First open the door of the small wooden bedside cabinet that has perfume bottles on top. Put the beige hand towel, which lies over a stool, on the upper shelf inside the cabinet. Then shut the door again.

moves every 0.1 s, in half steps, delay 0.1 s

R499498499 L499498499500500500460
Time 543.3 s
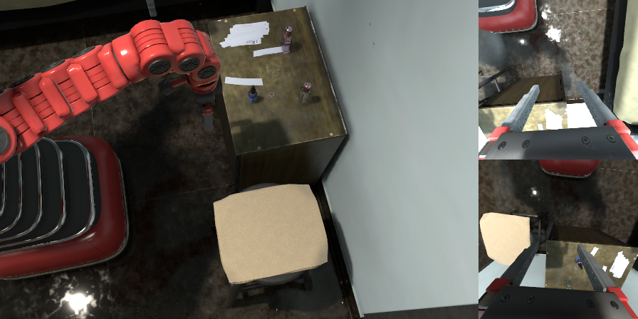C569 R486748374500600500480500598080e440675356 L445760467500600500480500598080e398685451

R500498500501502496500 L504496493501500496460
R500498497501504490500 L512496481503502491460
R501498496505508480500 L524496465504504481460
R504500490505512472500 L538498448506504473460
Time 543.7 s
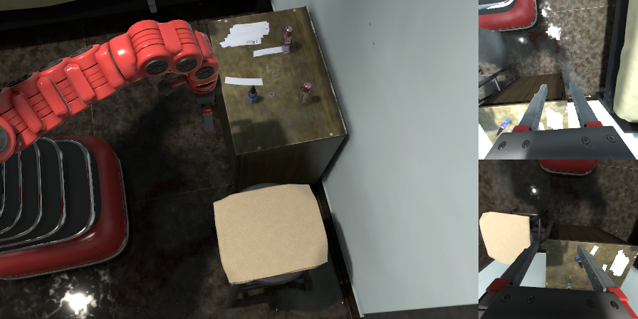C569 R487748374505600501482500598080e436676358 L447759464504600501481500598031e396686451

R504504484504514463500 L550498435506504464469
R506504481504516457500e398548533 L560496424506506459500
R506504479503516453500e395550528 L562496419506508456500
R509502476501516452500 L561494417504508455500
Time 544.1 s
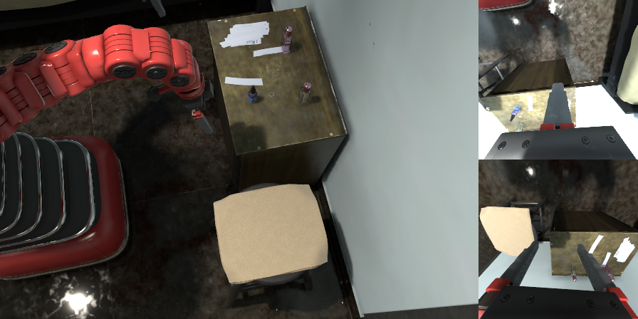C569 R488749372526596504490499600080e420683363 L456759453525597505484499599000e389690447

R509502473500514450500 L565490413505508453500
R508502471500514450500 L562490413505506453500
R507500469500510450500 L565488413505506453500
R507502463500510450500 L564486412504506455500
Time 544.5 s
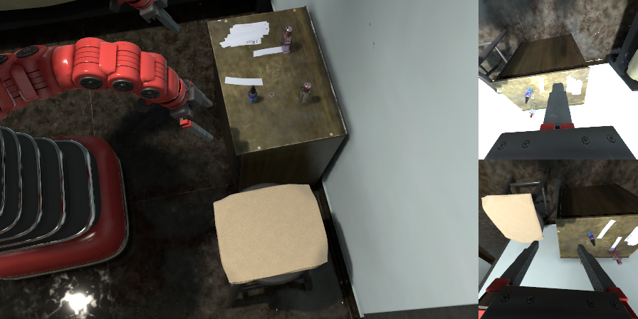C569 R489750367551586501498500600080e404689364 L467758439549587507487499599000e384695440

R509502459498506449500 L564482412503506453500
R508504456500504448500 L562478410503504453500
R508504445500500448500 L559476407504502455500
R510504433501496449500 L560470406504498455500
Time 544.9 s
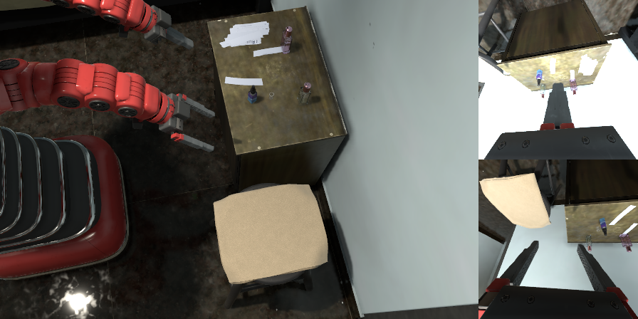C569 R491751360573568500501500600080e391698360 L477755425569572507490500599000e381703431

R511504415500490456500 L560466403506496456500
R516500400502482463500e467598360 L556466408506492459500
R517494388501476476500e490582329 L553466408506490462500
R523486382501472493500e518550320 L549464409505488466500
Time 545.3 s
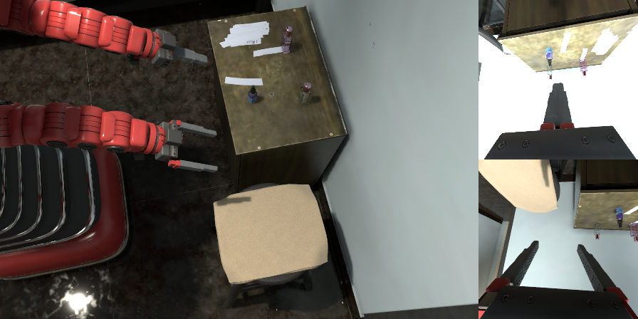C569 R493752344586551507492500600080e385713340 L488750410584553512486500599000e381714412

R526476382500470508500e547516327 L542464414505490469500
R529464387496472521500e572488340 L532470431503492476500
R529454396494476530500e588464356 L520480453504494484500
R526450401490480537500 L511484477
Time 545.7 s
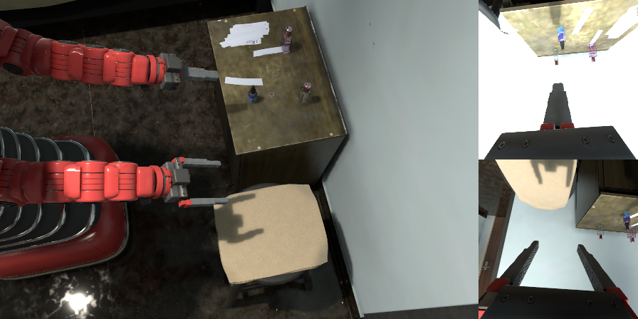C569 R498747325579558519476500597080e394714312 L494746397590540518480500598000e383717392

R528446406490486540500 L504490490501498496500
R527442410489492541500
R526442423490496537500
R519452441493498531500
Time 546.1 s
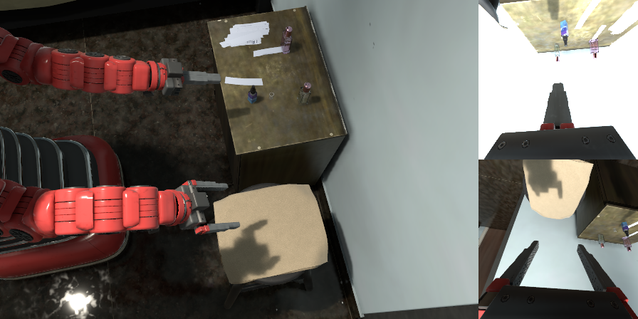C569 R503739309563575520470501595080e413703297 L495745396591538519479500598000e383716389

R513466463495500523500
R506478481
hold
hold
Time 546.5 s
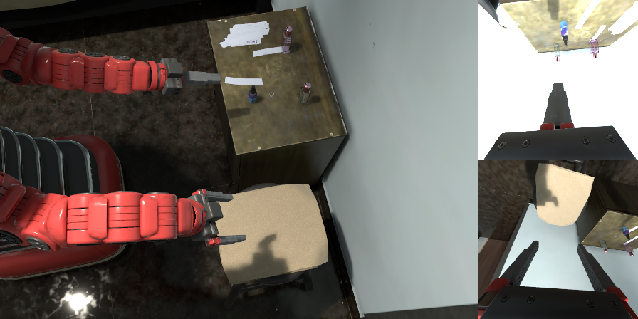C569 R505735304556581518470500595080e421698294 L495745396591538519479500598000e383716389

L499498501
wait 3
R499496501
R497496503 L496496502
hold
hold
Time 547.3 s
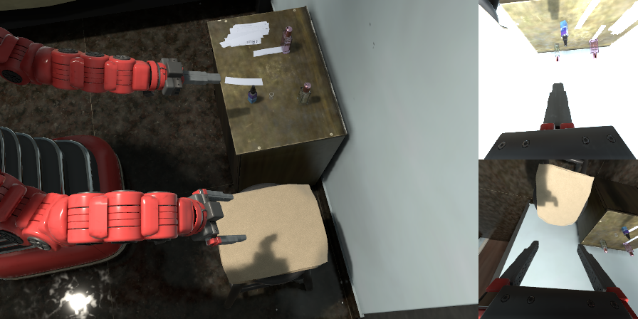C569 R505734305555581518470500595080e421697294 L494745396591538519479500598000e383717389

R499496501
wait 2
R499500501 L499500501
R499506501e501508501 L499506501e502510507
R497516500e501518501 L499516501e502520507
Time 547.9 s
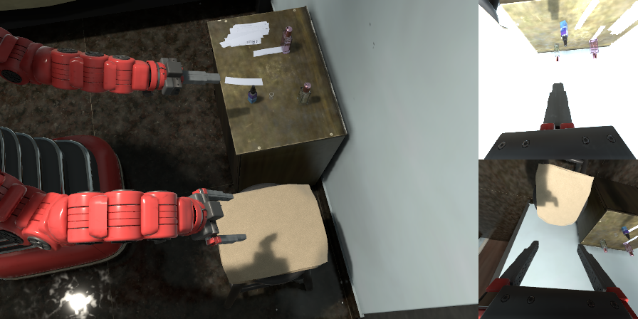C569 R505735305555581518470500595080e421698294 L494745396591538519479500598000e383717390

R497528500e501532501 L500528500e500534506
R499540499e503544500 L500540500e501544501
R500552500e500552500 L499552499e501554499
R500562500e499558501 L497564500e500558497
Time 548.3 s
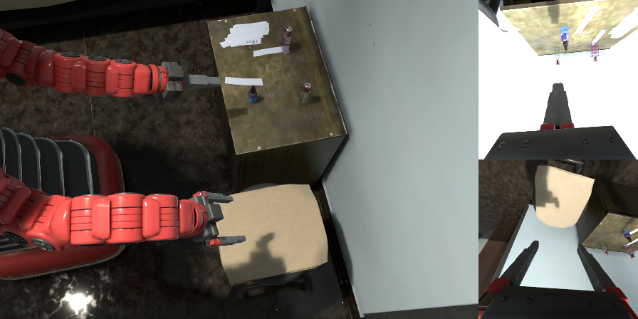C569 R505740305555581518470500595080e421702294 L494750396591538519480500598000e383721390

R499564501e499558501 L497564500e500558497
R497558500e499556501 L499560501e500556497
R497552500e500554500 L499552501e500554500
R499550501e500554500 L499552501e500554500
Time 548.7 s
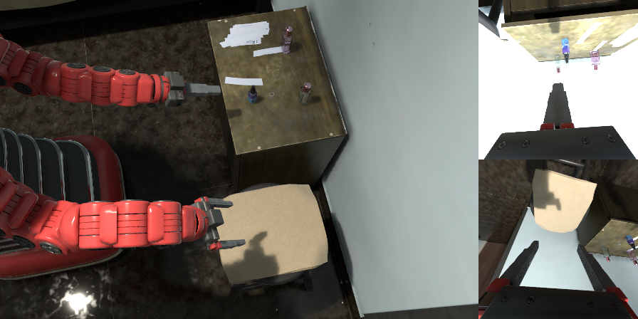C569 R505752305555581518470500595080e421714294 L494762396591538519480500598000e383733390

R499552501e501554501 L499552501e500556500
R499554501e501556501 L499554501e500556500
R499554499e501556501 L499554501e500556500
R499552499e501554501 L497552500e501556501
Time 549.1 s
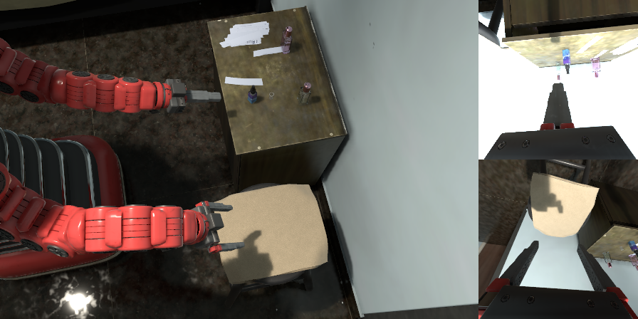C569 R505761305555581518470500595080e421723294 L494772396591538519480500598000e383742390

R500552500e500554500 L499552499e500554500
R499548501e503552500 L499550499e501554501
R499550501e503552500 L500550500e501554501
R499550501e501552501 L499550501e500554500
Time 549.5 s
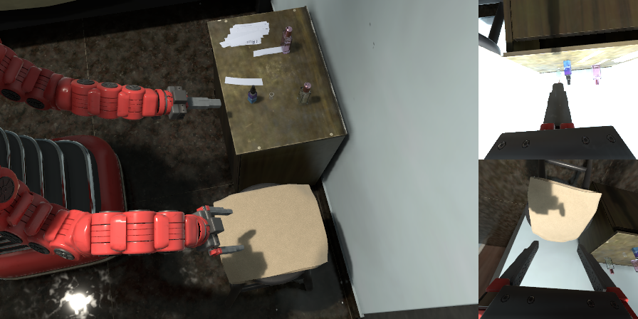C569 R505770305555581518470500595080e421732294 L494781396591538519479500598000e383751390

R499550499e500552500 L499550501e500554500
R499552501e500554500 L499552501e500554500
R499550499e500554500 L500552500e500556500
R499552501e501556501 L500554500e500556500
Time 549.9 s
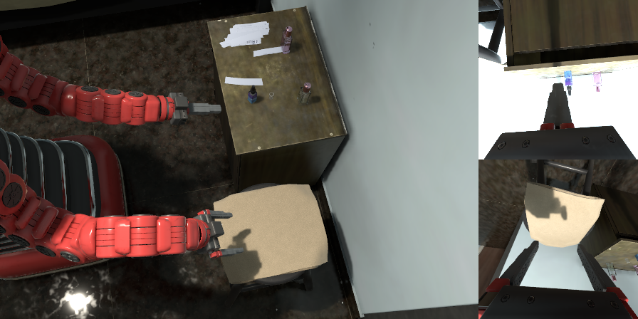C569 R505779305555581518470500595080e421741294 L494790396591538519480500598000e383760390

R500552500e501556501 L499554499e500556500
R499552501e501554501 L497552500e499556501
R499546501e503552500 L497546500e500554503
R497536500e504546498 L499536501e500550503
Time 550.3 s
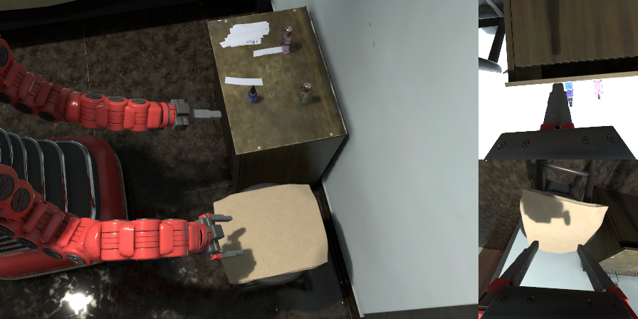C569 R505788305555581518470500595080e421751294 L494799396591538519479500598000e383769390

R499522499e504532498 L500524500e500536503
R500510500 Le501518501
R499502501
hold
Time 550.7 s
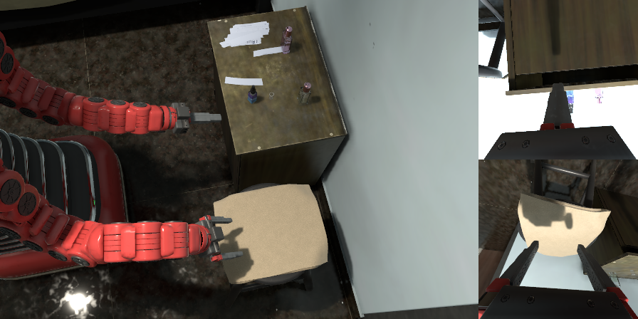C569 R505791305556581518470500595080e422755294 L494802396591538519480500598000e383774390

hold
hold
L516506504
L533514506
L550522511
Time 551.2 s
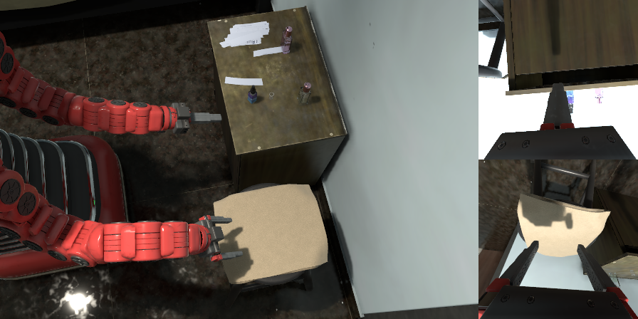C569 R505791305555581518470500595080e421755294 L496802396591538519479500598000e385774390

L556526511499502504500
L561526513499500507500
L563528512498502511500
L560530512496500513500
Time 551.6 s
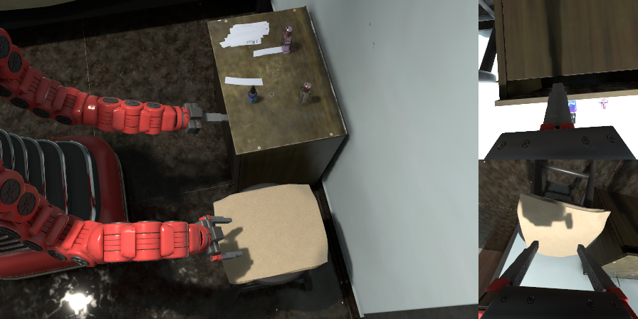C569 R505791305555581518470500595080e421755294 L505807398590539519480500598000e396773391

L554530509496500516500
L544528508496500516500
L533522506498500514500
L517516505
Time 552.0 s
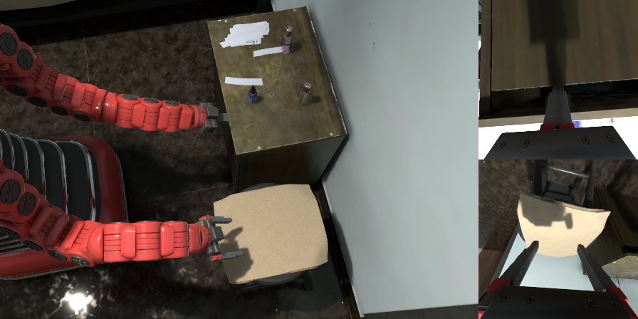C569 R505792305555581518470500595080e421755294 L514812400586547518480500598000e407770392

L506510503
L496504499497502503500
L487500496
L483500495499504504500
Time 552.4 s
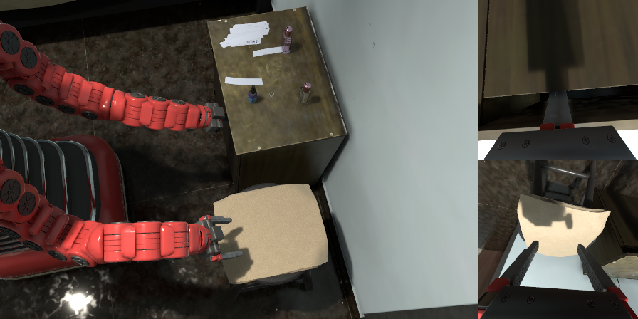C569 R505792305555581518470500595080e421755294 L516814400585550517480500598000e408769393

L473502494500504506500
L466504493499506510500
L452508490498506517500
L437510488496508521500
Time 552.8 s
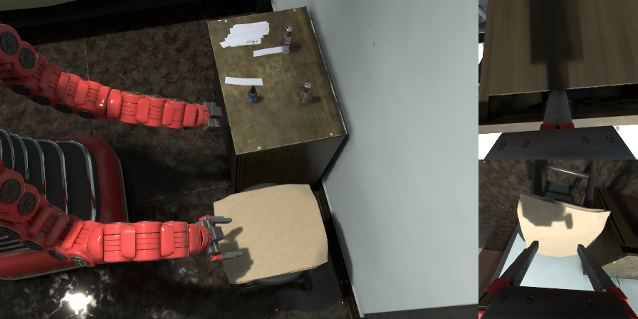C569 R505792305555581518470500595080e421755294 L512814399584553515483500598000e405770394

L427512487497512524500
L415510486497516527500
L403510489498518528500
L388508491498520528500
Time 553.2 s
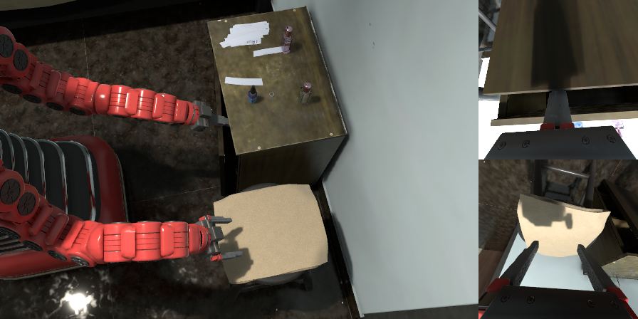C569 R505792305555581518470500595080e421755294 L502815397577563510488500599000e399770397

L380506497499522524500
L373506507499524518500
L372504514500526514500
L375504523500526511500e401490577
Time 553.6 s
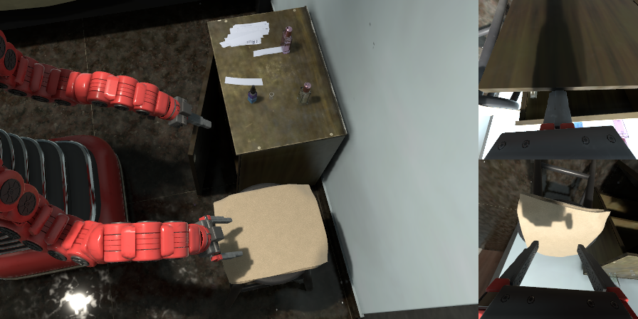C569 R505792305555581518470500595080e421755294 L481816397568573499501500600000e383770407

L375504528502526510500e401484583
L380502535500526508500e402476584
L381502542500528508500
L386504549500528508500
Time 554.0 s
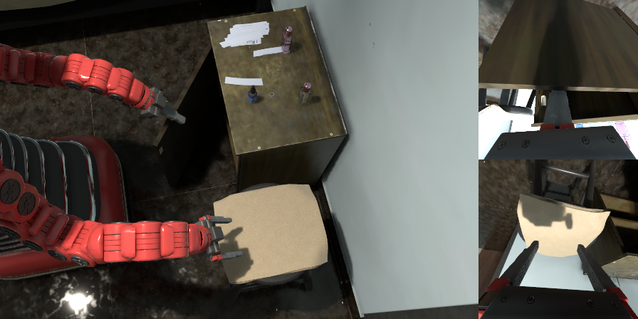C569 R505792305555581518470500595080e421755294 L461816402563577490516500599000e366766420

L393504553502526507500
L400504557502524507500
L409504557502522507500
L420504559502520507500e446452546
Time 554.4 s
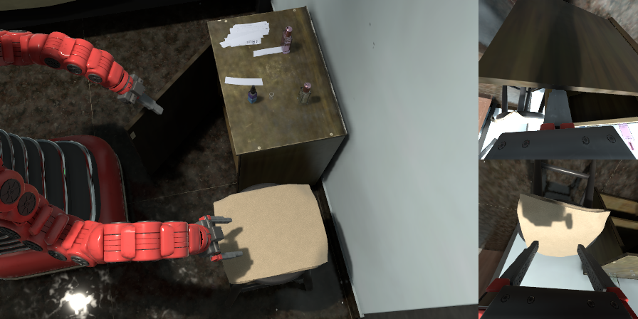C569 R505791305555581518470500595080e421755294 L443817411558579482531499595000e353757432

L430504558502520507500e454476520
L441500554503518506500e460494501
L449500548502516504500e470506494
L456500541502514504500e479508494
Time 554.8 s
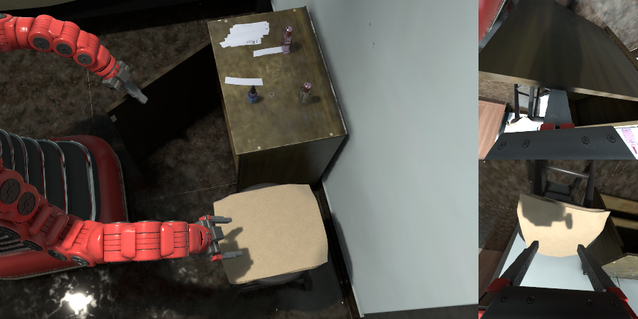C569 R505791305555581518470500595080e421755294 L432817420553582477541500591000e346754434

L464500538502512504500e486504500
L470500532502512504500e492500506
L478498526e495496511
L484498520501506501500
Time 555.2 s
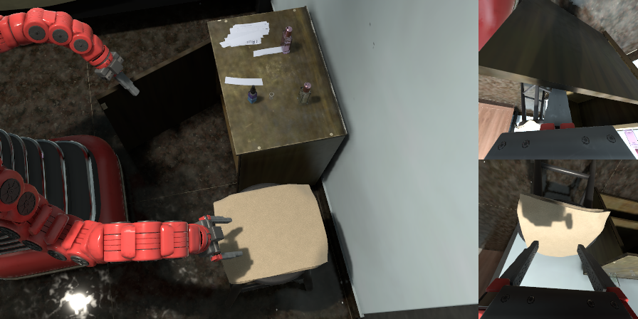C569 R505791305555581518470500595080e421755294 L426817426550583473547500588000e343754435

L489498515501504501500
hold
L497498503500502500500
hold
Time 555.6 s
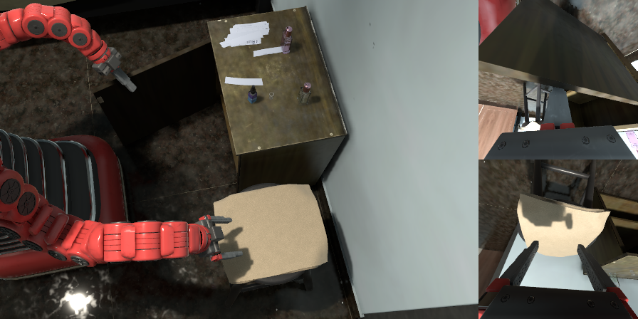C569 R505791305555581518470500595080e421755294 L424817429548583473549500587000e343754436

hold
hold
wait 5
R513502504501500496500 L499492499
R530510509503500491500 L499484501499502499500
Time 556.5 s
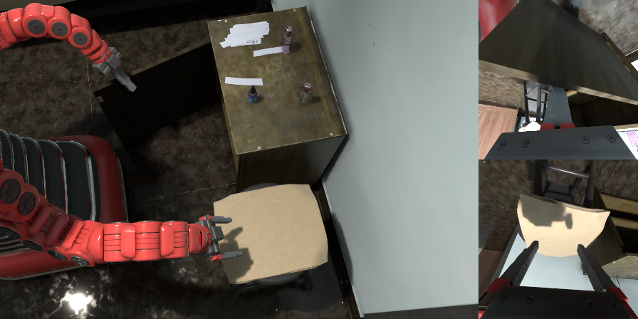C569 R505792305556581518470500595080e422755294 L424817428548583472550500587000e343754436

R557522518504498484500 L497478503
R576534521506498479500 L497474506498502496500
R584548527506498476500 L497474506498502496500
R581556524506500476500 L497470509497504494500
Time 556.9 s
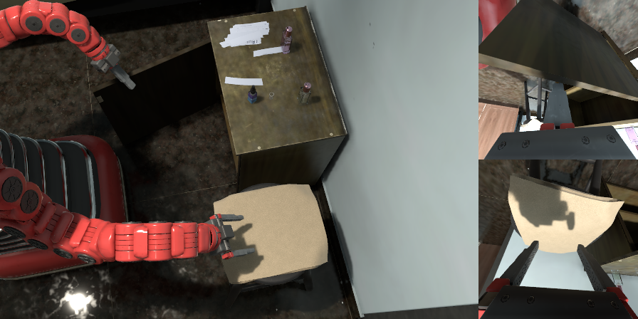C569 R517797308563575521468499595080e425758296 L424813429550582471550500586000e342752436

R567556522505500480500 L498468514496506496500
R551550515504500484500 L499464518496506496500
R533542509 L502462524498508496500
R517536505500502494500 L504462525498508496500
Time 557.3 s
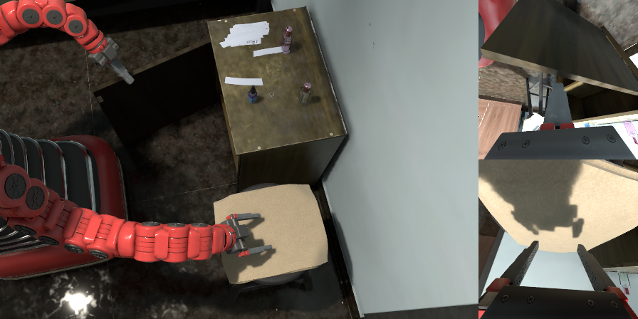C569 R526805311569568524468499595080e429760299 L424809431550580468553500585000e342751437

R509526503 L502462527499508499500
R503524503500502497490 L502464530499508499500
R503514500 L504462531
R503506500501500499490 L504464531500508500500
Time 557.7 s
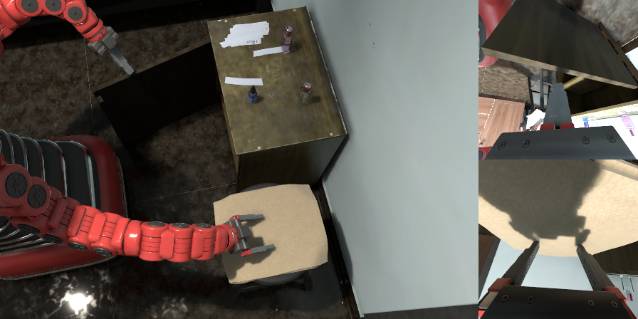C569 R528810312571567523469500595070e430762301 L424802437550580466557500582000e344750443

R500500500500500500490 L505466532
R500498500500500500490 L507466534501506501500
R499500501500500500490 L505468535501506501500
R499500499500500500490 L507466534501504501500
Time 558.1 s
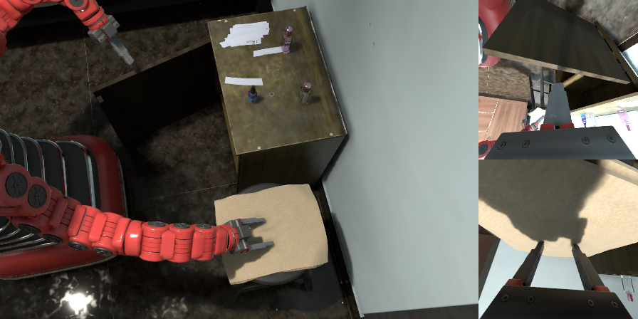C569 R528810312571566523469500595050e430762301 L425797442548580464560500580000e347747448

R499500499500500500490 L507468534501502501500
R499498499500500500490 L507468537
R499498501500500500490 L508468538503500503500
R499498501500500500490 L508468538
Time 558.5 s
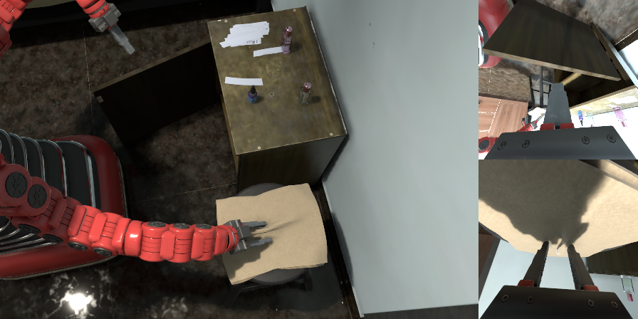C569 R528811312571566523469500595032e430762301 L426792448547580464561500579000e349746452

R500500500500500500490 L507470534502498504500
R500500500500500500490 L507474531500496503500e512478525
R499498499500500500490 L507478525501494501500e505474521
R499498499500500500491 L506480522501494501500e501474517
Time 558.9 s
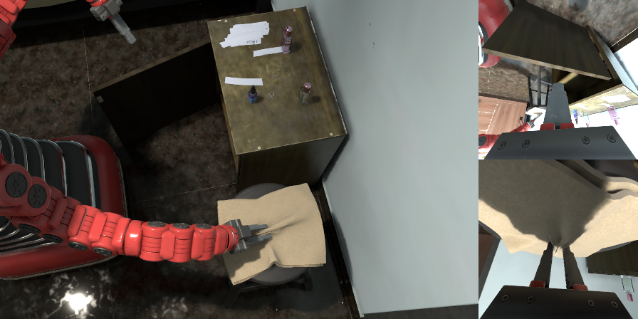C569 R528811312571566523469500595013e430762301 L428787454546582465559500581000e352741458

R499498499500500500493 L503484514e500482511
R500500500500500500494
R500500500500500500495
R500500500500500500495
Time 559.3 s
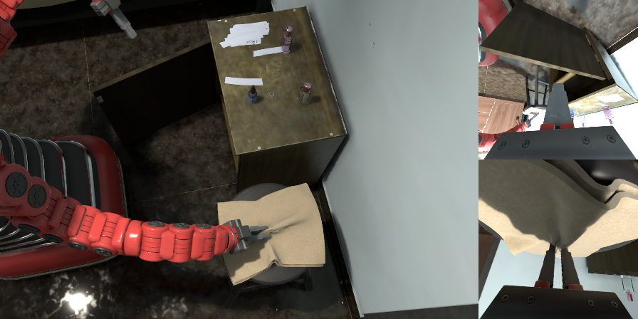C569 R528811312571566523469500595010e430762301 L428785456547582467558500582000e352739459

R500498500501500501495
hold
hold
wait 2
R497484500
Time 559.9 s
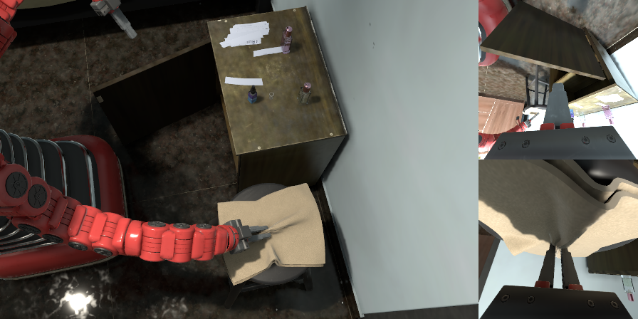C569 R528810312571567524469500595010e430762301 L428785456547582467558500582000e352739459

R496464502500498500500
R490434505499496499500
R480410509500492497500
R462394520501486496500
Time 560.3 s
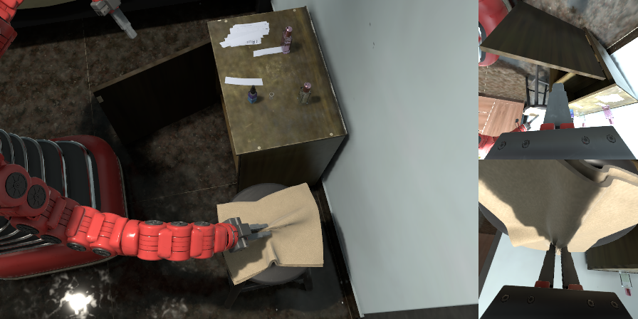C569 R527802313571567524468500595010e429760300 L428785456547582467558500582000e352739459

R446382532504480493500
R432384546505472491500
R423392556507466490500
R417404565508462488500
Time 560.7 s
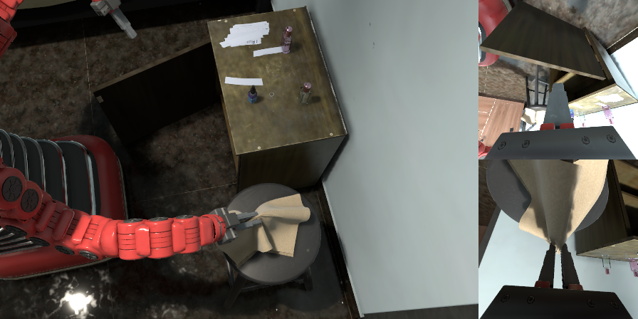C569 R516784319570563534456500590010e422758297 L428785456547582467558500582000e352739459

R416410572509460487500
R418416582509458487500
R421420588509456487500
R428424594511456488500
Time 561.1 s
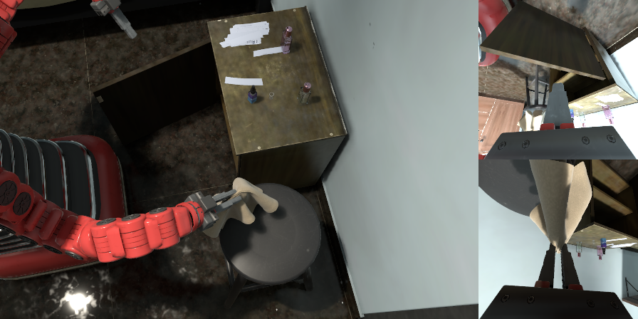C569 R503770331565557551438500579010e416757298 L428785456547582467558500582000e352739459

R434424603511456488500
R444424609512456490500e516486509
R450424615512458490500e524480498
R457422619512460490500e535476497
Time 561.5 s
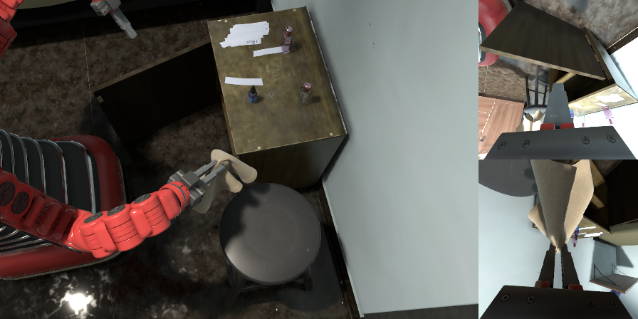C569 R493758349554550568422500562010e417755300 L428785456547582467558500582000e352739459

R462422623512462493500e543476518
R460424624512464493500e546476527
R457428622511466494500e545474531
R451436611510470495500e535478533
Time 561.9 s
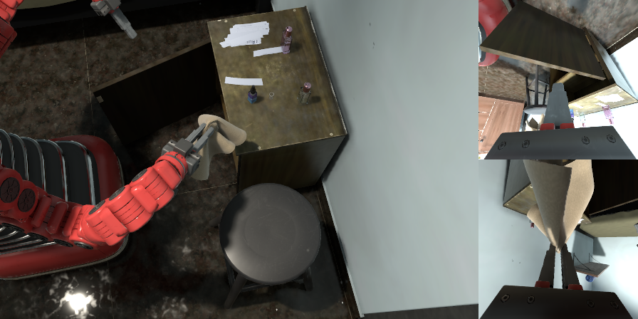C569 R486746369541543580411500545010e424751304 L428785456547582467558500582000e352739459

R448444597508474497500
R452458572506480497500
R461472551504484498500e509492520
R474484528e504496504
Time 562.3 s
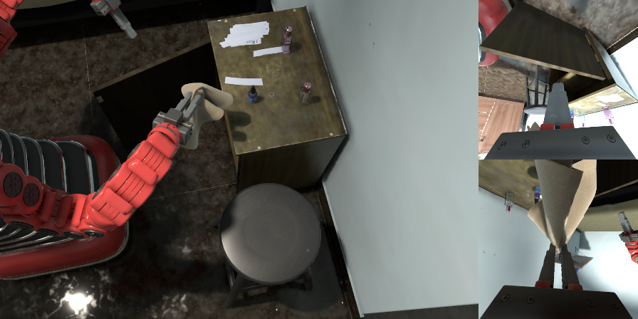C569 R478739383531540586406500534009e427748310 L428785456547582467558500582000e352739459

R488492510503494500500
hold
R499498499
hold
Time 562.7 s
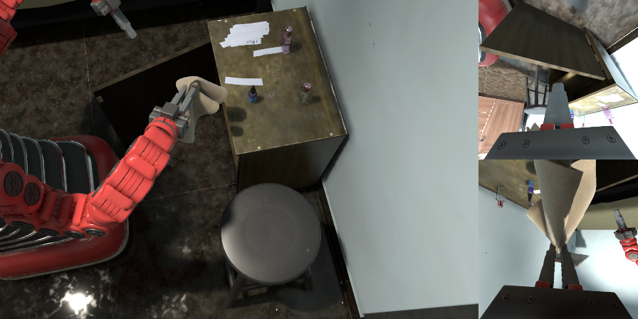C569 R477738384529539587405500532009e427748309 L428785456547582467558500582000e352739459

hold
hold
hold
R498498496500498500500
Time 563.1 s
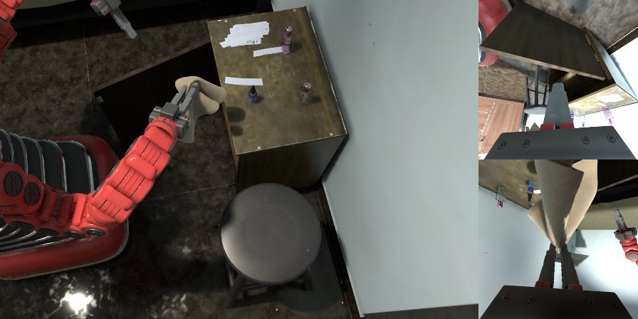C569 R477738385529539587405500532009e427748309 L428785456547582467558500582000e352739459

hold
hold
hold
hold
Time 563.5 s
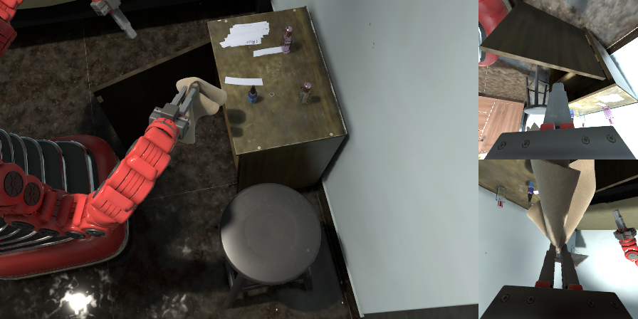C569 R477738384529539587405500532009e428748309 L428785456547582467558500582000e352739459

hold
hold
hold
hold
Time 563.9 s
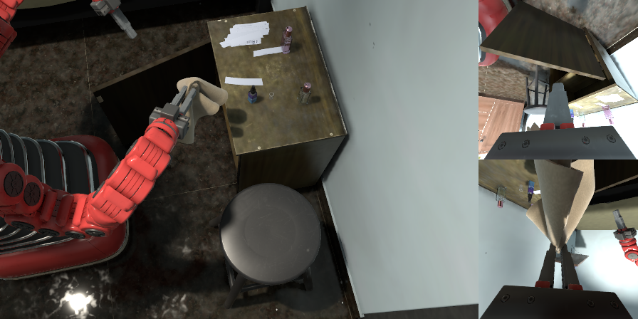C569 R477738384529539587405500532009e428748309 L428785456547582467558500582000e352739459

hold
hold
R499502499 L499502499
R499510499e500512500 L499508499e500510500
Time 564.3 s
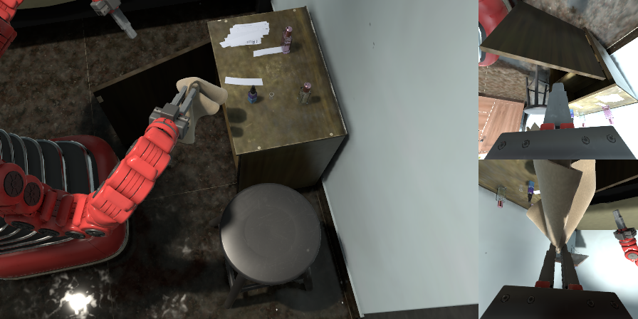C569 R477738384529539587405500532009e428748309 L428785456547582467558500582000e352739459

R497518500e500522500 L500518500e500522500
R497528500e503532500 L500528500e500532500
R497536500e503540500 L500538500e500540500
R499546499e501548499 L499546499e499548499
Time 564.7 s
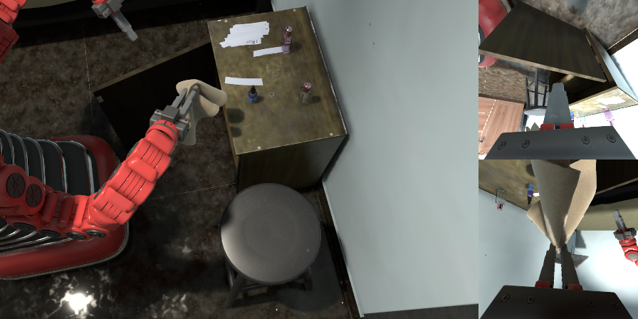C569 R477743384529539587405500532009e427752309 L429790456547582467558500582000e352744459

R499554499e499554499 L499554499e500554497
R499560499e496558499 L499560499e500558497
R499558499e497558500 L500558500e500556497
R499558499e497556500 L499558499e500556497
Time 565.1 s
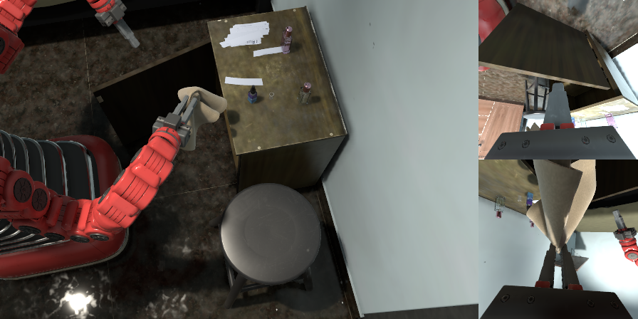C569 R477753384529539587405500532009e427762309 L428800456547582467558500582000e352753459

R500550500e500552500 L500550500e499552499
R500548500e501550499 L499548499e499550499
R499544499e503548500 L499546501e499548501
R499548499e500550500 L497548500e500550500
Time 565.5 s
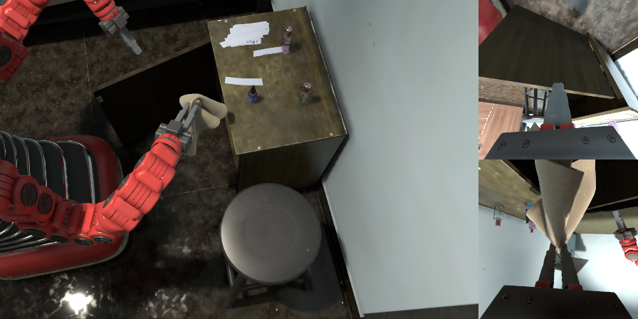C569 R477761384529539587405500532009e426768309 L429808456547582467558500582000e352760458

R499544499e501548501 L500544500e500548500
R499544499e503548500 L499544499e500548500
R497546500e501550499 L500548500e500550500
R499550499e501552499 L499550499e500552500
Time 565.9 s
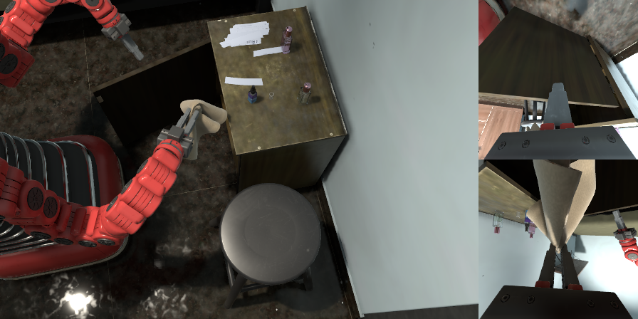C569 R477770384529539587405500532009e427778309 L428817456547582467558500582000e352770459

R497550500e500552500 L500550500e500552500
R499548499e500552500 L500548500e500550500
R499548499e500550500 L500548500e500550500
R500544500e503548500 L499544499e500548500
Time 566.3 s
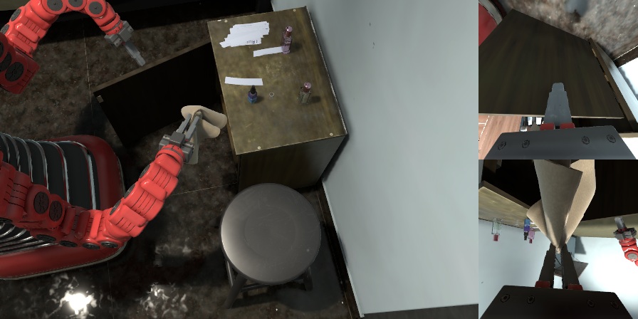C569 R477778384529539587405500532009e426787309 L428826456547582467558500582000e352778459

R500544500e503548500 L499544499e500548500
R499544499e503548500 L499546499e499548501
R499548499e501550499 L500548500e500550500
R499548499e500550500 L500548500e500550500
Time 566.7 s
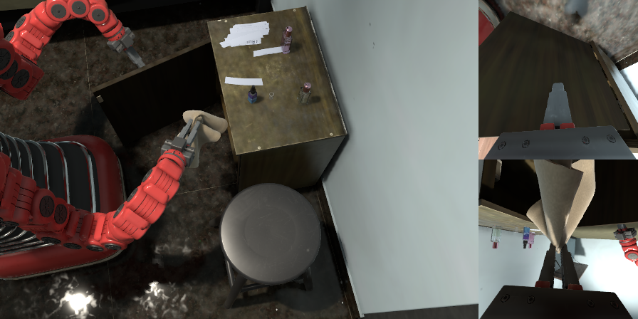C569 R477785384529539587405500532009e427793309 L428833456547582467558500582000e352784459

R499546501e500550500 L500546500e500550500
R497546500e501550501 L499546499e500550500
R499548499e501552499 L499548499e499552499
R499550499e500554500 L500550500e499552499
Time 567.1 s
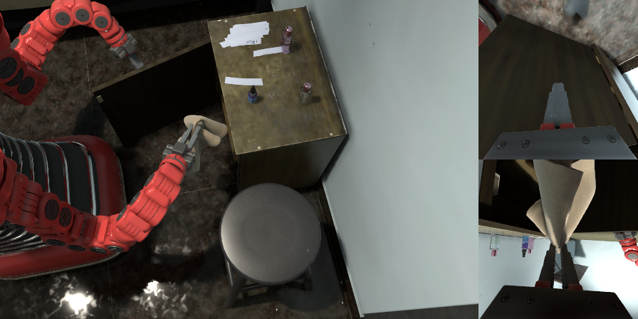C569 R477795384529539587405500532009e427803309 L428842456547582467558500582000e352795458

R500548500e501552499 L500550500e500552500
R500548500e501552499 L500548500e500550500
R500548500e501550499 L500548500e499550501
R499550499e500552500 L500550500e499552499
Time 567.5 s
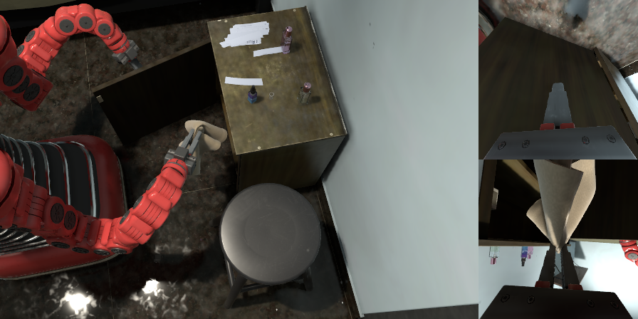C569 R477803384529539587405500532009e427812309 L428851456547582467558500582000e352803459

R499548499e500552500 L500548500e499550499
R499546499e500550500 L499548499e499550499
R499546499e500550500 L499546499e497548500
R499546499e500550500 L499546499e499550501
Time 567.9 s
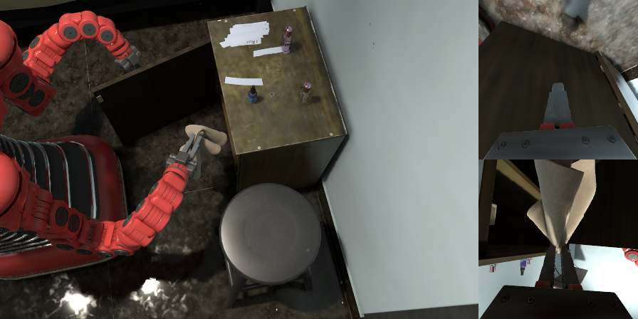C569 R477812384529539587405500532009e427820309 L428859456547582467558500582000e352812458

R500548500e501552499 L500548500e499550501
R500544500e503550500 L500544500e499550501
R499538501e507546501 L500540500e500546503
R497530500e506538500 L500530500e500538503
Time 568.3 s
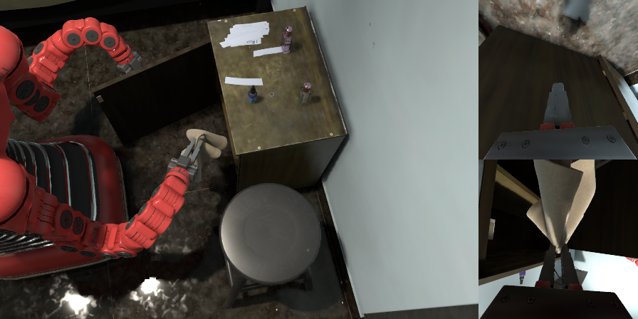C569 R477820384529539587405500532009e427829309 L428867456547582467558500582000e352820459

R499520499e503526500 L500520500e499528504
R499510499 Le500516500
hold
L500500500
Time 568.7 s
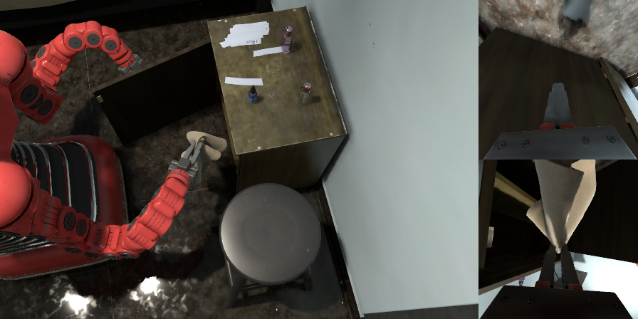C569 R477822384529539587405500532009e428832309 L428870456547582467558500582000e352824459

hold
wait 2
R510498510503502497500
R523496522506508497500
R545492540510516495500
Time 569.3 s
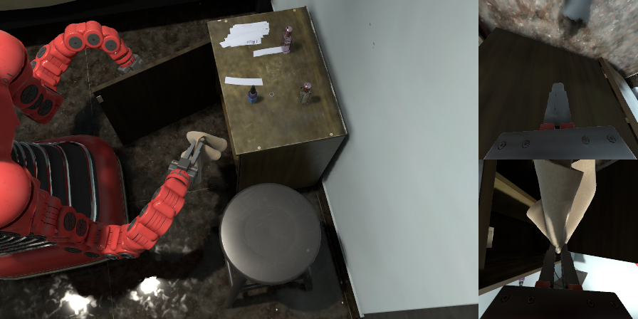C569 R478822385530538587405500532009e428832310 L428870456547582467558500582000e353824459

R563490553514524494500
R584488565517532491500
R596490570518538489500
R608492568517542488500
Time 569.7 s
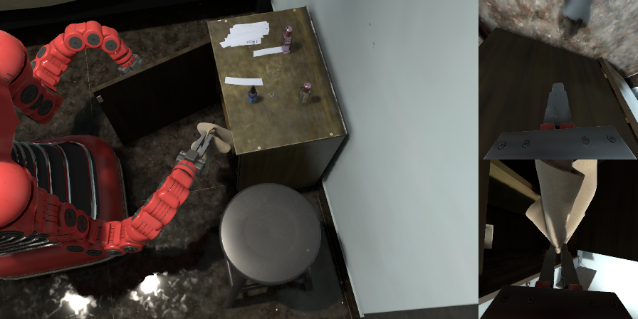C569 R488821394542531585410500544009e429833317 L428870456547582467558500582000e353824459

R614494563515546490500
R619496557514546488500
R623500550511546488500
R627506542510546490500
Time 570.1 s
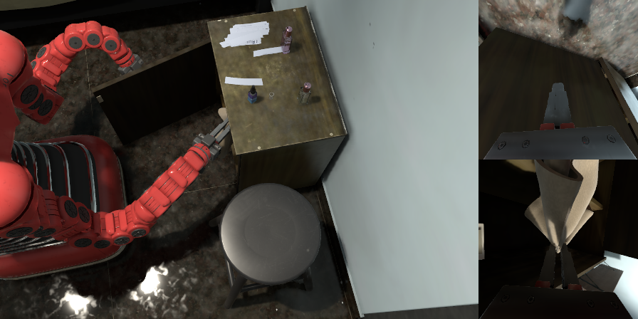C569 R508821405562522575423499564009e433834331 L429870456547582467558500582000e353824459

R629514535505548494500
R630524525503546497500
R628530518499546499500
R625542507495542506500
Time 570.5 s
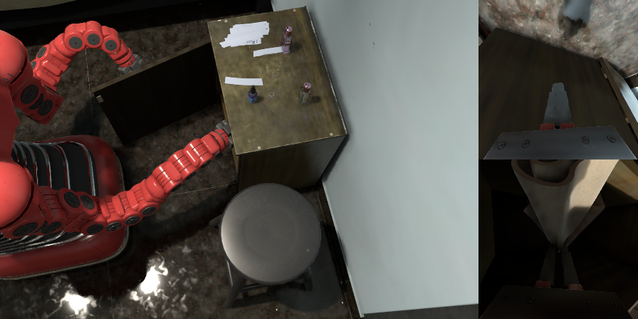C569 R527824411577518561438499579009e437833344 L428870456547582467558500582000e353824459

R616550502492538512500
R599554494491532516500
R577558490489526520500
R552554488491518522500
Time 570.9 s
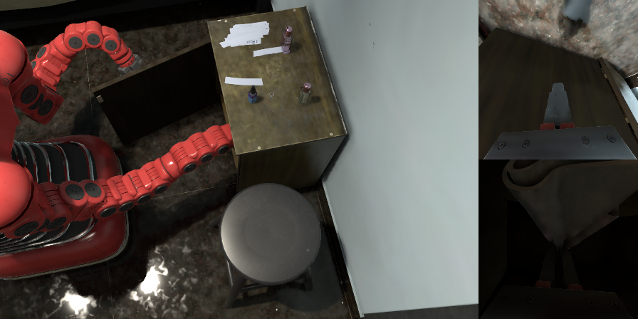C569 R549834412588525541458500591009e447823360 L428870456547582467558500582000e353824459

R535546489491514522500
R521540489494510519500
R512534493495506517500
R504534493495504517500
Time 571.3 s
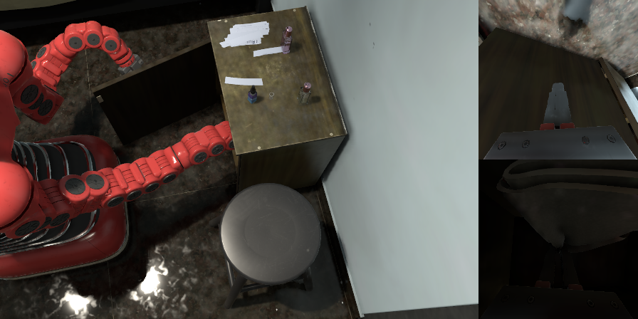C569 R555842410587536533464500593009e452817364 L428870456547582467558500582000e353824459

R501524496495504514500
hold
hold
hold
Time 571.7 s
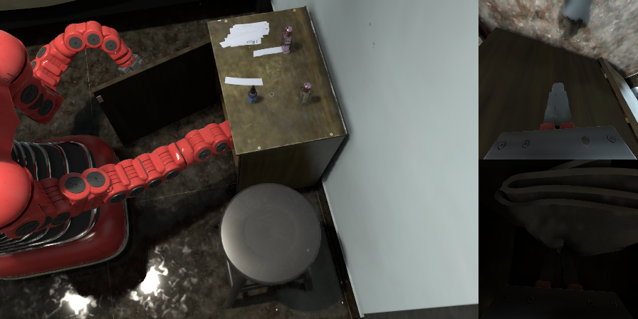C569 R555846410585543531465500594009e453815365 L428870456547582467558500582000e353824459

R499500499
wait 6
R499498499500500500540
R499498499500500500540
R500498497500502500540
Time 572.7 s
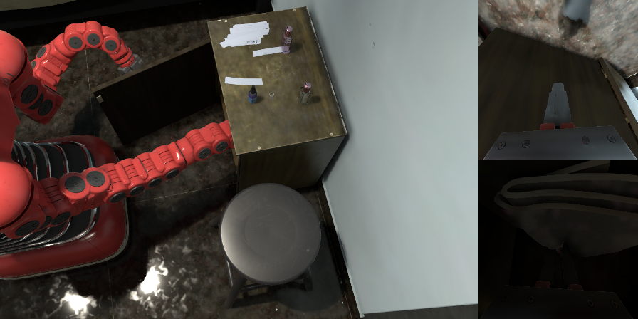C569 R555847410584544531465500594009e453815365 L428870456547582467558500582000e353824459

R500498497500502500535
hold
hold
R497494500
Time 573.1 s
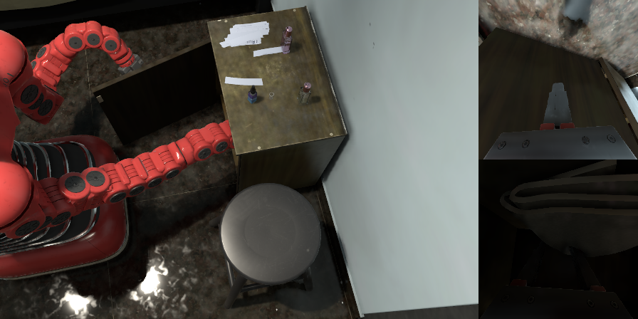C569 R555847410585544530466500594050e453815365 L428870456547582467558500582000e353824459

R493482499503500497500
R484470499504498493500
R470458497505498486500
R453448497505494483500
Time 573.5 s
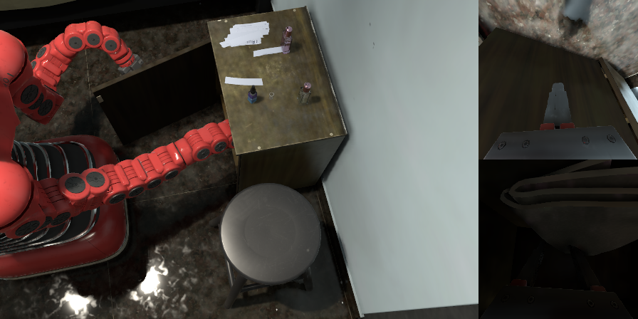C569 R553845410585542531466500594050e451818364 L428870456547582467558500582000e353824459

R425446495508490483500
R401448492507484484500e432564441
R381454487504478490500e428560425
R369458485503470494500e433550413
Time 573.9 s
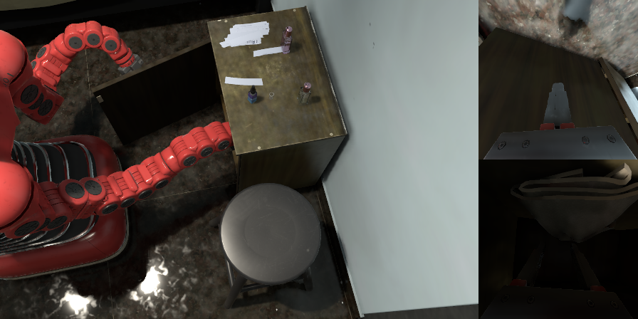C569 R541836408587533538460500592050e440828355 L428870456547582467558500582000e353824459

R365462478499464501500
R367466469497462506500
R371466465493458510500
R376468460491458513500
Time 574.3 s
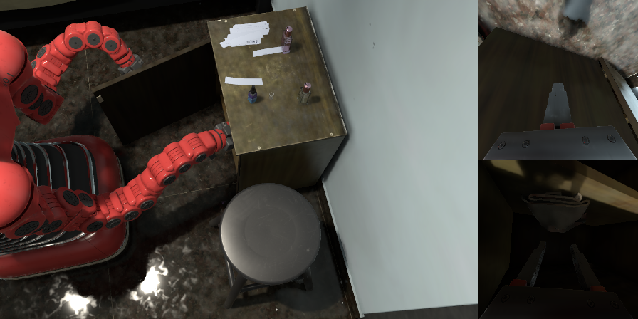C569 R522831405579533551446500584050e433832344 L429870456547582466558500581000e353824459

R388466456486456515500
R399468455485460513500
R422472460486466512500
R445478471489474509500
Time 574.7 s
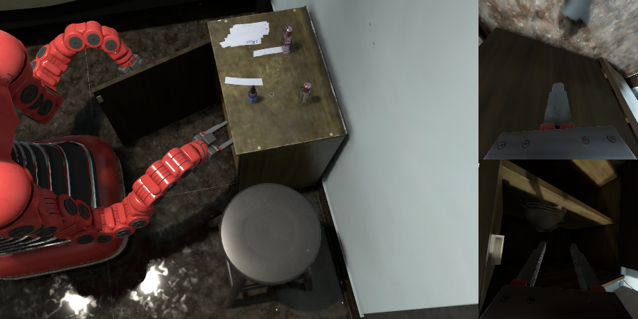C569 R500826396561544566427500568050e431829328 L428870456547582467558500582000e353824459

R471486481
R487492491497492503500
hold
hold
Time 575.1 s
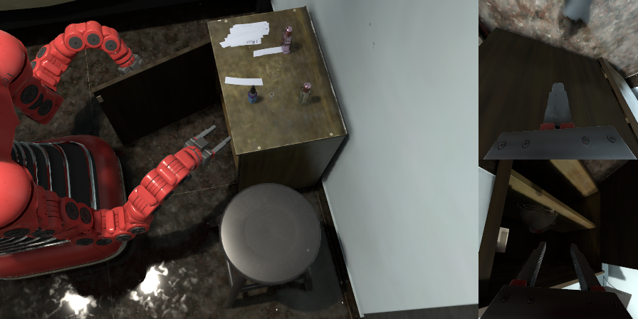C569 R495824393554548569421501561050e432828326 L428870456547582467558500582000e353824459

hold
R497490486501494499530 L508498483501504499500
R492480471506488497500 L516498468501508499500
R482466443511480494500 L519498463500506500500
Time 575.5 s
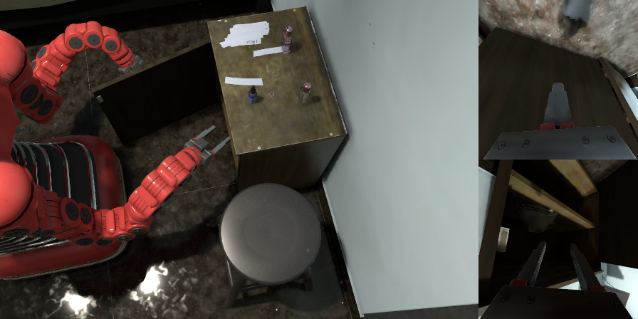C569 R495822392552547571419500559055e433827325 L430870454546582466559500581000e353824459

R472456422517476491500e495510427 L515498470500500500500
R461446401521474487500e487512400 L510498474500494500500
R454440388525476485500e478514383 L509498476501494501500
R448440386526482484500e465516385 L511498477
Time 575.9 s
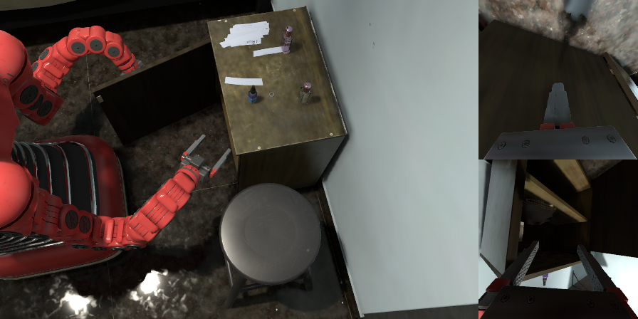C569 R489815377544536582412500548080e431829310 L432870449546582467558500581000e354824457

R450446390528488485500e457522405 L512498476501498501500
R456458410522492488500e456520426 L517498470503500503500
R467468433518496492500e464514442 L521498462503500506500
R479480461e476508461 L528498452503500506500
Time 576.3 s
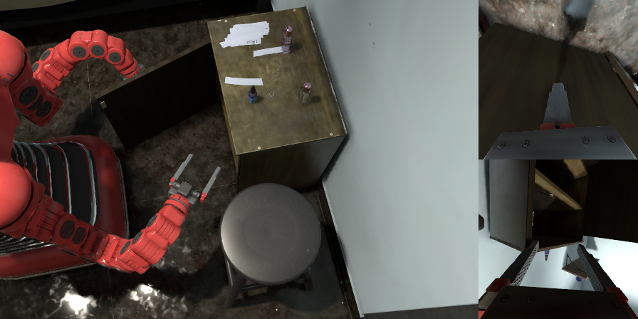C569 R482808361542521588410500543080e424832296 L435870444545584468558500582000e357824456

R489490482e488504481 L536498446503498506500e539488493
Re497502494 L546498439503496506500
R499500499501498499500 L557496433504494507500
L568496430504492504500
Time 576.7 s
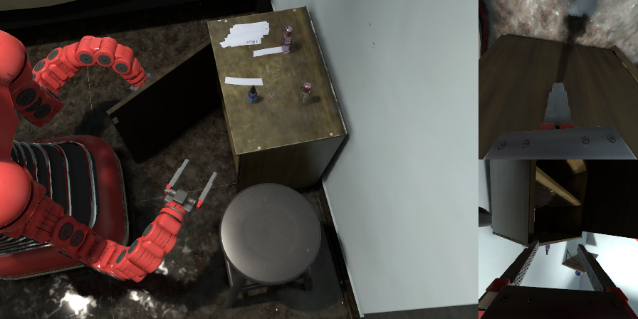C569 R481806359542519589410500543080e423832293 L442870435542586471556501583000e365822455

L580496429504490504500
R500498500500500500500 L588496432501486501500
L591496437500484500500
L594496446500482497500
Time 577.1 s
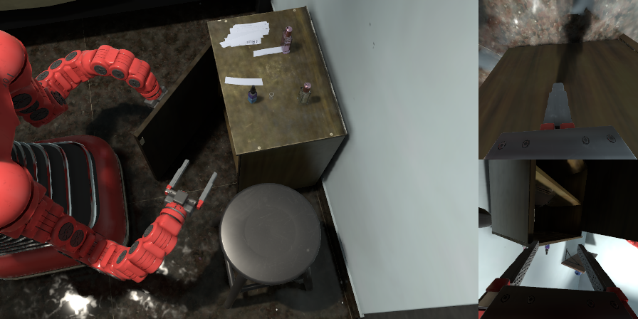C569 R481807359542518589409500542080e423833293 L456870424542587475551501586000e380822451

L596498453498480496500
L598498463498476493500
L595498471497474492500e570502464
L591498481498474490500
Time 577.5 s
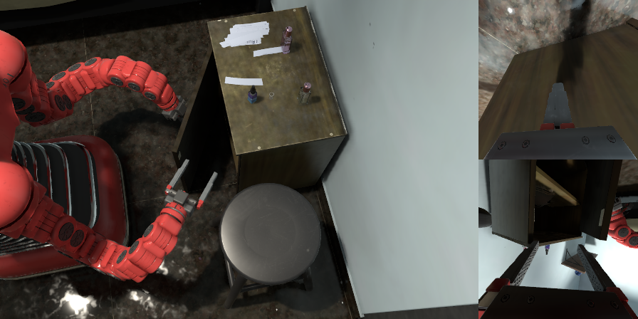C569 R481807359542519589409500542080e423833293 L472870416547586479540501592000e394823445

L587496489498476490500
L579496494497476489500
L571496498497478489500
L562498504498478490500
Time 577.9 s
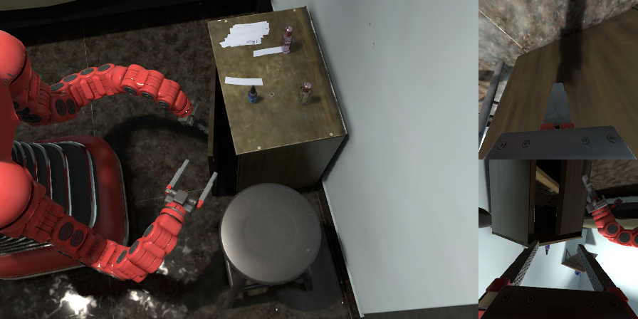C569 R481807359542519589409500542080e423833293 L486870415553583484527501596000e403824439

L555498505500480489500
L544496506501484490500
L534498507500486492500
L526498508500490494500
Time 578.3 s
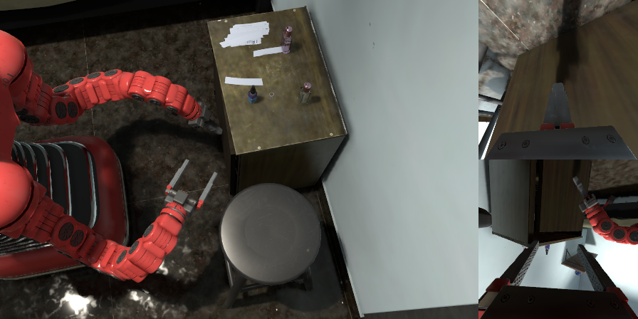C569 R481807359542519589409500542080e423833293 L495870415559580489518500598000e407825436

L519498506500492494500
hold
hold
hold
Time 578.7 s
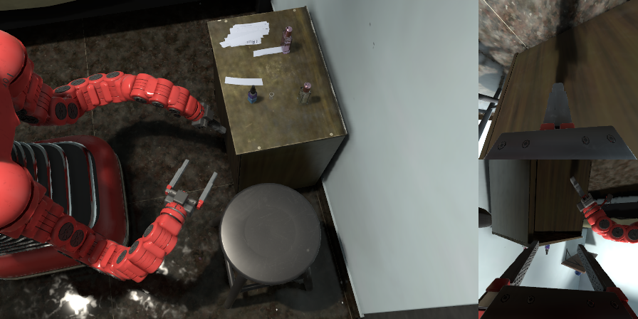C569 R481807359542519589409500542080e423833293 L497870416561579491514500599000e408825435

L489498500500500500500
L472498501500500500540
L445498500500500500540
L425496501500500500540e434496529
L411498499500500500540e423502527
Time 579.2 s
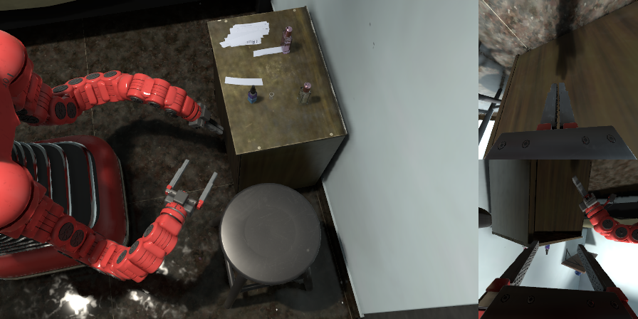C569 R481807359542519589409500542080e423833293 L491870416561579492514500599018e402825437

L408500496499500501540e420506521
L422500496499500501540
L442498498
L465500500
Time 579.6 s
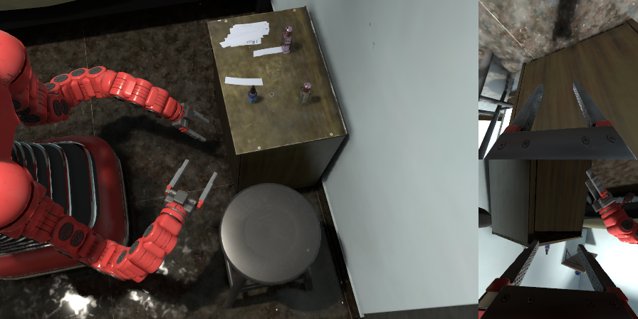C569 R481807359542518589409500542080e423833293 L479870415561579492513499599068e392826440

hold
hold
hold
hold
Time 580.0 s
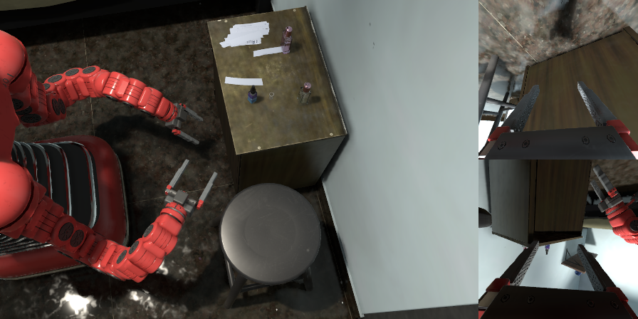C569 R481807359542519589409500542080e423833293 L474870415561579492514500599079e388826440

hold
hold
hold
hold
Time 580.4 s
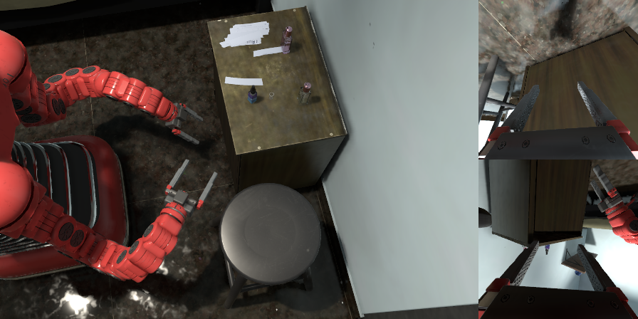C569 R481807359542519589409500542080e423833293 L474870415561579492514500599079e388826440

hold
hold
hold
hold
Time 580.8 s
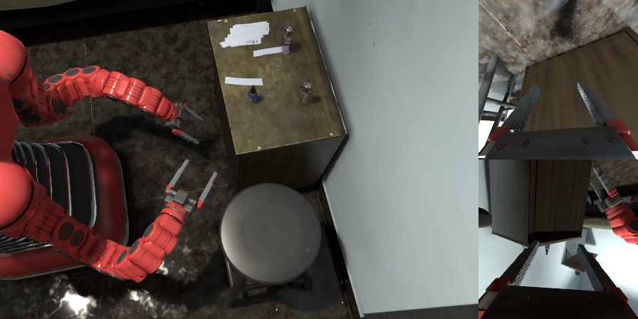C569 R481807359542519589409500542080e423833293 L474870415561579492514500599079e388826440

done
